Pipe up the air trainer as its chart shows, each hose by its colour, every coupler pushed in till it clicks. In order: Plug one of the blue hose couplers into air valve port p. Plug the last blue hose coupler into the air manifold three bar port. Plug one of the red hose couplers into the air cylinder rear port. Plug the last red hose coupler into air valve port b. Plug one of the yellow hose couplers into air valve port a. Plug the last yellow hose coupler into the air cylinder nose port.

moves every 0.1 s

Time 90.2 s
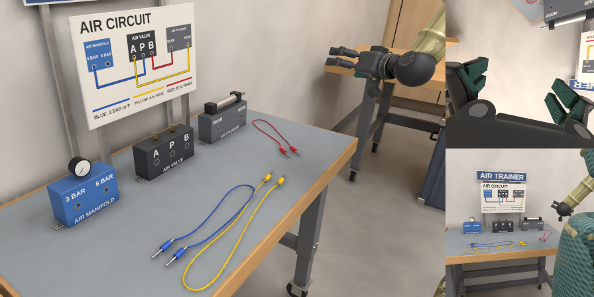C528 R594561507456516589414462465112e692462486

hold
B500500503
B501500510
B501500521
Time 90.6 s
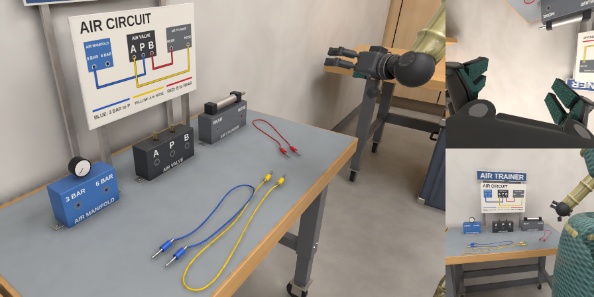C528 R591561505455516588415462463112e691462486

R499500499 B502500532
R499500499 B503500541
B503500549
R499500499 B503500558
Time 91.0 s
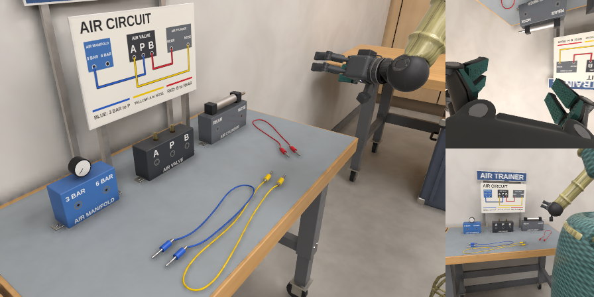C528 R579561494445516582420462454112e679462486

B504500565
B504500571
R499500500 B504500575
B505500578
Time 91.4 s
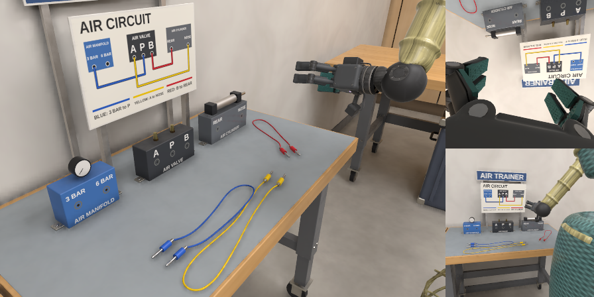C528 R557561465427516567433462436112e659461482

R500500499 B505500579
B505500579
B505500578
B505500576
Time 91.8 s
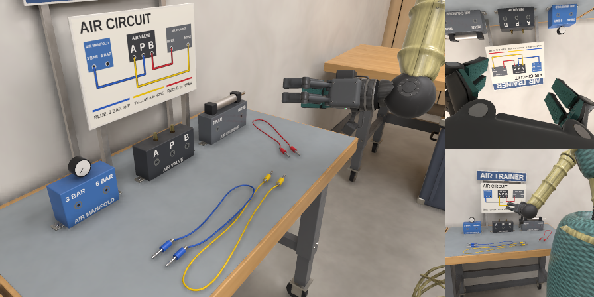C528 R542561432414516548450462422112e638462472

B504500572
B504500565
B504500558
B503500551
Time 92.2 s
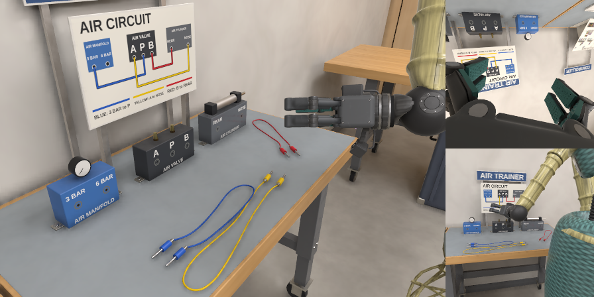C528 R537561403406516530466462414112e622461461

R500500501 B503500542
B502500532
B501500523
R501499501 B501500512
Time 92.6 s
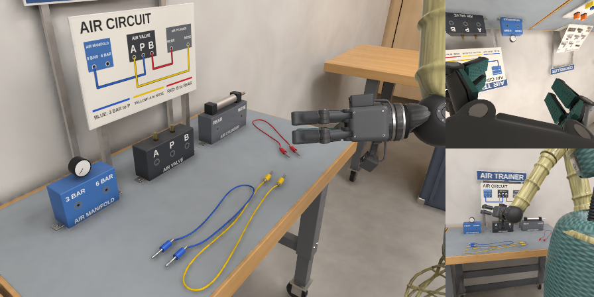C528 R536561390404516521474462411112e615462454

R500499501
R500500501
hold
hold
hold
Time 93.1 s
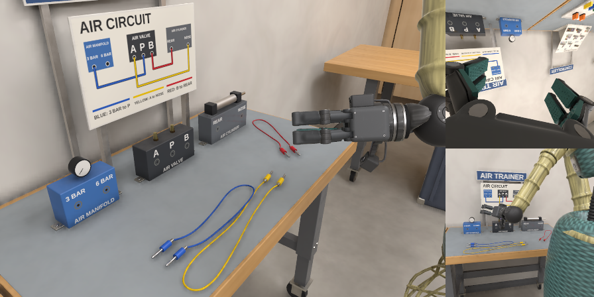C528 R536561390404516521474462411112e614461454

hold
R497502500497500497460e484507519
R493506500493499493460e470516539
R485513503486498487460e467521554
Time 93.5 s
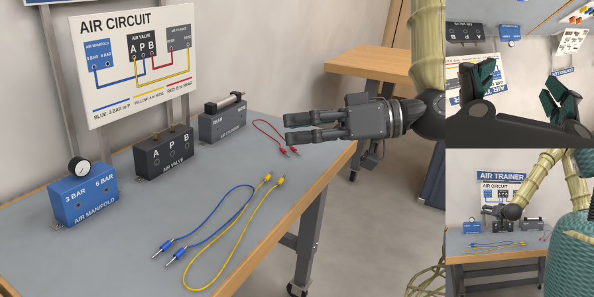C528 R534563390405525519472457414081e608465461

R480518504481498482460e470526562
R476521503478499479460e469531563
R472524502478500478500e468536560
R469526503478501478500
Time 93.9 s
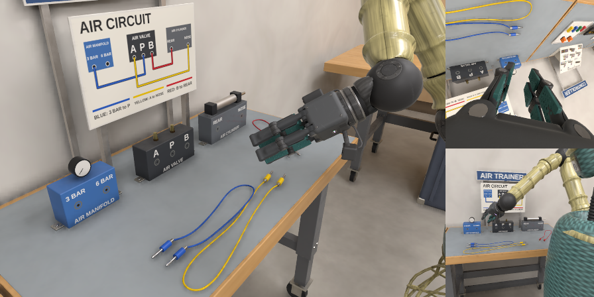C528 R523573391418557506456444430031e594477486

R469527503477502479500
R470526503477503479500
R470526504478505479500
R469527504478509481500e479534525
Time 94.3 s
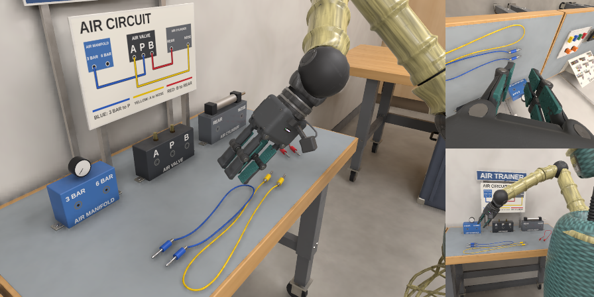C528 R509584393440579488433442454031e582494504

R469526503479513483500e479531517
R470525502481518488500e480525508
R470526503483523493500e481519500
R470527504485526494500e481516493
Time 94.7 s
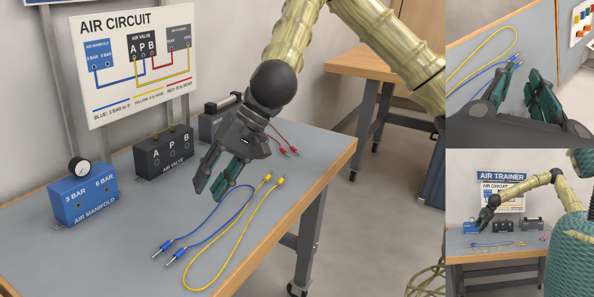C528 R496596394449584482415447492031e573505507

R470527503487526493500e480515490
R472528504491524488500e478516485
R474529504494523483500e475518481
R475530503498521479500e472521477
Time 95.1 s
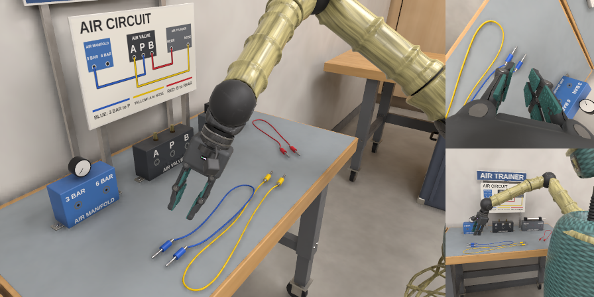C528 R484608396463592489410467530031e563513501

R478530503501519477500e470524474
R483526502502518477500e472524472
R487520502503516478500e475522472
R492513501503511484500e482517477
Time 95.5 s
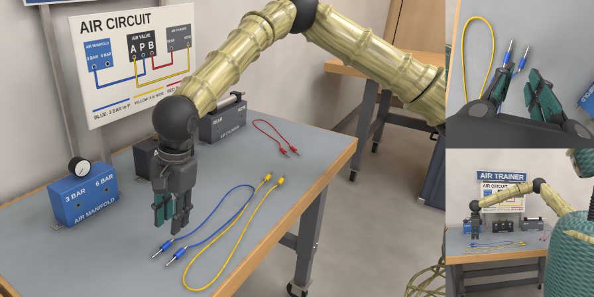C528 R476619397494600498415496552031e551523489

R495508500503507490500e489511485
Re495505492
R500500500
R501500499
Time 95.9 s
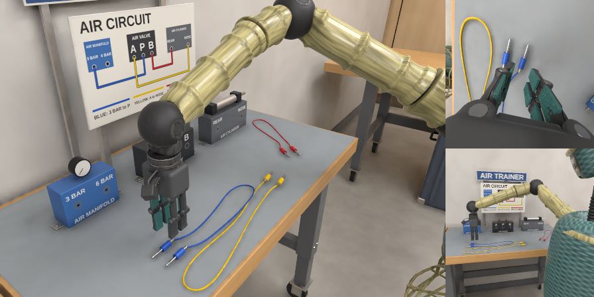C528 R476620397500600500417500556031e548526485

hold
R500500500500500500500
hold
R500504500
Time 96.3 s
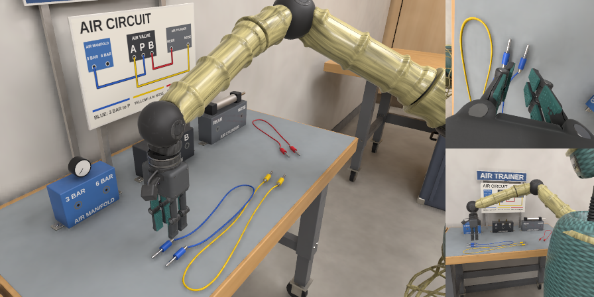C528 R476620397500600500417500556031e548526485

R499512499
R498519499
R499522500
R500519500500500500496
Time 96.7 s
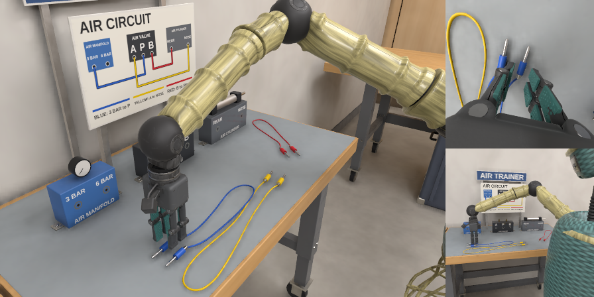C528 R475628397500600500417500556031e547529483

R501513500
R500507499e498506503
R500503499e498505503
R500502500e500502502
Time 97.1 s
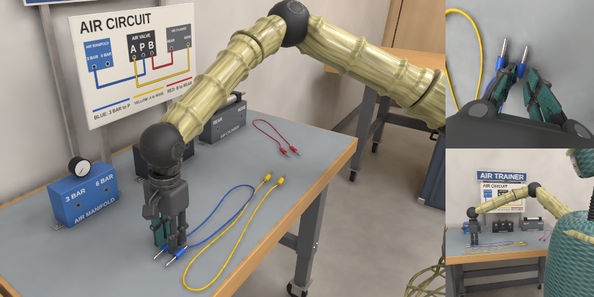C528 R475631397500600500417500555027e546531483

Re501500501
R500501500500500500473
R500501500
hold
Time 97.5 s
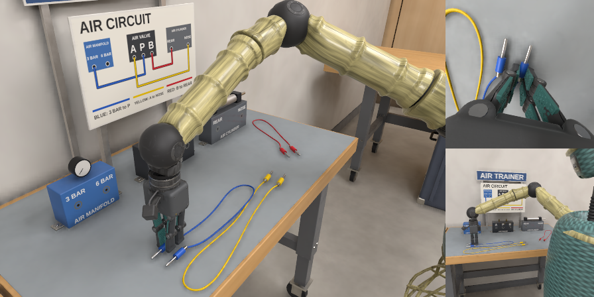C528 R475631397500600500417500556012e546531483

hold
hold
hold
R500496500
R500491500499500501500
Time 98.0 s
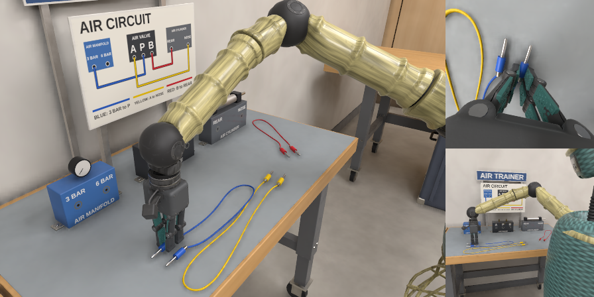C528 R475631397500600500417500556012e546531483

R500482501499502503500
R501474503498505507500
R503469512495510514500e523474526
R505470523493515519500e533470539
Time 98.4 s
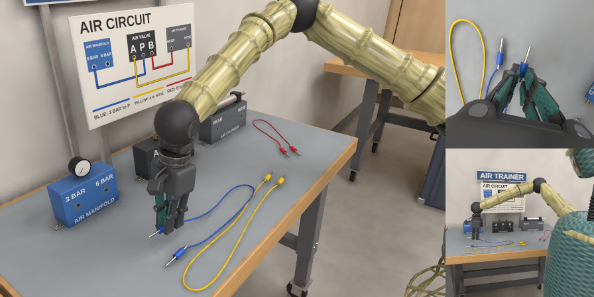C528 R476620400484599496425491565012e552523490

R506476532491517521500e538471542
R507483536490518520500e539474541
R508487538489519518500e538479538
R509489539489520516500e535485535
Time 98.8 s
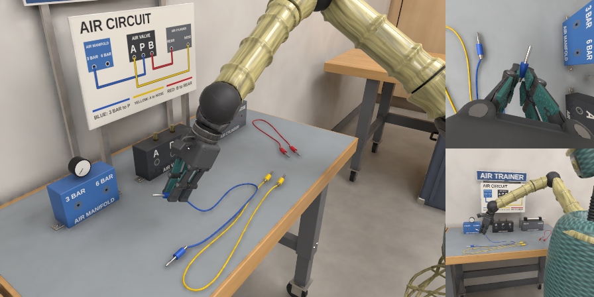C528 R478612417454588489450485585012e568511508

R510493541489523512500e531494534
R510495541489525507500e526501533
R509498541489526502500
R509500541489526498500
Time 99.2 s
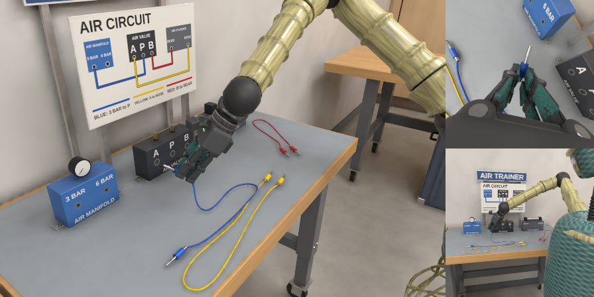C528 R483611435444582494486498599012e580511523

R510504541489526495500
R510505541490526491500e515510523
R509507541492524486500e510512519
R507509541493522482500e507511515
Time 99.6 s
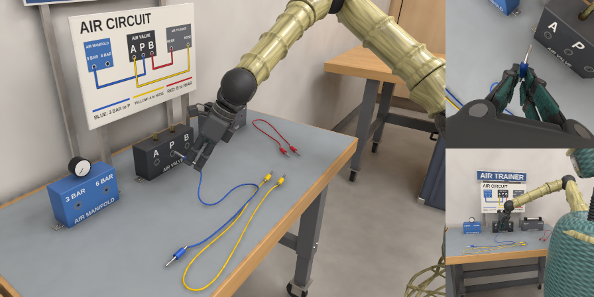C528 R486613451453588499519511598012e587516534

R501511539494520479500e498512508
R495512535495519478500e489513500
R489513527496518478500e480511491
R486512517497516479500e473510484
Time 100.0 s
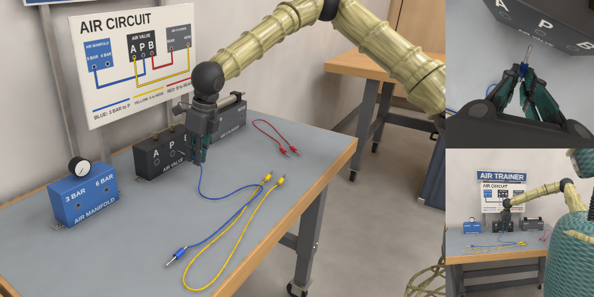C528 R484619467487599501552506585012e584521535

R489507509498511484500e477507484
R493504504499507490500
R498501502499503496500
hold
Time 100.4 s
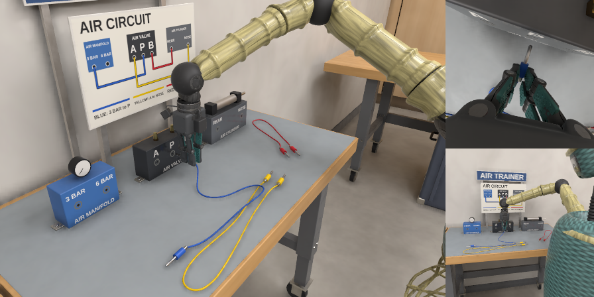C528 R481621469500600500560500580012e577524530

R500500499500500500500
R499499498
hold
R498499501
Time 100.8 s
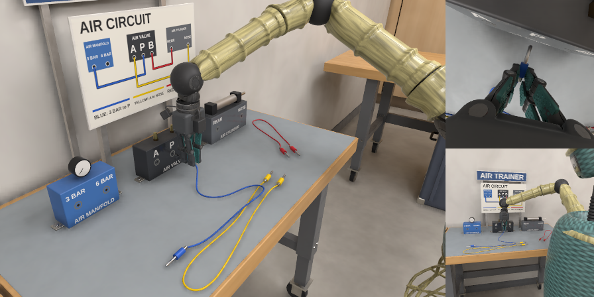C528 R481621469500600500560500580012e576524530

R497500502500500499500
R497500501
hold
hold
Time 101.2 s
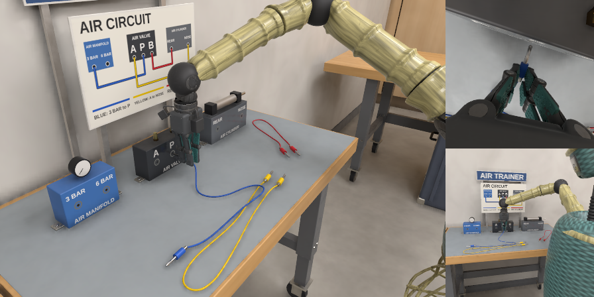C528 R480621470501600500560499580012e576524529

hold
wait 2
R500499499
R500499498
hold
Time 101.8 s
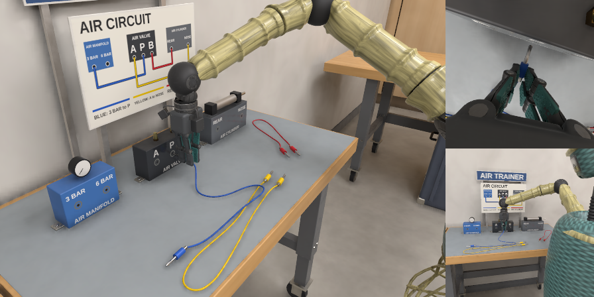C528 R480621469501600500560499580012e576524529

hold
hold
R501500500499499501500
R500500501
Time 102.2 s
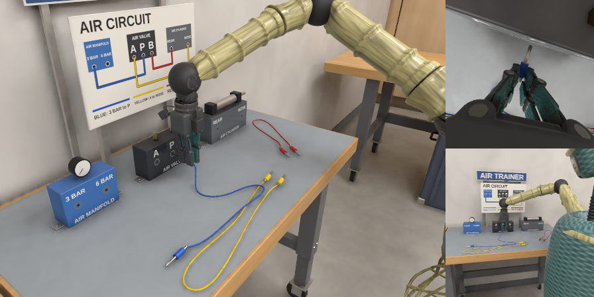C528 R480621469500600499559500581012e576524529

R498499503
R495500504
R493500505
R491499506
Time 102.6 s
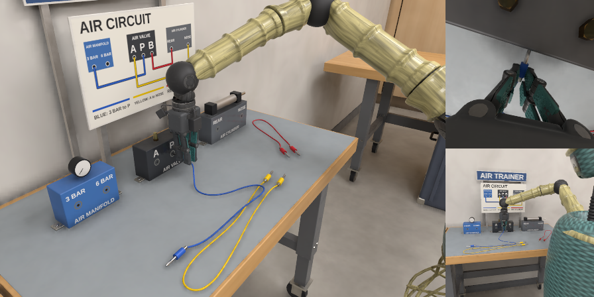C528 R478621471500600499559501581012e575525529

R490499507
R489500508
R489500508
R489500508e497505500
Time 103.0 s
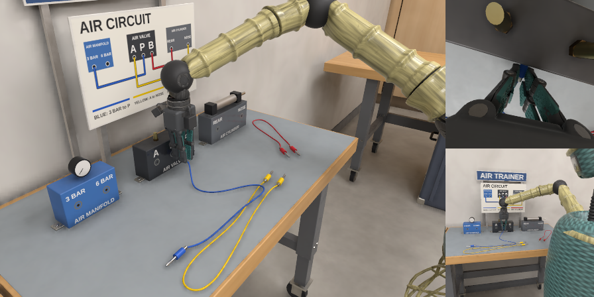C528 R474621474502600498559500581012e574526528

R489500508
R493500506
R496500503
hold
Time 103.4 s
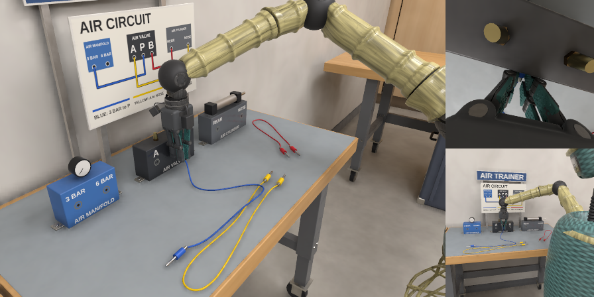C528 R473621475501600498559501581012e573527529

hold
R499500501
R502500499
R502500498
hold
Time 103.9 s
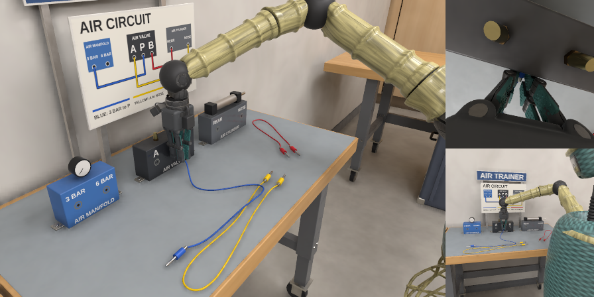C528 R473621475500600499559501581012e574526529

hold
R502499498500500500518
hold
hold
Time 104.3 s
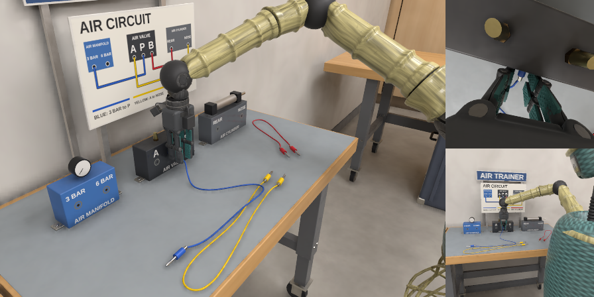C528 R473621475500600499559501581027e574526529

hold
R501497500
R502493499
R506484496500499502500
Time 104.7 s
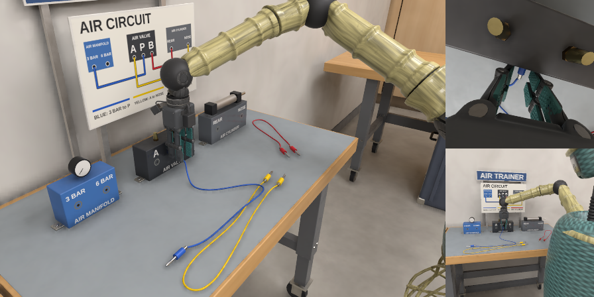C528 R474619474500600499559501581031e574526529

R510475492501496505500e515489507
R517472485503491511500e523485512
R525476474505486519500e532481515
R525483463507482523500e529480510
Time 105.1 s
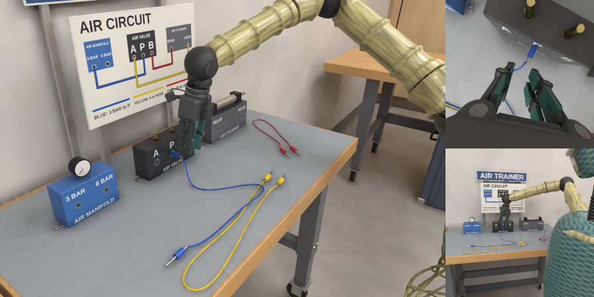C528 R482608466478597502544508589031e584519534

R518489453508480523500e515480497
R508495448509479521500e502480486
R502498446509477519500e493483479
R499498446509474514500e487486476
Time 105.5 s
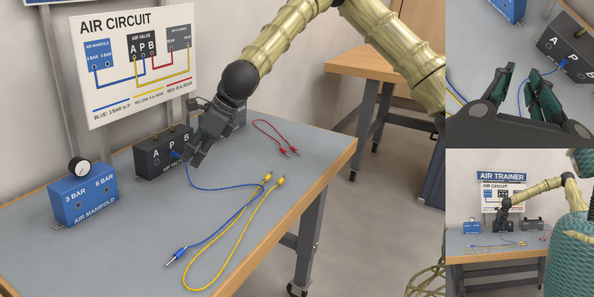C528 R485606444448586502510504599031e587510529

R498499446510472508500e482489473
R496501446511470503500e479492470
R495502446511470500500e478494468
R495504447511472495500e475497465
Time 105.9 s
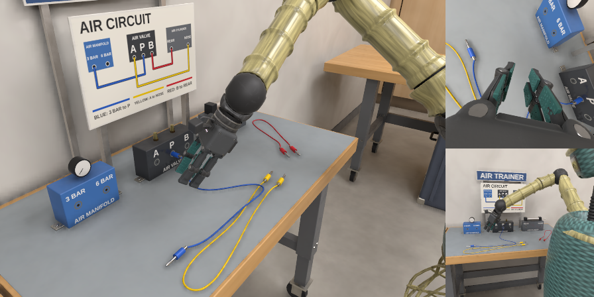C528 R485606423445583494472489595031e578506515

R496506447511474488500e469503462
R496512449511476483500e463512461
R496519452510477480500e459522460
R498523460509479478500e458529461
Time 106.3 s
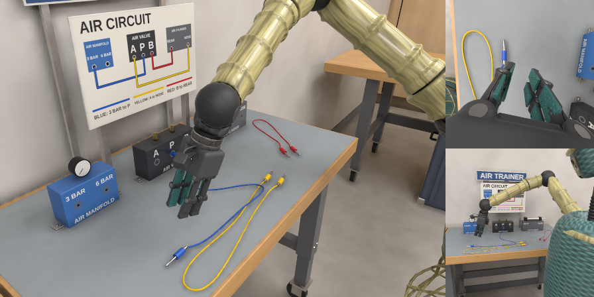C528 R483611401469595492436485575031e563510497

R500523470509481477500e462533465
R501519480507485480500
R500513488504490486500
R500506494502495493500
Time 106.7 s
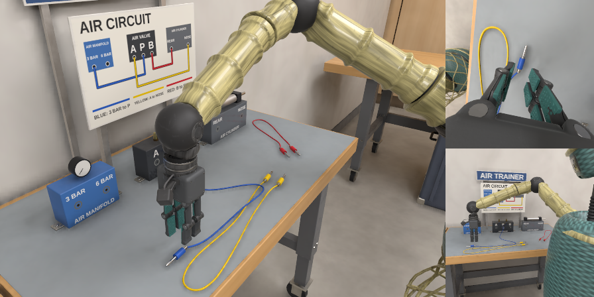C528 R483619391498600499418499557031e551522484

R501502497
R501500498500499500500
hold
R500500501
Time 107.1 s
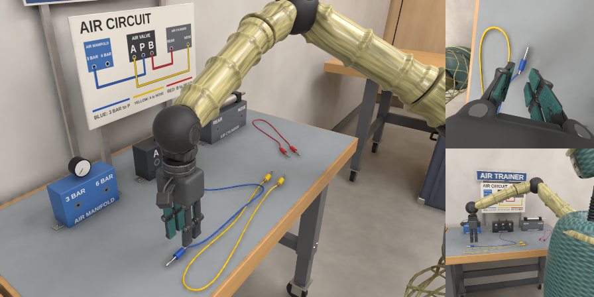C528 R484620390500600500417500555031e550523482

R500505501
R499513500
R499520500
R500522500e494511500
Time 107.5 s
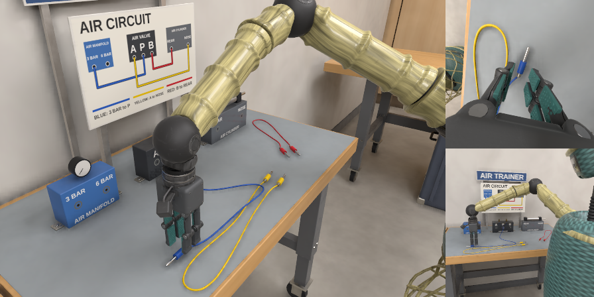C528 R483627391500600500417500555031e548524482

R501519500500500500496
R500512500
R500507500
hold
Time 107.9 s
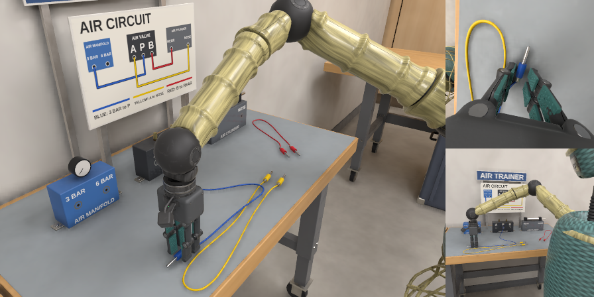C528 R483631391500600500417500555027e547527481

hold
R500501500499500501474
hold
R499501500500500500500
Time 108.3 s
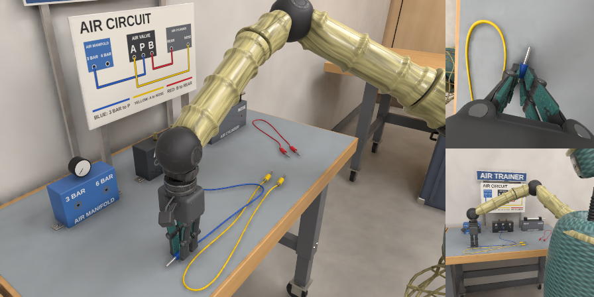C528 R483631391500600499417500555013e547527482

hold
hold
hold
R500497500
R500493500500501501500
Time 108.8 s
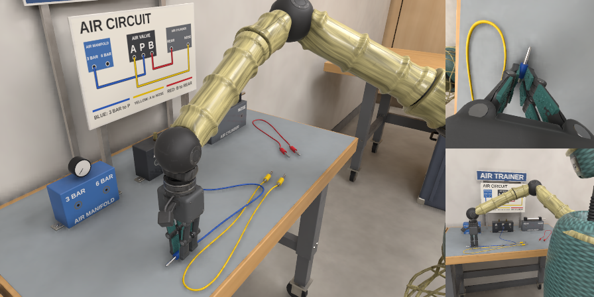C528 R483630391500600500417500556013e547527482

R500485500499503504500
R498477500497506507500
R492471500494512513500e516478513
R486471502492518518500e520474514
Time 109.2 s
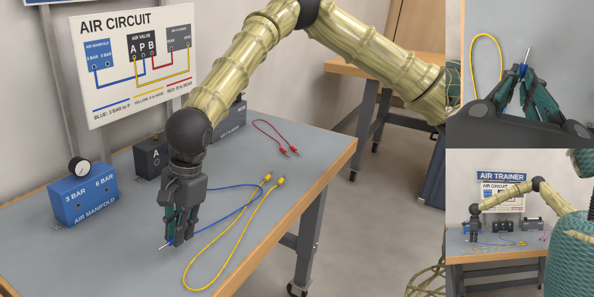C528 R481620391485599494426492567013e552520485

R478475504489521520500e520475511
R472480504487522519500e516479505
R467485505487523516500e511484499
R466489506486524512500
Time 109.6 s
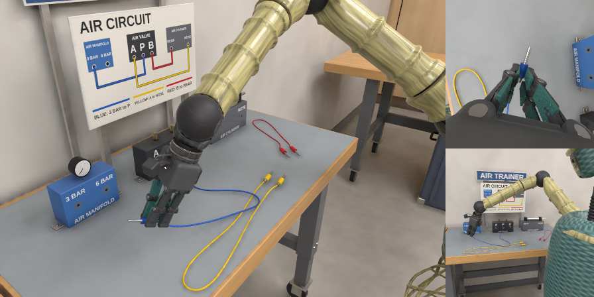C528 R468613393457590487455492589013e558511487

R466493506486526507500
R465496506485527502500
R465502506486528498500e489510490
R465506507487528495500
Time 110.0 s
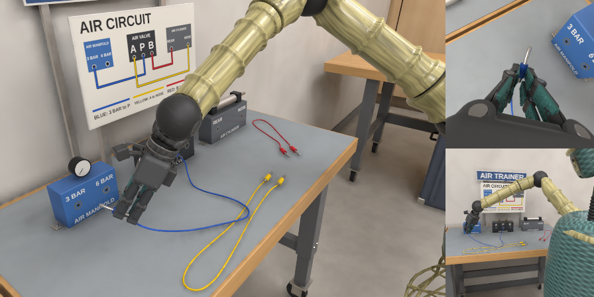C528 R453612395452587487495512599013e556512483

R466508508490526490500
R468509509492525485500
R471512511496523481500e475534481
R474513514498521478500e474538476
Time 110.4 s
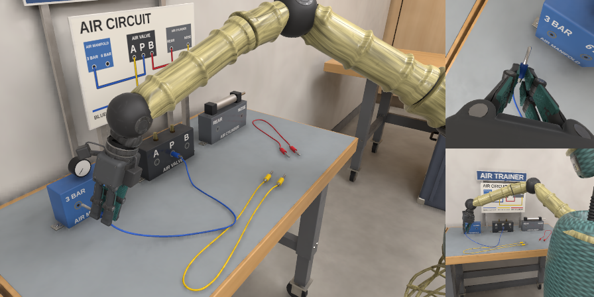C528 R439616400471596494535517592013e547523476

R479512514500520478500e476537470
R486509511502518479500e478536465
R492506507503513484500
R495504504502507490500
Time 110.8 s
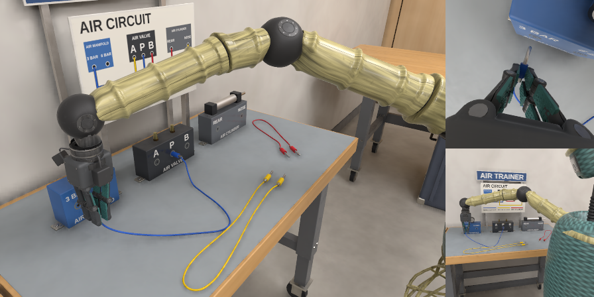C528 R434620404496600499557503582013e538538463

R498501502501503496500
hold
R501499498
hold
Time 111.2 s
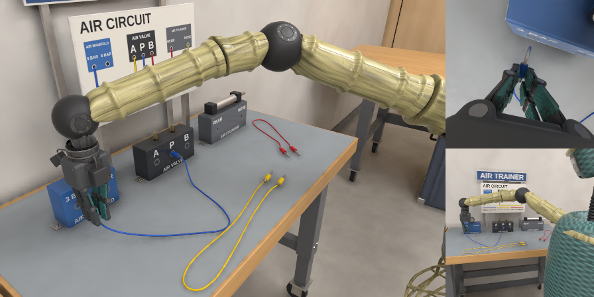C528 R433620404500600500559500581013e537541460

R500499501
hold
R499499502
R496500502
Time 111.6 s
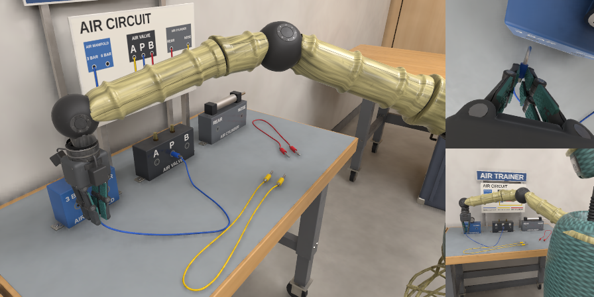C528 R433620405500600499559500581013e537541460

R494500503
R493500504
R493500506
R492500507501501500500
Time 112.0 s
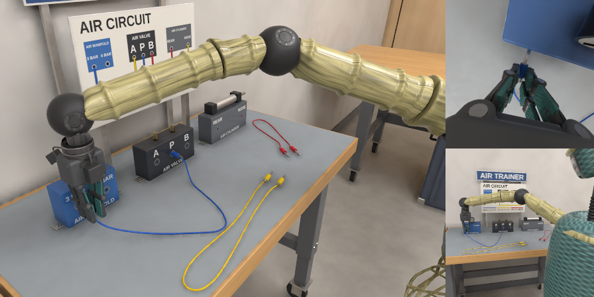C528 R430620407500600499559500581013e536543459

R490500507
R489500508
R489500509
R489500509
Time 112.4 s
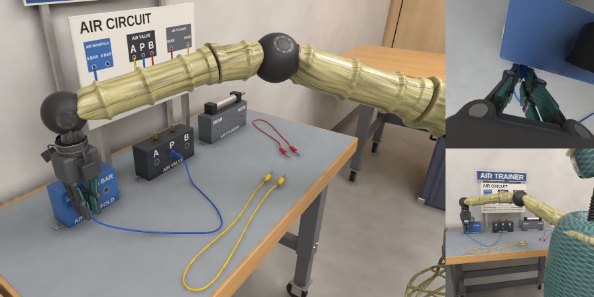C528 R427620409501600500560499580013e535546456

R489501509
R489501509
R493500506
hold
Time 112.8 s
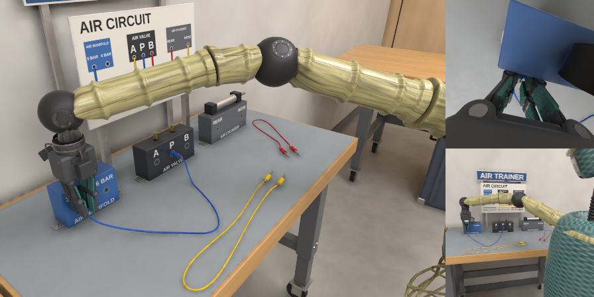C528 R424620411501600500560499580013e534548455

hold
R499500502
R501500500
R502500499
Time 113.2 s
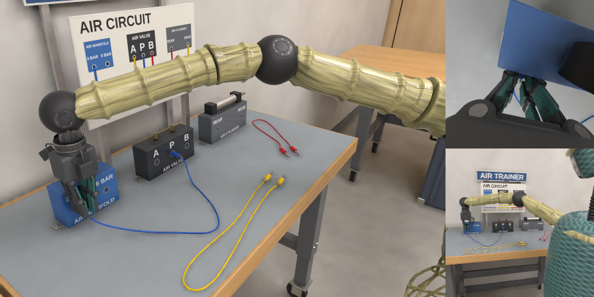C528 R424620411500600500560500580013e535547456

hold
R501500499500500500500
hold
R501500499500500500517
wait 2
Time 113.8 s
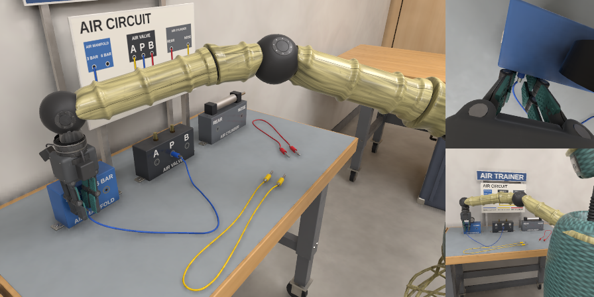C528 R425620410500600500560500580030e535547456

hold
R501498500
R502494500
R504487498
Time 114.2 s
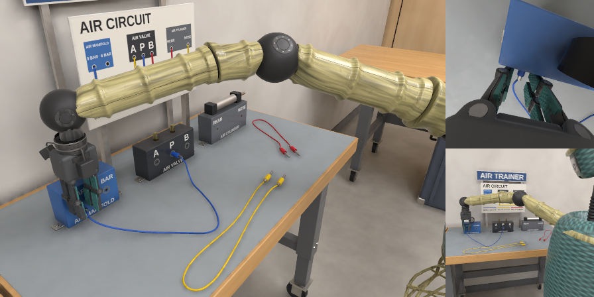C528 R425619410500600500560500580030e535546456

R509477493500498503500e507481512
R515470489499494506500
R524474490499490510500
R532484493499488512500
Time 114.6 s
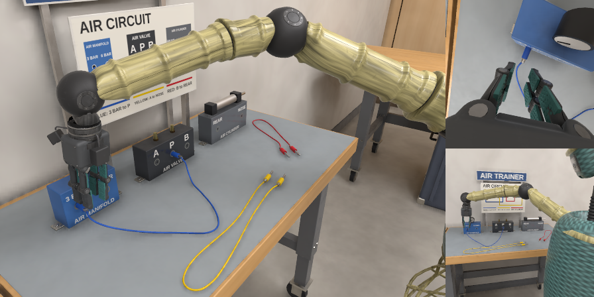C528 R433609407488599499550507586030e541533465

R536490498499486513500
R539492511500484515500e533464554
R542495524501483516500e538469561
R545496533503481516500e542472560
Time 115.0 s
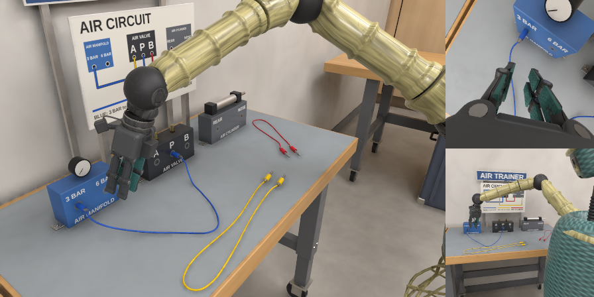C528 R451606414466594494525515596030e555517488

R546497537506480516500e544475556
R547498537509479515500e544479551
R547498538511479513500e544484547
R545499540514479510500e543489543
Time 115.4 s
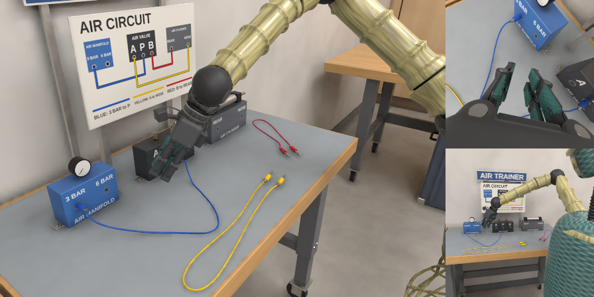C528 R468605428449586493495506600030e574507511

R545499541517479508500e542493540
R544500541518480504500e541495537
R544500542519480500500e540497534
R544500543520480498500e541498532
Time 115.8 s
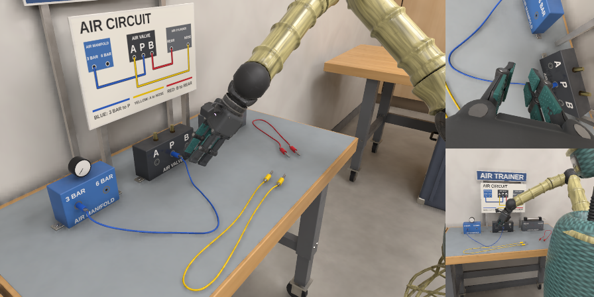C528 R490605449444582497461476589030e593505529

R544500543520480497500e543500531
R544500543520480496500e544502529
R543500543520481495500e544503527
R534500533515485495500
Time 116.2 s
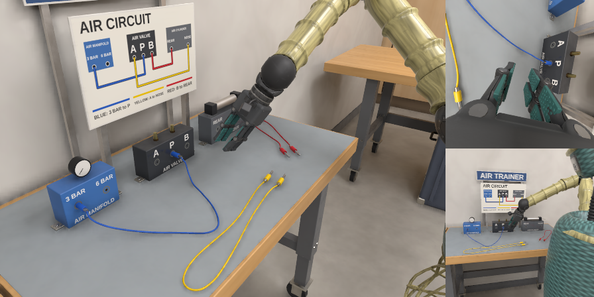C528 R509605467446584503436457563030e612507544

R521501521510491495500
R514501516508494495500
R513500515507495496500e513506509
R514500515506495496500e511530525
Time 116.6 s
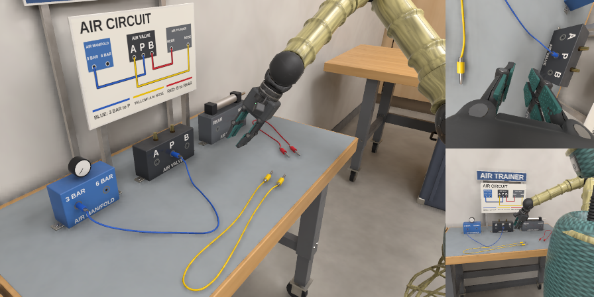C528 R515606473450586506428455553030e621509549

R514500515505494496500e508554537
R514502516505493495500e507567541
R516501517506493495500e507570536
R518501517506493494500e507565528
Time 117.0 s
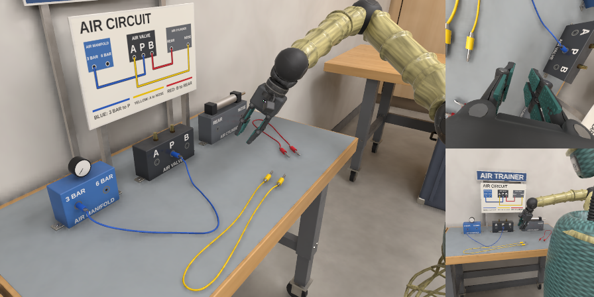C528 R522606480455589507420456541030e625536566

R518501517505493493500e507560522
R518502518505492493500e508556517
R521503520506491492500e508558514
R525503522505489490500e510564512
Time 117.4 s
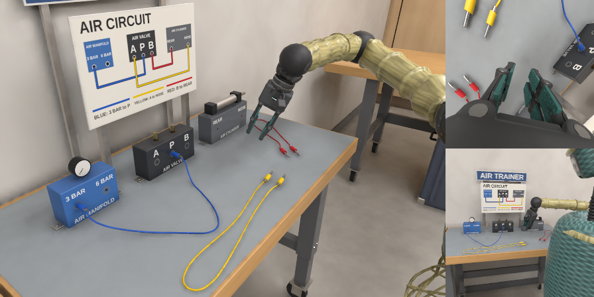C528 R532607489464593509410463524030e629563575

R527505525505488489500e511563508
R529508528504487487500e513560505
R535513532503484484500e519562502
R536519532502481483500e521556499
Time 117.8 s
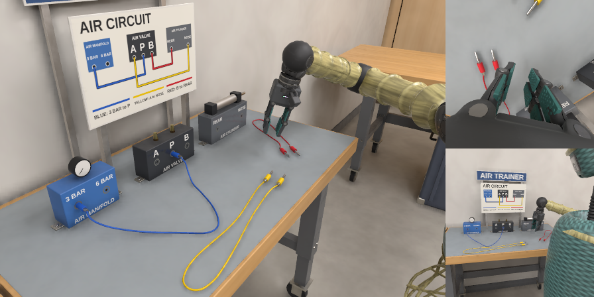C528 R546612501481598506402481500030e636593577

R529522526499480483500e520535499
R520521518498482484500e516512501
R512515511498487488500e511501502
R507509505499493493500e505499501
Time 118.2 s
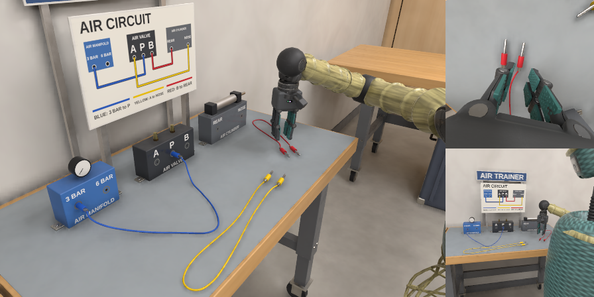C528 R553620509498600500403498477030e643604577

R503503501499497497500e502499500
hold
hold
hold
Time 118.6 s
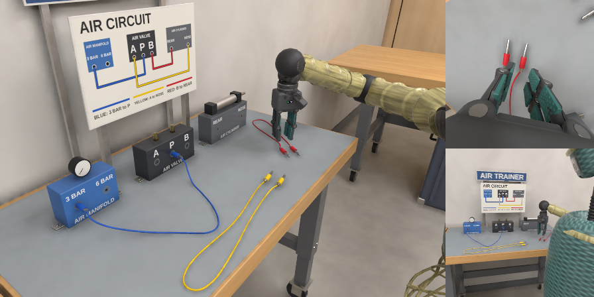C528 R554620509500600499403500475030e644604577

R499509497501495499500e500494501
R499518495501490499500e503490502
R499522496501493500500e506492502
R500520498500497500496e506496501
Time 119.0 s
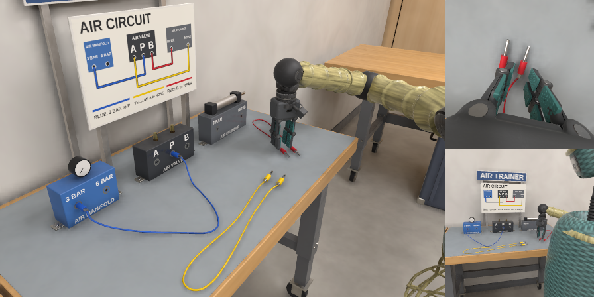C528 R553628508501600500406501466030e645601578

R500516499e504499500
R500510500500500501500
R500504500
R501501499
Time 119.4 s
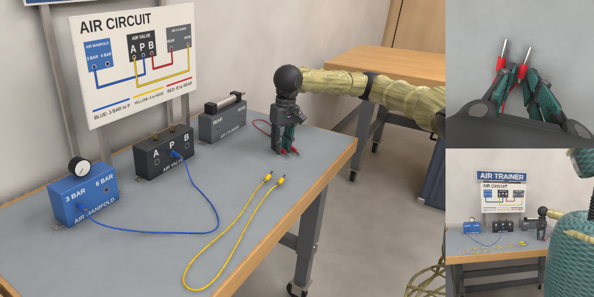C528 R553632508500600500406500466026e647601578

R500500499500500500474
hold
R500500500
hold
hold
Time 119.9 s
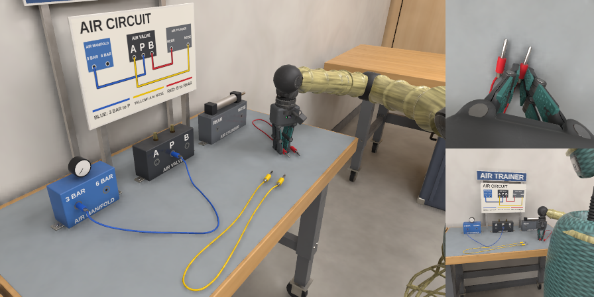C528 R553632508500600500406500466012e647601578

hold
R500498499
R500495499
R500491499
R501487500501501500500
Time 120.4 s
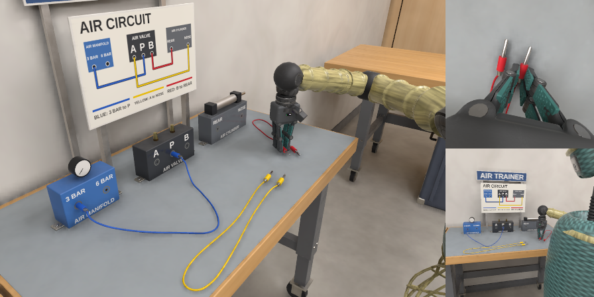C528 R553629508500600500406500466012e646601578

R500483500502506503500
R498480499503512506500
R497479499503519509500
R495480500503525512500
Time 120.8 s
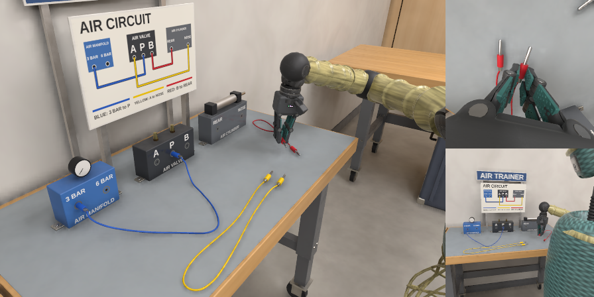C528 R552621508490599505401491488012e646600578

R491482500503527513500
R487483500501527513500
R484485499499527513500
R483488500498527512500
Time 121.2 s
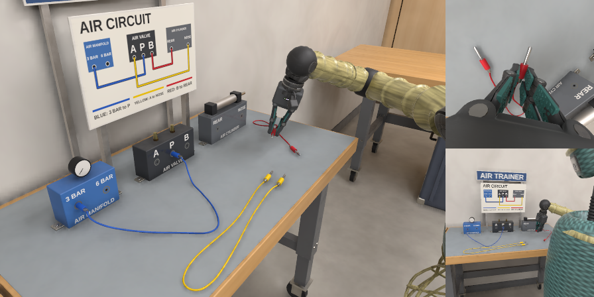C528 R546614508475596513408473529012e644598578

R482490500496527511500
R481492499494527510500
R480495499492528508500
R480497499491528507500
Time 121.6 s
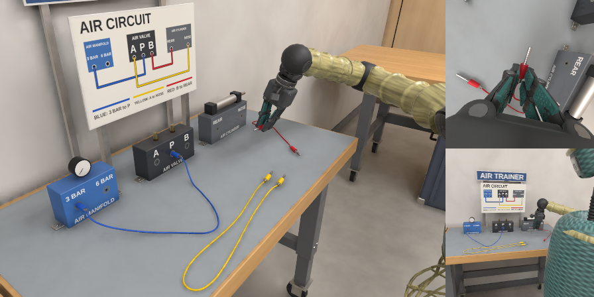C528 R539612508470594516429467562012e640592578

R480500500490527507500
R480502500490527507500
R481505500490528505500
R481507499490528504500
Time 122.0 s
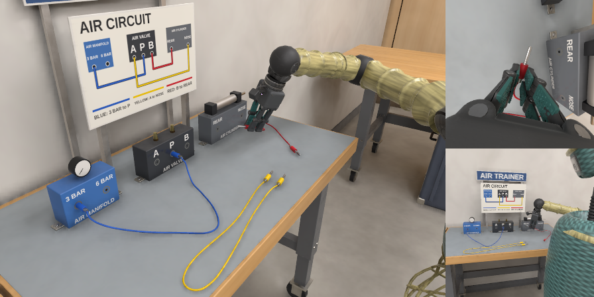C528 R529613508469594515469475592012e635586577

R482507501489527502500
R483507503488527500500
R484508505488527498500
R484509506489527495500
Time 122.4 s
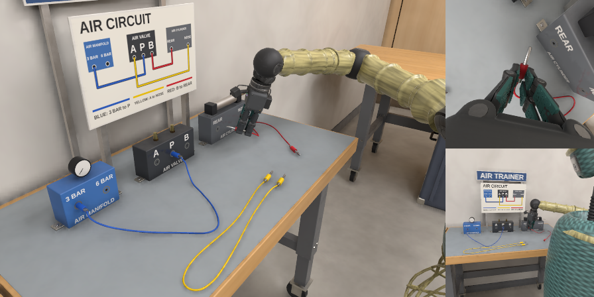C528 R521617510476597510510492599012e630579576

R485508507490527493500
R487507508491527491500
R490507508491526490500
R492505506492524490500
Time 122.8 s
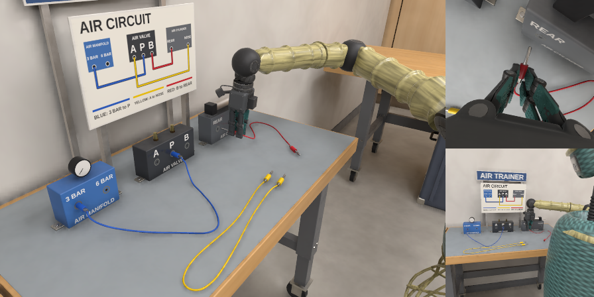C528 R516621513494600503548501588012e623571574

R495503504495517492500
R497501501498510495500
R499500500499505498500
hold
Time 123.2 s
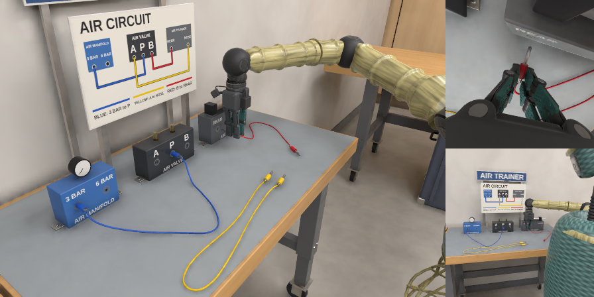C528 R514621514501600499560500580012e619567572

hold
R497499501
R495499502501500501500
R494499503
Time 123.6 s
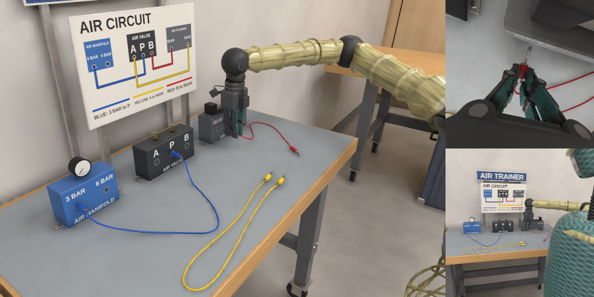C528 R513621515500600500560500580012e619567572

R494499504
R493499505
R491500506
R488499509
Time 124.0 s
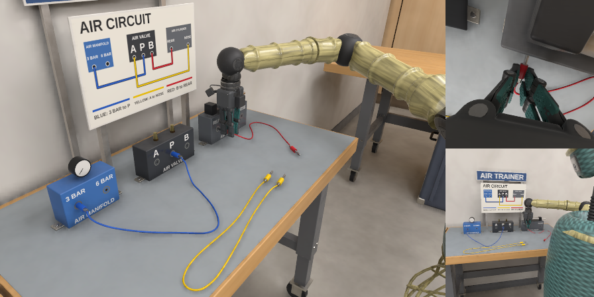C528 R509621517500600500560500580012e617565571

R489499508
R489499508
R490499508
R490500508
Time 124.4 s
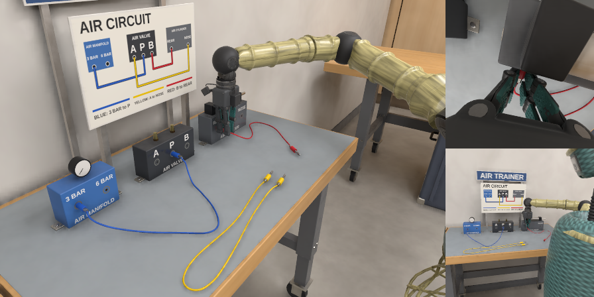C528 R506621520500600500559500580013e615564570

R493500506
hold
hold
R499500501
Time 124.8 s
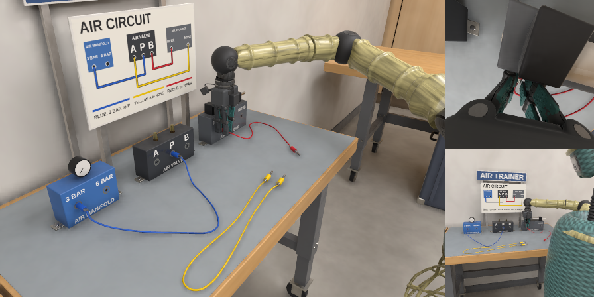C528 R506621520500600500559500580012e615563570

R502500499
hold
R502499499
hold
hold
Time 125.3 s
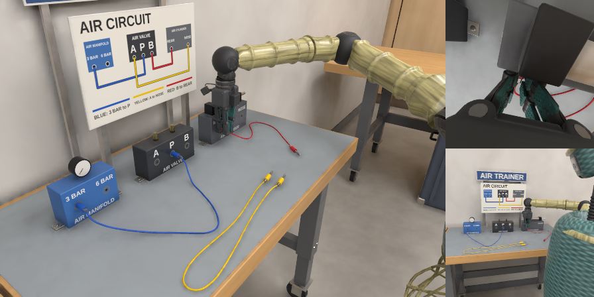C528 R506621520499600500560500580012e615564570

R502499499500500500518
hold
hold
hold
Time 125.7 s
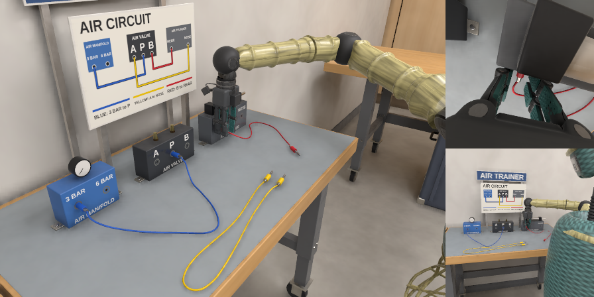C528 R506621520499600500559500580031e616564571

R500498499
R501496498
R502491498
R504486497
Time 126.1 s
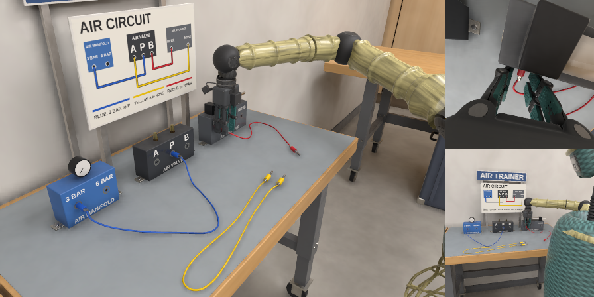C528 R506619520499600500559500580031e616564571

R506482495501497502500
R508480493503492505500
R512481490506485509500
R515484488509479513500
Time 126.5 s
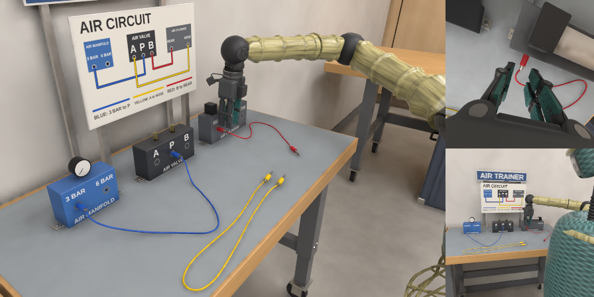C528 R510612517491600504549501587031e620566572

R518488487512476514500
R519491487514475513500
R520494488514475511500
R523496490515474509500
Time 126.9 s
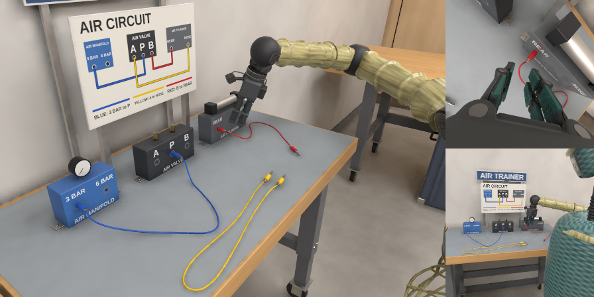C528 R518608512468593515514489598031e629577576

R525497494516473506500
R525497496516473503500
R525498497515474499500
R525499499515474495500
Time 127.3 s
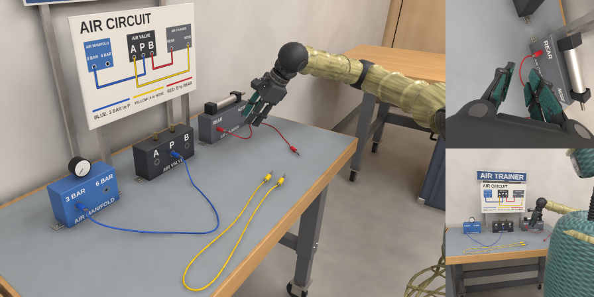C528 R529606510455587520476467591031e638591578

R525500500515473492500
R526501500515473491500
R526503500515474490500
R526504501514474490500
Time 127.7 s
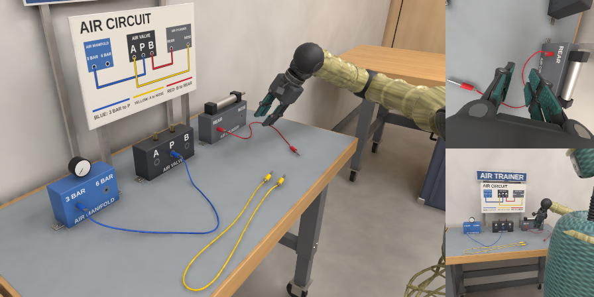C528 R540607511456587521438453563031e644600578

R525506501512474488500
R525508501510474485500
R523511500507474483500
R522514500504474482500
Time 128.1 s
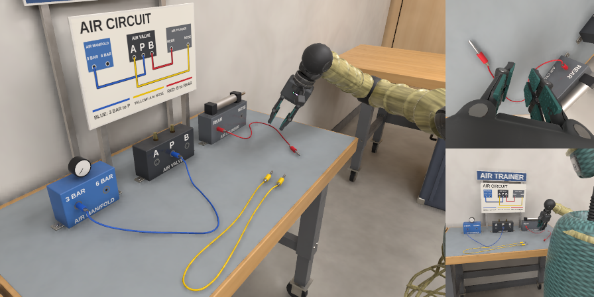C528 R551610511465592519411461526031e649606577

R521517500501474482500
R519518500499474481500
R516516500497475482500
R513513499495476483500
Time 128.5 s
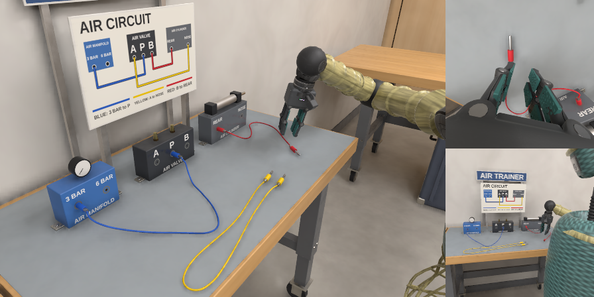C528 R559617512483598510402483492031e653609577

R510510499494479486500
R506506499495486490500e501490502
R503503499498493495500e501489502
R502500499499497498500
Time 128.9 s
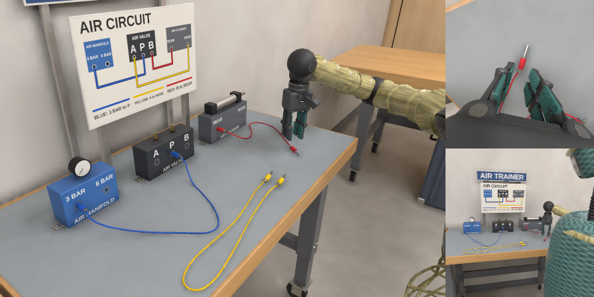C528 R563621511499600500406499466031e653606578

hold
R500500500
hold
hold
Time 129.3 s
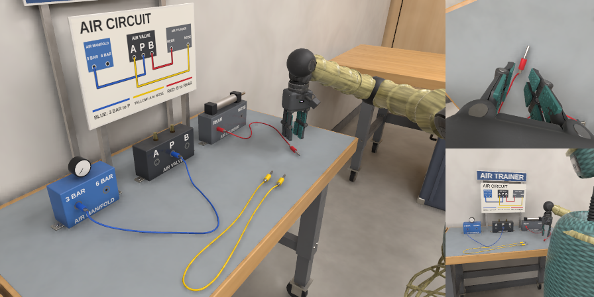C528 R563621511500600499406500465031e654606578

R500508498501501500500
R499518496
R499521497
R500520499500500500495
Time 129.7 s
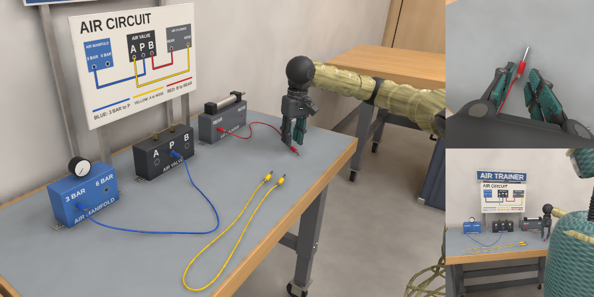C528 R562627511500600500406500466031e655607578

R501515500
R500509499
R500504499
hold
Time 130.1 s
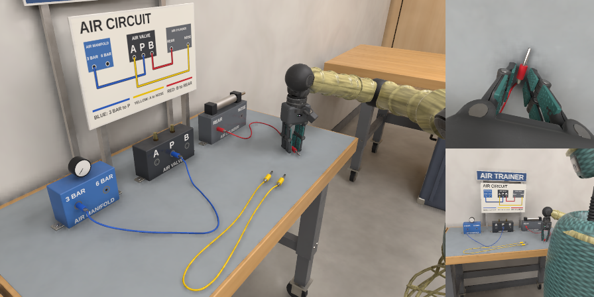C528 R562632511500600500406500466026e656608577

hold
R500500500500500500475
hold
hold
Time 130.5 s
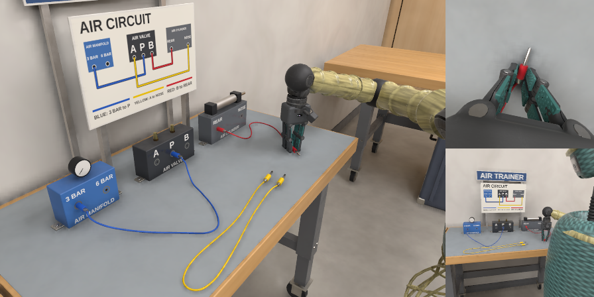C528 R562632511500600500406500466013e656608577

hold
hold
hold
R500496499
R500492499
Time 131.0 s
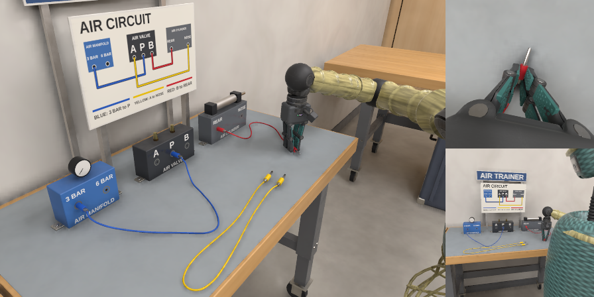C528 R562631511500600500406500466012e656608577

R500485499502503502500
R498479499503508505500
R492474496505515510500
R486474492506521515500
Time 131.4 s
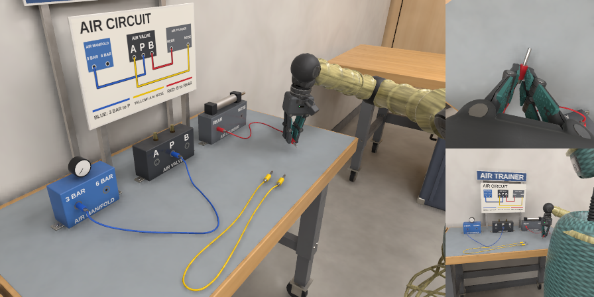C528 R560622510490599506402491482012e654606578

R479478488505524517500
R474483486503524518500
R471487485500523518500
R470490485497524519500
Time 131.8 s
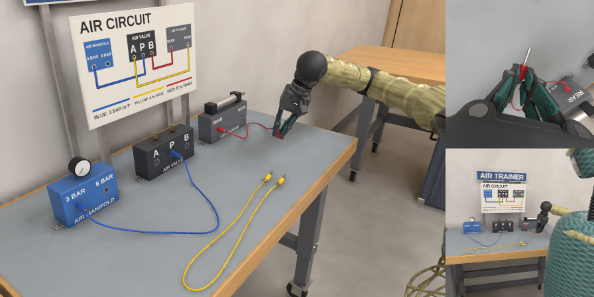C528 R549615504469593517408466518012e646597578

R471491484494524518500
R471493483492524517500
R470494483489524515500
R470496483486523512500
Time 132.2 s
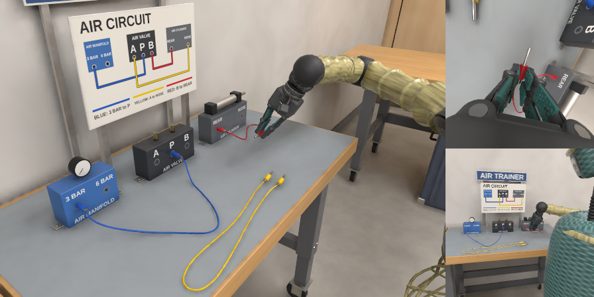C528 R536612497455587520431452554012e636587578

R470497483484523510500
R470498483483524509500
R470500483483524508500
R470501483483524507500
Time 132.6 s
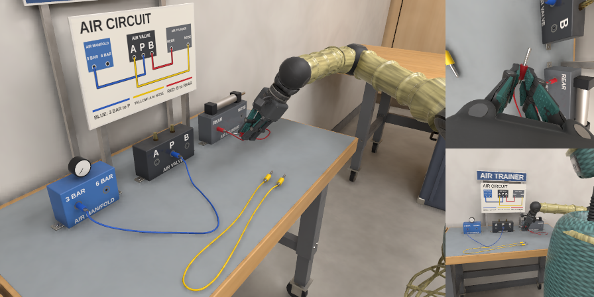C528 R523612489451586516462463585012e626575575

R471502483482524504500
R471504483482524502500
R471505484482524498500
R470506485483524495500
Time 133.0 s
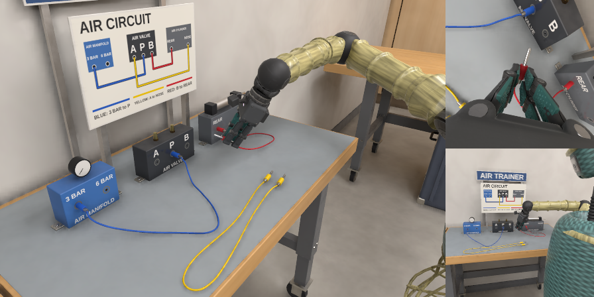C528 R510613482456589510497487599012e613563569

R470507487484524491500
R470508489486524489500
R471509495488524486500
R473510502489523485500
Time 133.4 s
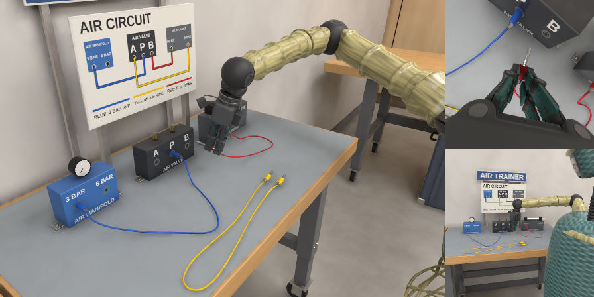C528 R497617479477597505533503594012e598552560

R479510507491522484500
R486509509494521484500e477496485
R491506506497516488500
R495503503498509493500
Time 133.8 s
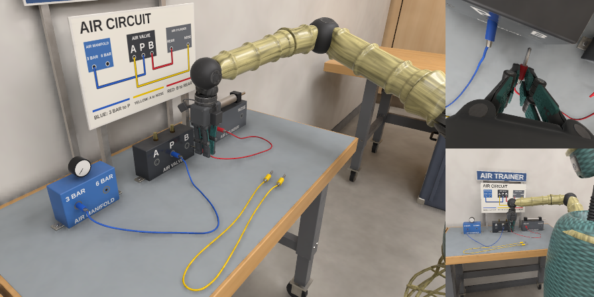C528 R491621482499600500558501581012e588550553

R499501501499504497500
R500499501
hold
R500499499
hold
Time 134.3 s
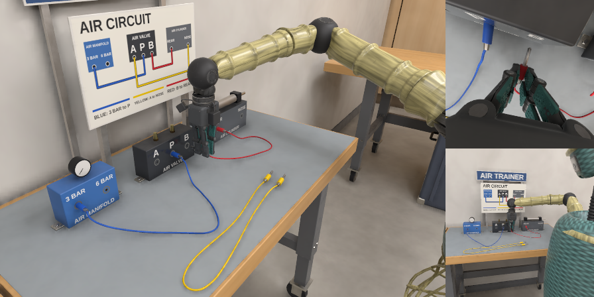C528 R490621482500600499560500580012e587550552

hold
hold
R498499501
R495499503
R493500504
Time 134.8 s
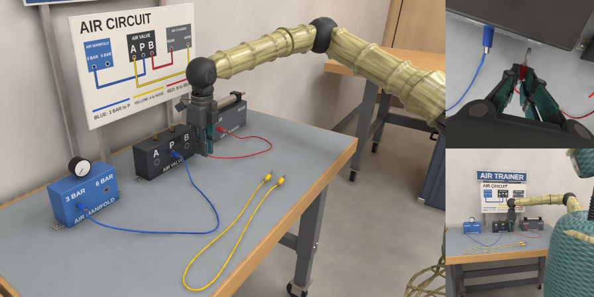C528 R489621483500600499560500580012e587549552

R493500505
R493499505
R492499506
R489499508
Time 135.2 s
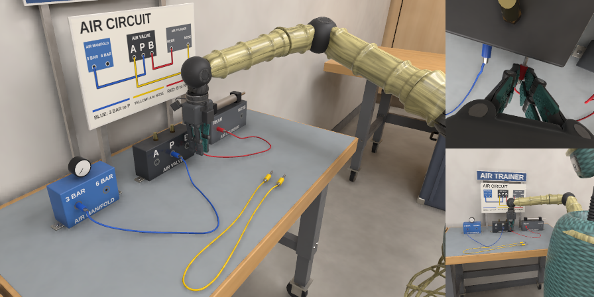C528 R486621485500600499560500580012e585549551

R489499508
R489500509
R489500509
R489500508
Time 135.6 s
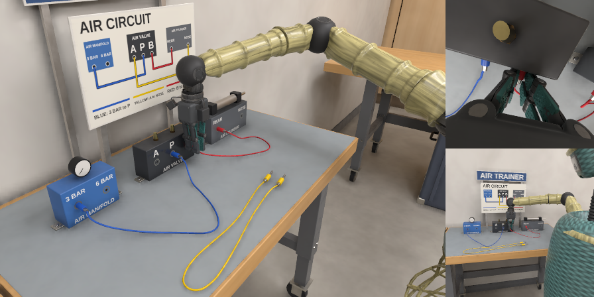C528 R482621488501600499560500580012e584549550

R491500507502500502500
hold
hold
R500499500
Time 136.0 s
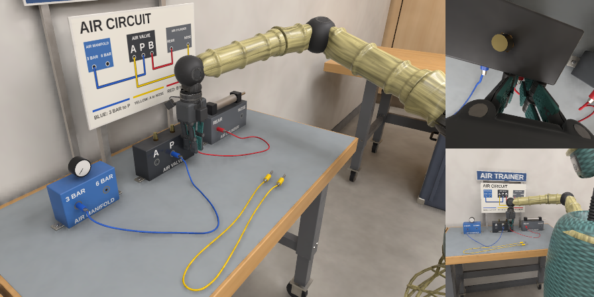C528 R481621489501600499559500580012e583549549

R502499499e503503503
R503499498
hold
hold
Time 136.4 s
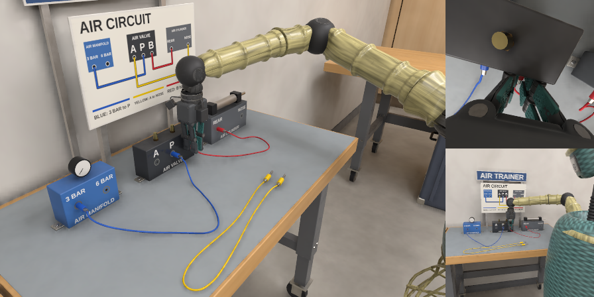C528 R481621489500600500559500581012e584550550

R502499498500500500518
hold
hold
hold
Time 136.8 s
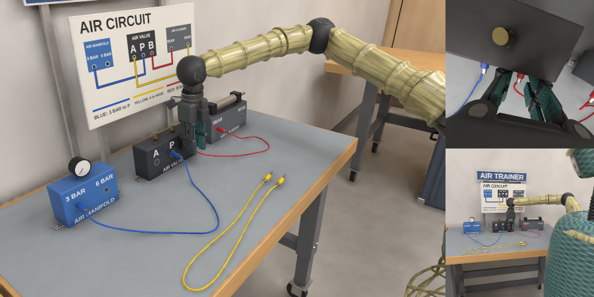C528 R482621488500600500559500581030e584550550

R501497499
R502493499
R504486497500502502500
R506479494501504505500
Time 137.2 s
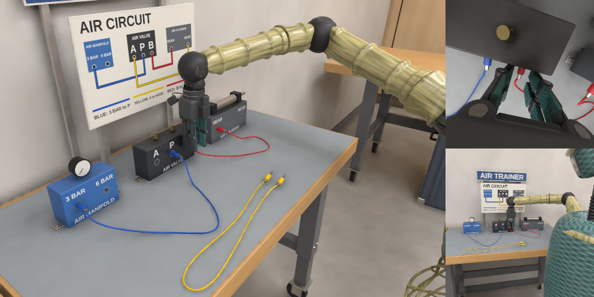C528 R483617488497600500561502579030e585549551

R513475489502507512500
R522475483503513520500e530502520
R529480479502517525500e533510523
R533487477499518526500
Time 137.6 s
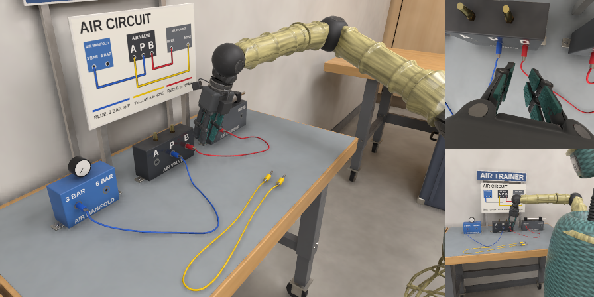C528 R493608480468594507573520566030e596549558

R535493477495519523500
R537496478491522519500
R538498479487524512500
R538500480484525505500
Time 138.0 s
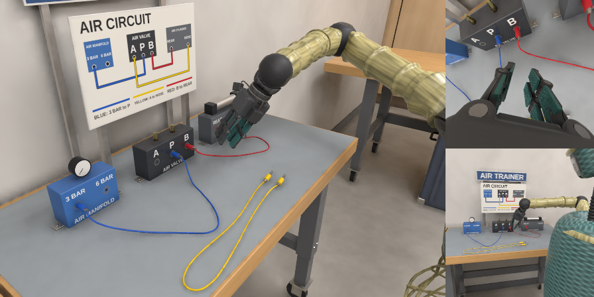C528 R510606471448585508582547534030e607555565

R539504481483526498500
R539509481483525492500
R537515483485523486500
R533522485487521480500
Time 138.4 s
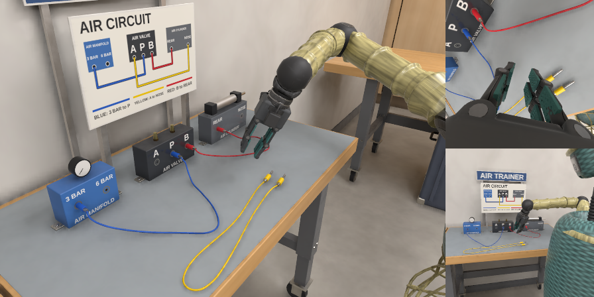C528 R526611464463593504592538491030e608555566

R528524487490520476500e484495492
R522522489492519475500
R515517492495514479500e485483488
R508510495497508486500e493467486
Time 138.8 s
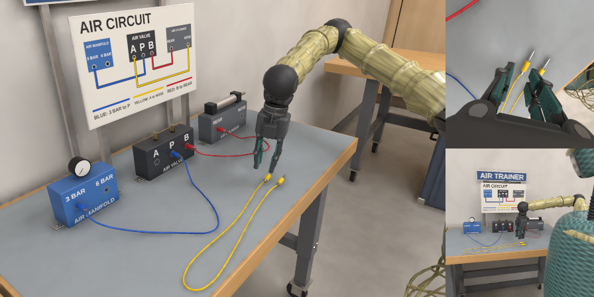C528 R535620460494600500594506466030e602551562

R504503497499504492500e499463488
R503501499499503495500e500471489
hold
R500501500500501499500
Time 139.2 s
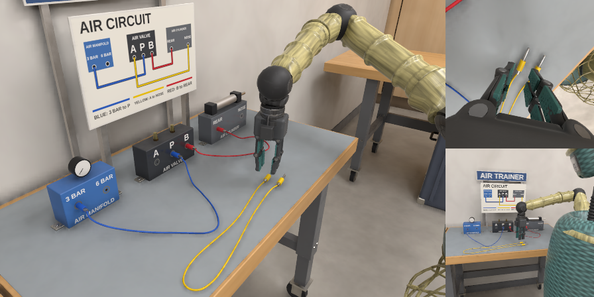C528 R536620460500600500593500462030e602540558

hold
hold
R501505494500501499500e499465484
R500509496500503499500e502432467
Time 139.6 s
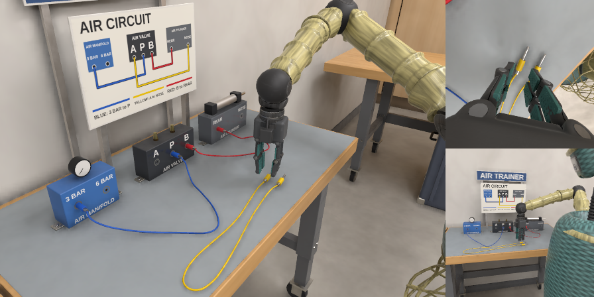C528 R536622459501600499592499462030e601534555

R499507499501506500500e505431463
R500506500500506500500e503449468
R500509501500505500500e499464473
R499516502e494479480
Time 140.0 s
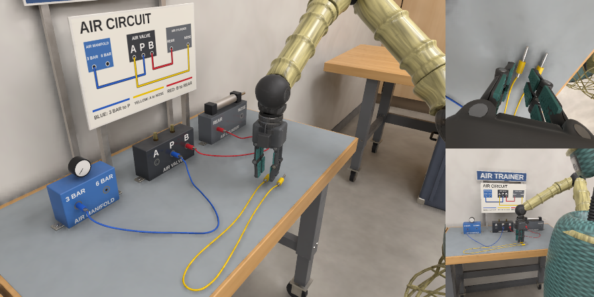C528 R535627459501600500589499454030e602510540

R500518500500501500496e492490486
R500513499e493494491
R500507500e496496494
R500503499e498497496
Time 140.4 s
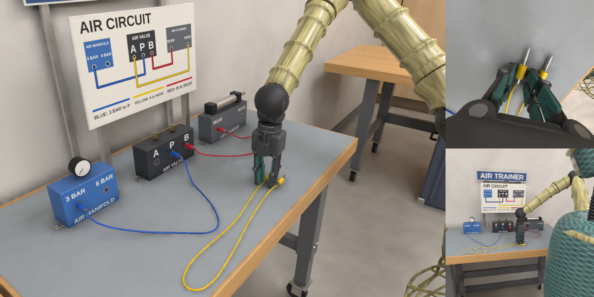C528 R535632459501600500588499453026e599507535

hold
hold
R500500499500499500474
hold
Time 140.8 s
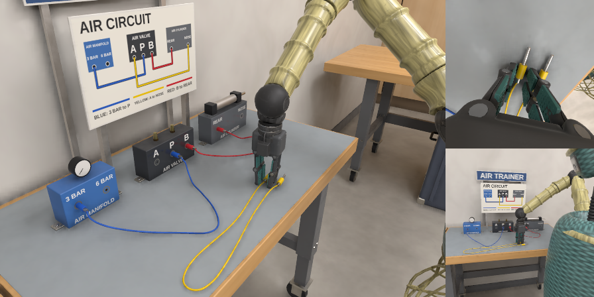C528 R535632459500600500589500454015e599506535

R500500499500500500500
R500500500
hold
hold
R500496500
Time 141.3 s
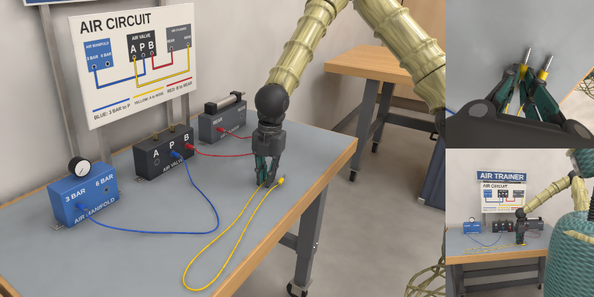C528 R535632459500600500589500454012e599506535

R500490500
R500482500501498503500e512495504
R497475499501494508500e518492505
R487471497503489514500e520488502
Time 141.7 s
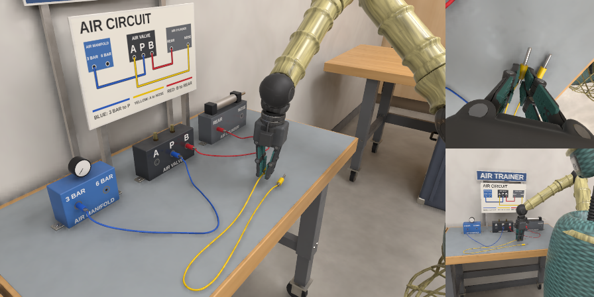C528 R534623459492600500591508459012e604504537

R476471495504485520500e517487497
R466476494506483522500e509487493
R461482493507482521500e499489489
R459488492509480520500e492492487
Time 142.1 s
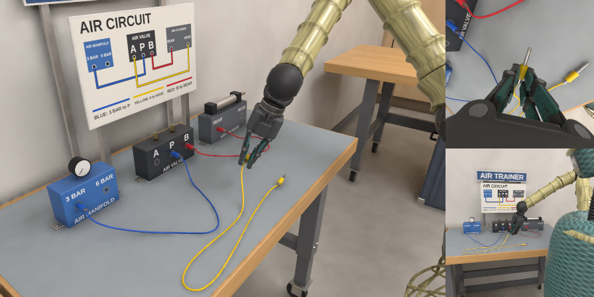C528 R519614456461592503591539486012e608499534

R458491492510478517500
R458493492511476512500
R458497493513475507500
R459502493514475502500
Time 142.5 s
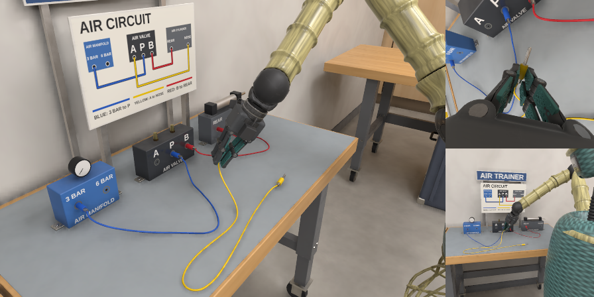C528 R503611454448585502583551521012e601496526

R460504493514475498500e473502480
R462506494511478493500e471509485
R464508496509481488500e467522495
R466509500507483484500e465530501
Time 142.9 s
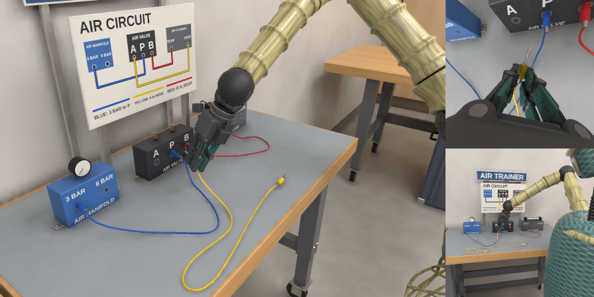C528 R484614451459591501574533558012e588500520

R468511505506484481500e464533499
R471512507504484480500e464534495
R478512509503485479500e466533493
R485509510502487481500
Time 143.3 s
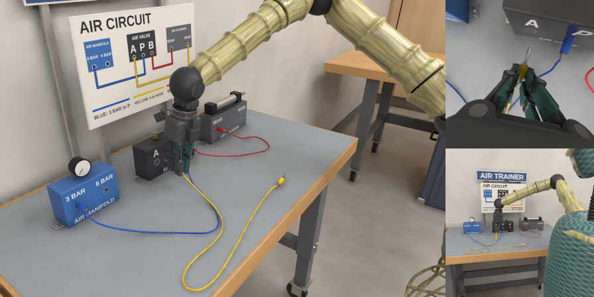C528 R473619454489599500565507576012e572515518

R491506507500491486500
R496503503500495492500
R499501501
hold
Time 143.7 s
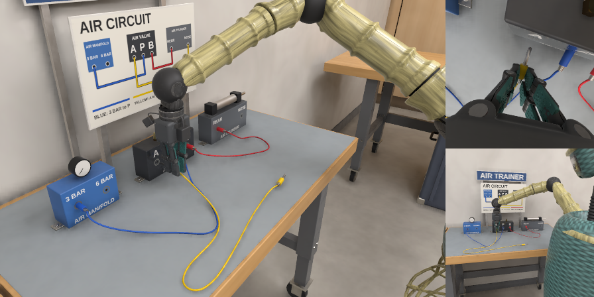C528 R471621456500600500560500580012e567520515

hold
R497500501
R494500503500499500500
R493500504
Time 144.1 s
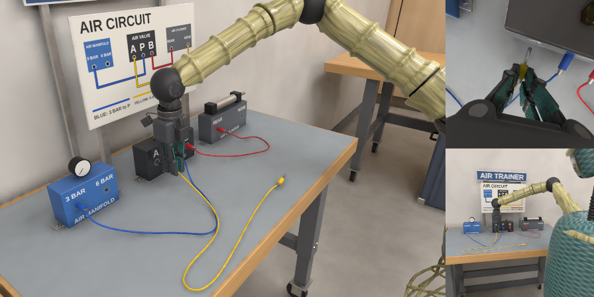C528 R469621457500600500559500581012e566521515

R493499505
R492499506
R491499506
R490499507
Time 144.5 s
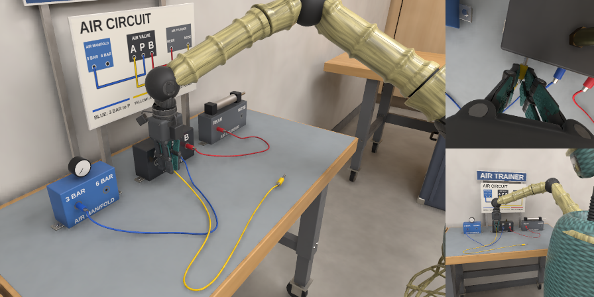C528 R466621459500600500559500580012e565522514

R490499508
R488500509
R488500509e497506501
R489500508
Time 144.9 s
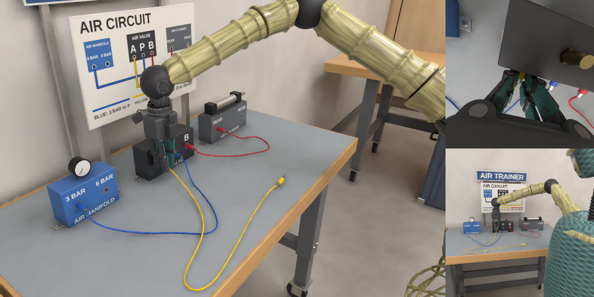C528 R462621462500600500559500580012e563524514

R493500505
R495500503
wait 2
R498500501
R501500499
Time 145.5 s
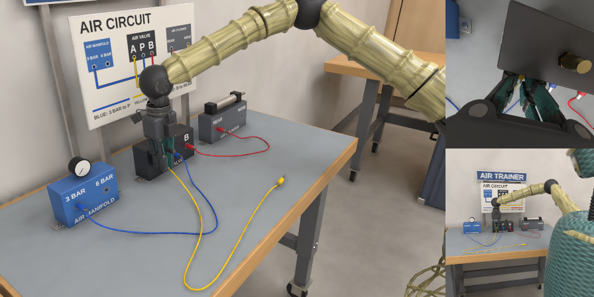C528 R462621462500600500559500580012e563525514

R502500499
hold
R501499498
hold
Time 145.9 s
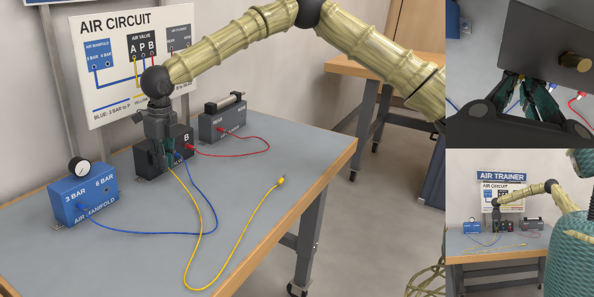C528 R462621462499600500559500581012e564524514

R501499498500500500518
hold
hold
R501500499
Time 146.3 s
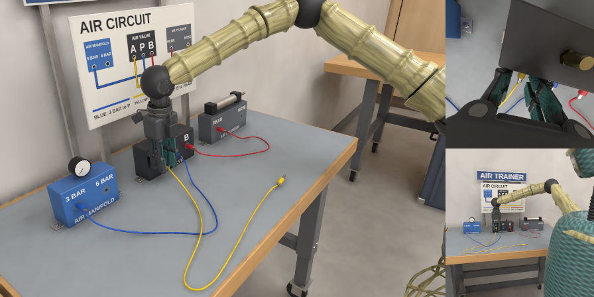C528 R462621462499600500559500581031e564524514

R501499500
R502495500
R503489498500501500500
R507480495500503503500
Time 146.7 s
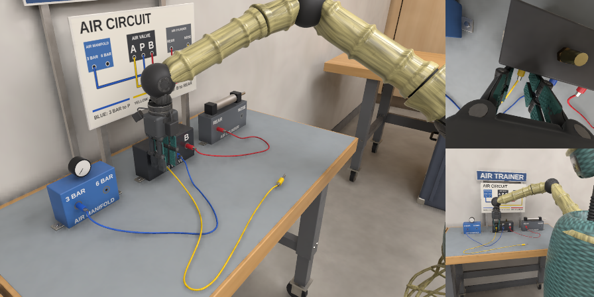C528 R463619462499600500560501580031e564522514

R512473490500505508500e520480508
R522473483500509516500e532471513
R532478478500514522500e541462512
R540486481497516523500e545461511
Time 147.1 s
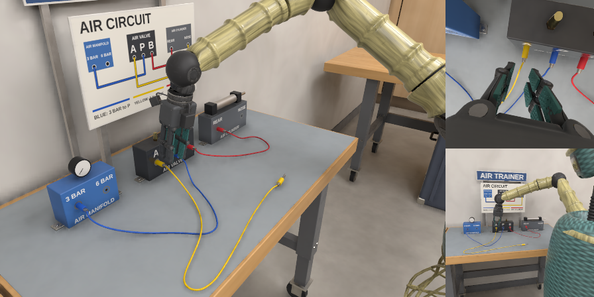C528 R472609455477597501569515571031e577510519

R543492488495515522500e546464509
R543496494493516518500e542470507
R543497497491517515500e538478509
R544498499489519511500e532499525
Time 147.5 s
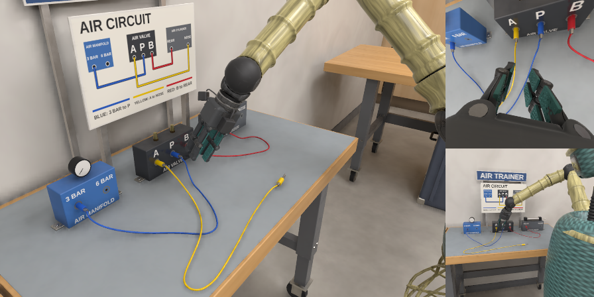C528 R488606452453588501575539553031e596497523

R547499501487522506500e528512534
R548501503485524501500e527510529
R549502502485525497500e526506522
R551503501486525493500e525497512
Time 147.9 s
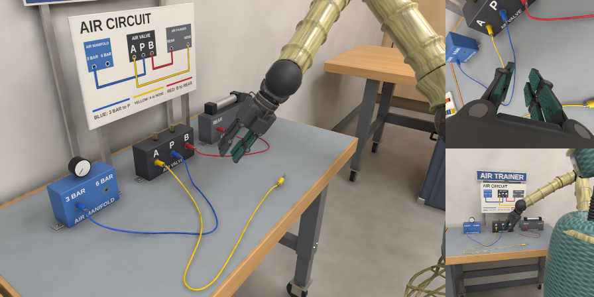C528 R512606453447585501584552512031e608501536

R551506502488524487500
R549512503490522482500
R545520502492520478500e507482485
R539523502494519477500e498478477
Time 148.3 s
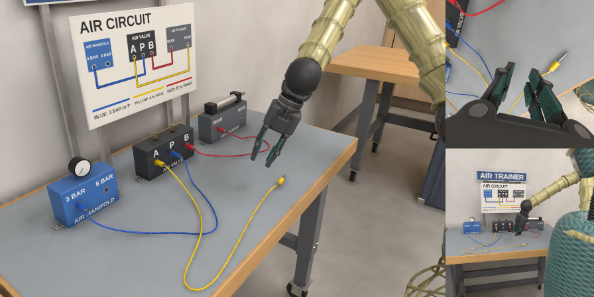C528 R531610454464593501591535479031e616496536

R530522500496518476500e486492485
R520519501497515479500e481503493
R511514502498511485500e484504495
R506507500499506491500e489502496
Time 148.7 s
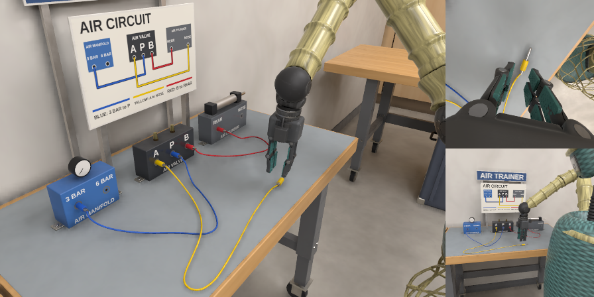C528 R544620456496600500589503454031e610495531

hold
R501500499
R500500500500500499500
hold
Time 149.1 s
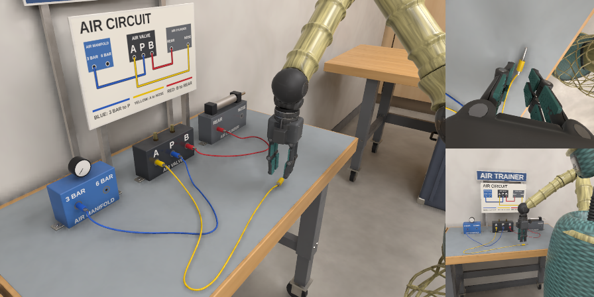C528 R544620455500600500588500453031e609495530

hold
R499509499e494497494
R499519499e488495486
R499522499e486493483
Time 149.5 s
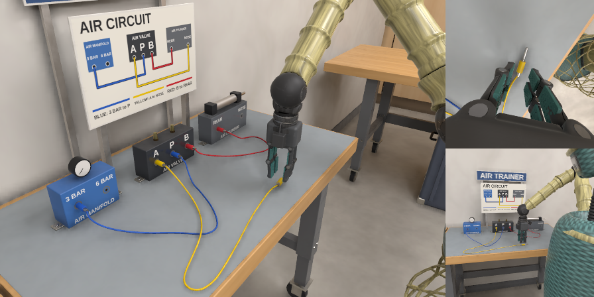C528 R544623455500600500588500453031e606494527

R500520499500500500496e487492482
R500515500e490494486
R500510499e494496491
Re497498496
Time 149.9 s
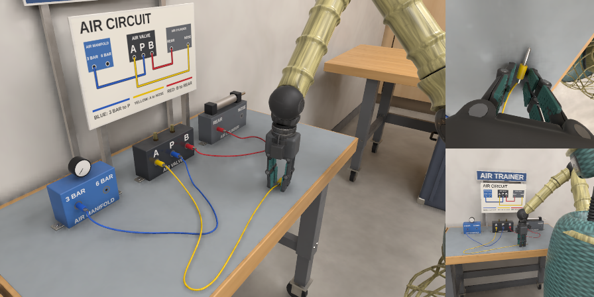C528 R544631455500600500588500453027e601492521

hold
R501501500500500500474e500497497
Re501493492
hold
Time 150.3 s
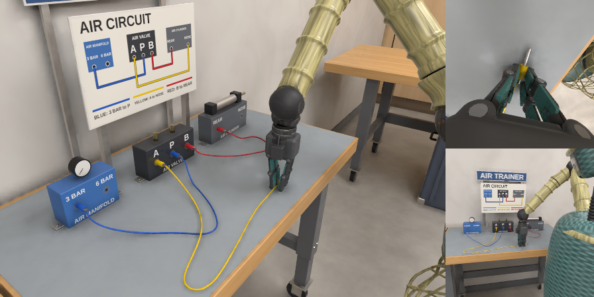C528 R544632455500600500588500453013e601490519

R500500499
hold
hold
R500495499e504493495
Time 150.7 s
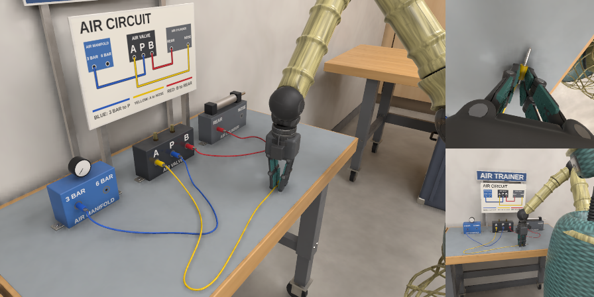C528 R544632455500600500588500453012e601490519

R500488500500499501500e511486490
R500477503500497504500e524476485
R501470507501496506500e533470481
R501477508501496505500e528477485
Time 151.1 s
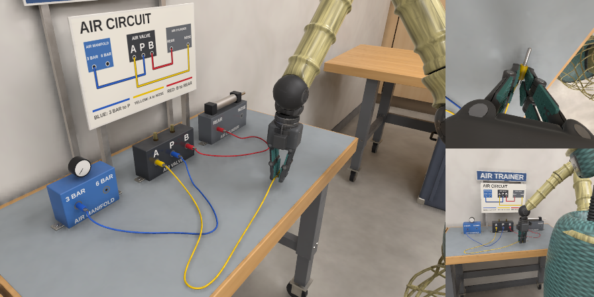C528 R544623456495600500590504456012e611481513

R500490507501497504500e516487490
R499497507501497503500e510492493
R500497507501497503500e509493494
R501496506501498504500e510493494
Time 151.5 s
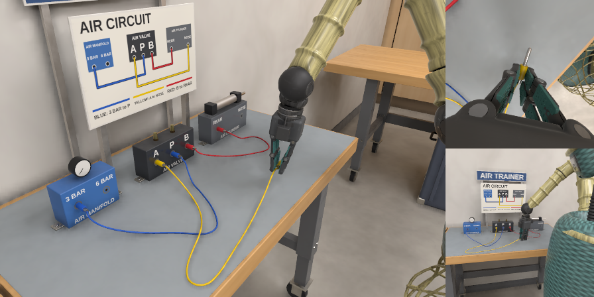C528 R544620460489599500591510460012e617476510

R500496506501498504500e510493493
R501497506501497503500e508490487
R504499504500496501500e506479462
R504498504500497501500e504470435
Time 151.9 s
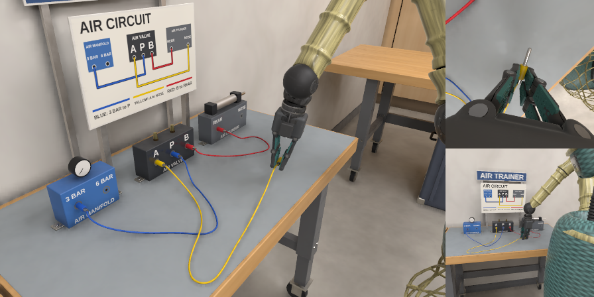C528 R544619463485599500592514464012e620471501

R499495506502498504500e504471424
R497493509502498505500e505479437
R498495509501498504500e505488461
R499496508501498504500e505493477
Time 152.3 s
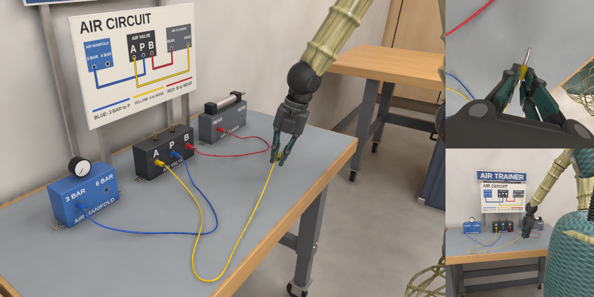C528 R544617466479598501592520468012e623461476

R500496508501497504500e505495481
R501496508502497504500e504495480
R501497509503497503500e502496480
R500498510503497503500e501497481
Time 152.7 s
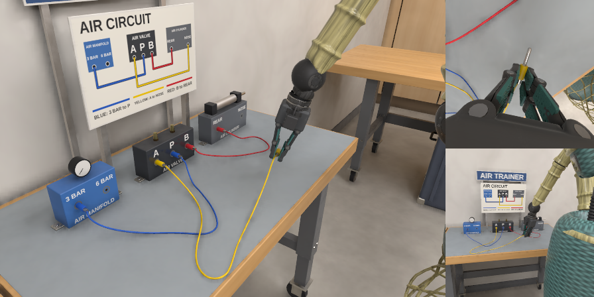C528 R544615470474596503592526472012e625459468

R500499509502496504500e502498484
R500498510502496504500e502498485
R500497509503497504500e502498487
R500497509503497503500e501498488
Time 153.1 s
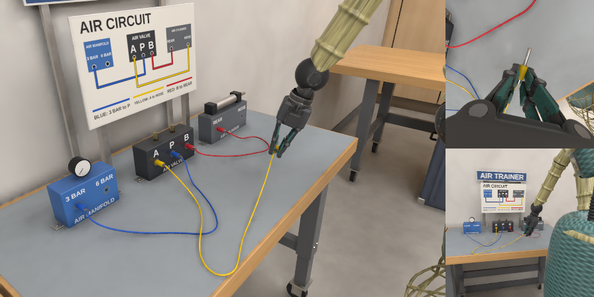C528 R543614474468595504592532478012e626458462

R501498509502497503500e501499489
R501498509502497504500e501499491
R500497510503496504500e501499492
R500497511503496503500e501499494
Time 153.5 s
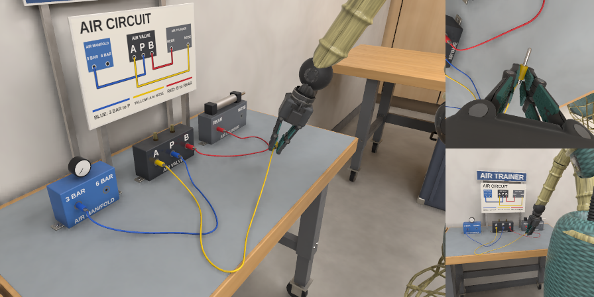C528 R544613478462592506591538484012e626458458

R500498510503497502500e500500497
R500499509504497502500e500500498
R500499509504496502500e500500499
R500498508503496502500e500500500
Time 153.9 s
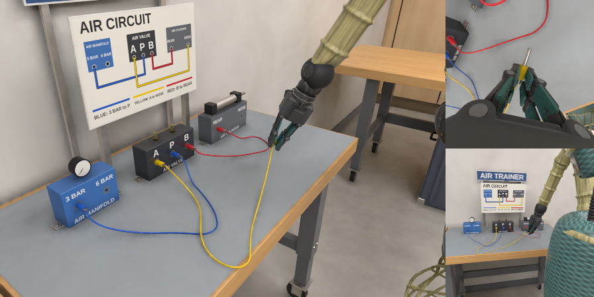C528 R544613483459591509590542491012e626458458

R500498509503497502500e500500500
R502499509504497501500e498500496
R502500509504496501500e496501490
R500498509504496502500e495501486
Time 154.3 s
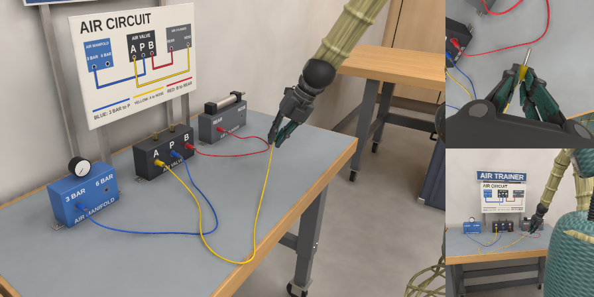C528 R544613486457590511590543497012e626458456

R500498509503497502500
R500498509503497502500
R500498511504496502500
R500498524510491499500e470512456
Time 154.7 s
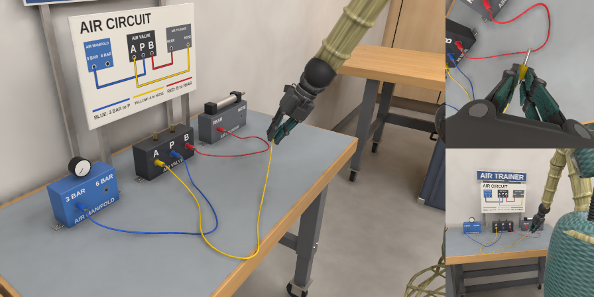C528 R544612491453587513588547505012e620459444

R502499544516483496500e460518461
R502501553518479493500e460518482
R502503556518479491500e464517500
R502504552514481489500e461519502
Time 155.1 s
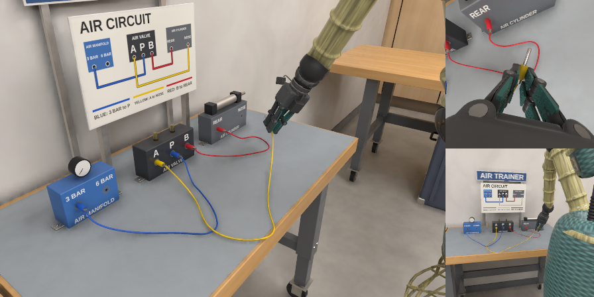C528 R544612510455587520586536536012e605466436

R501505545509483486500e457523501
R499507542505484483500e455526504
R496511545500483481500e447534513
R492513545495483479500e446538523
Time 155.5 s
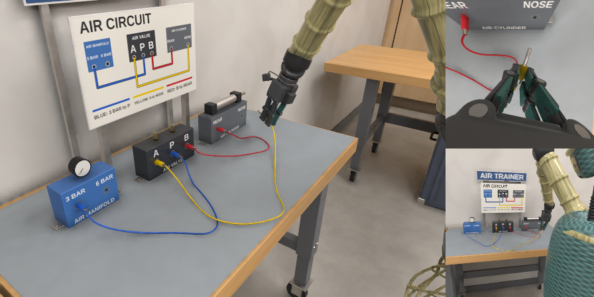C528 R543615532472594518576510564012e584478439

R487514535491483479500e453537528
R485512523490485481500e461534526
R489508513493490487500e474525518
R493504506496494493500e485514512
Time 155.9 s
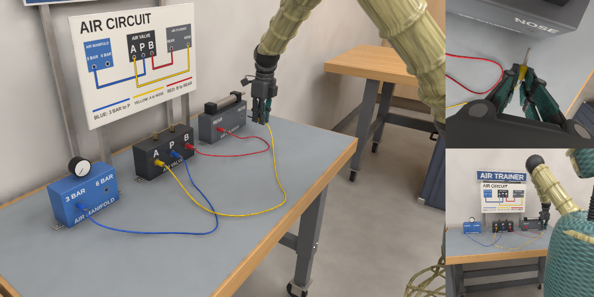C528 R538621544498600502562500579012e567492449

R497501502498497498500e494506506
hold
hold
hold
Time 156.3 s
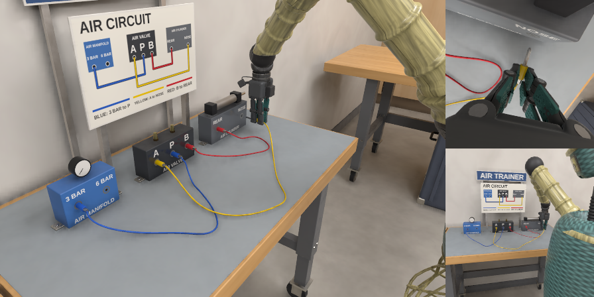C528 R537621545500600500560500580012e566494450

R497498500
R494497502501500501500
R494498504
R495499504
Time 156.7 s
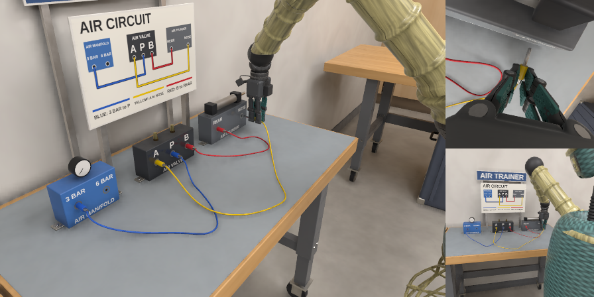C528 R535620545499600501560500580012e565494451

R495499504
R494499503
R493500504
R492500506
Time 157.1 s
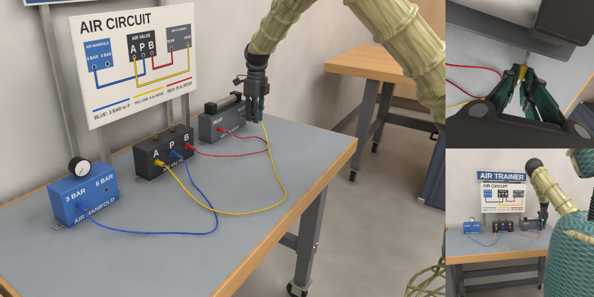C528 R532620547500600500560500580012e564495452

R489500509
R489499508
R489499509
R489499509
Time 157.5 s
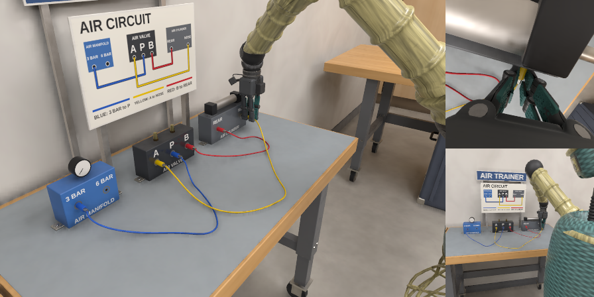C528 R528620550500600500560500580012e562497455

R489499509
R493500506
hold
hold
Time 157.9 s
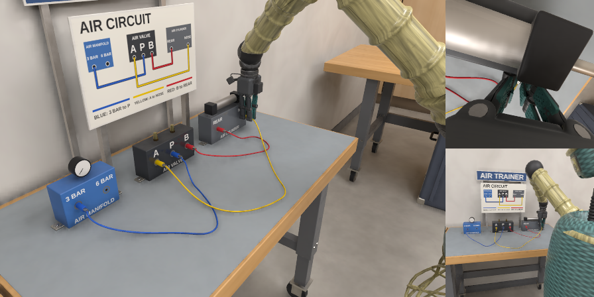C528 R527620551499600500560500580012e562498456

R499500501
R501500499e500499495
R502499498e500500496
hold
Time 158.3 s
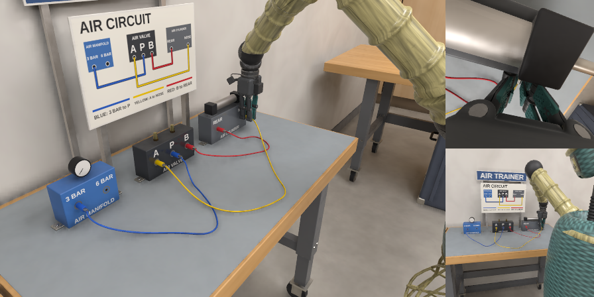C528 R527620551499600501560500580012e562498455

hold
hold
R502499498500500500518
hold
hold
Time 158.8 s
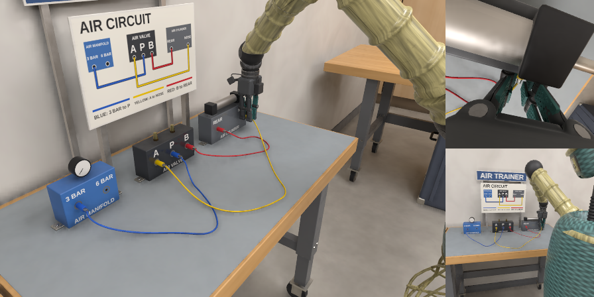C528 R527620551499600501560500580017e562498455

hold
R500497500
R502492499
R506482495500500501500
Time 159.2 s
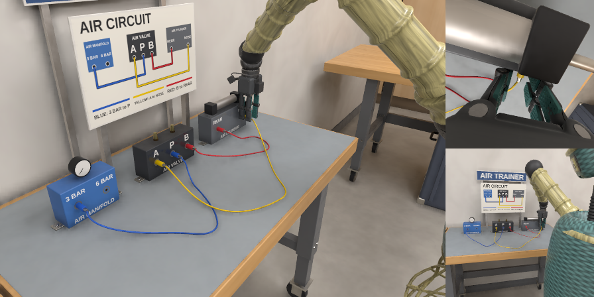C528 R528619551499600501560500580031e563497454

R512472490502500503500
R522470484505500506540e527472472
R533473474509500510540e540464464
R539475469511500513540e554457462
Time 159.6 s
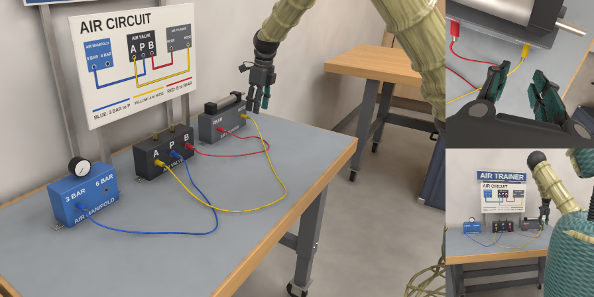C528 R535609546491599506560500580047e576484444

R542473468511500513540e564457465
R541471469510500513535e569460468
R538471471510500512500
R534473474510500511500
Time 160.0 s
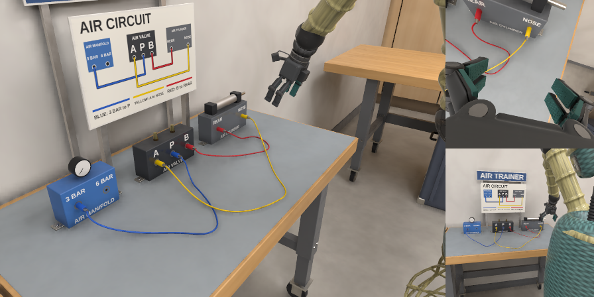C528 R555596531469592524560499580112e606466430

R527477479510499512500e569477483
R519483485508499510500e555485490
R512490491505500507500e539490497
R506495495503500504500e523494502
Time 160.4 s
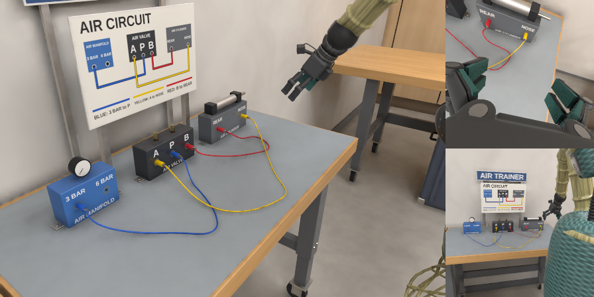C528 R564588524455583534560499580112e632458426

R502498498501500501500e509498501
hold
hold
hold
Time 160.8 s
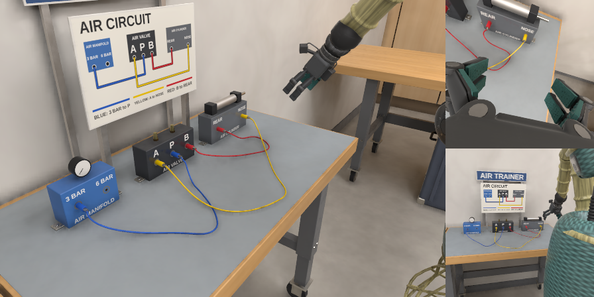C528 R565587523455582535560498580112e634458427

hold
hold
hold
hold
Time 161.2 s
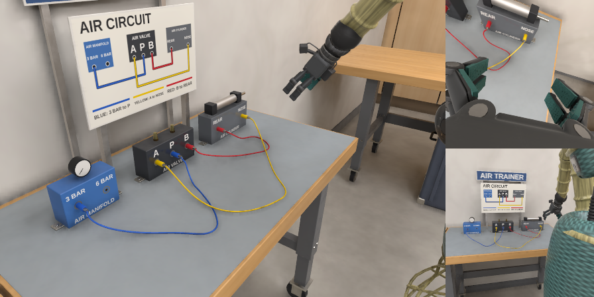C528 R565587523455582535560498580112e634458426

hold
hold
hold
hold
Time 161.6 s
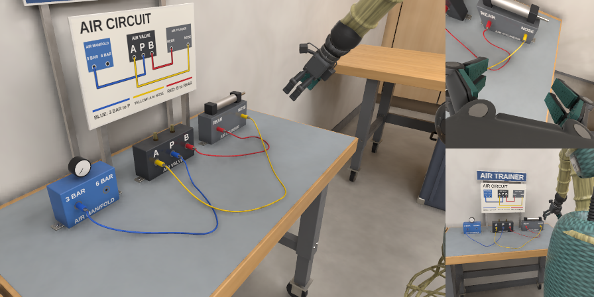C528 R565587524455582535560499580112e634458426

done
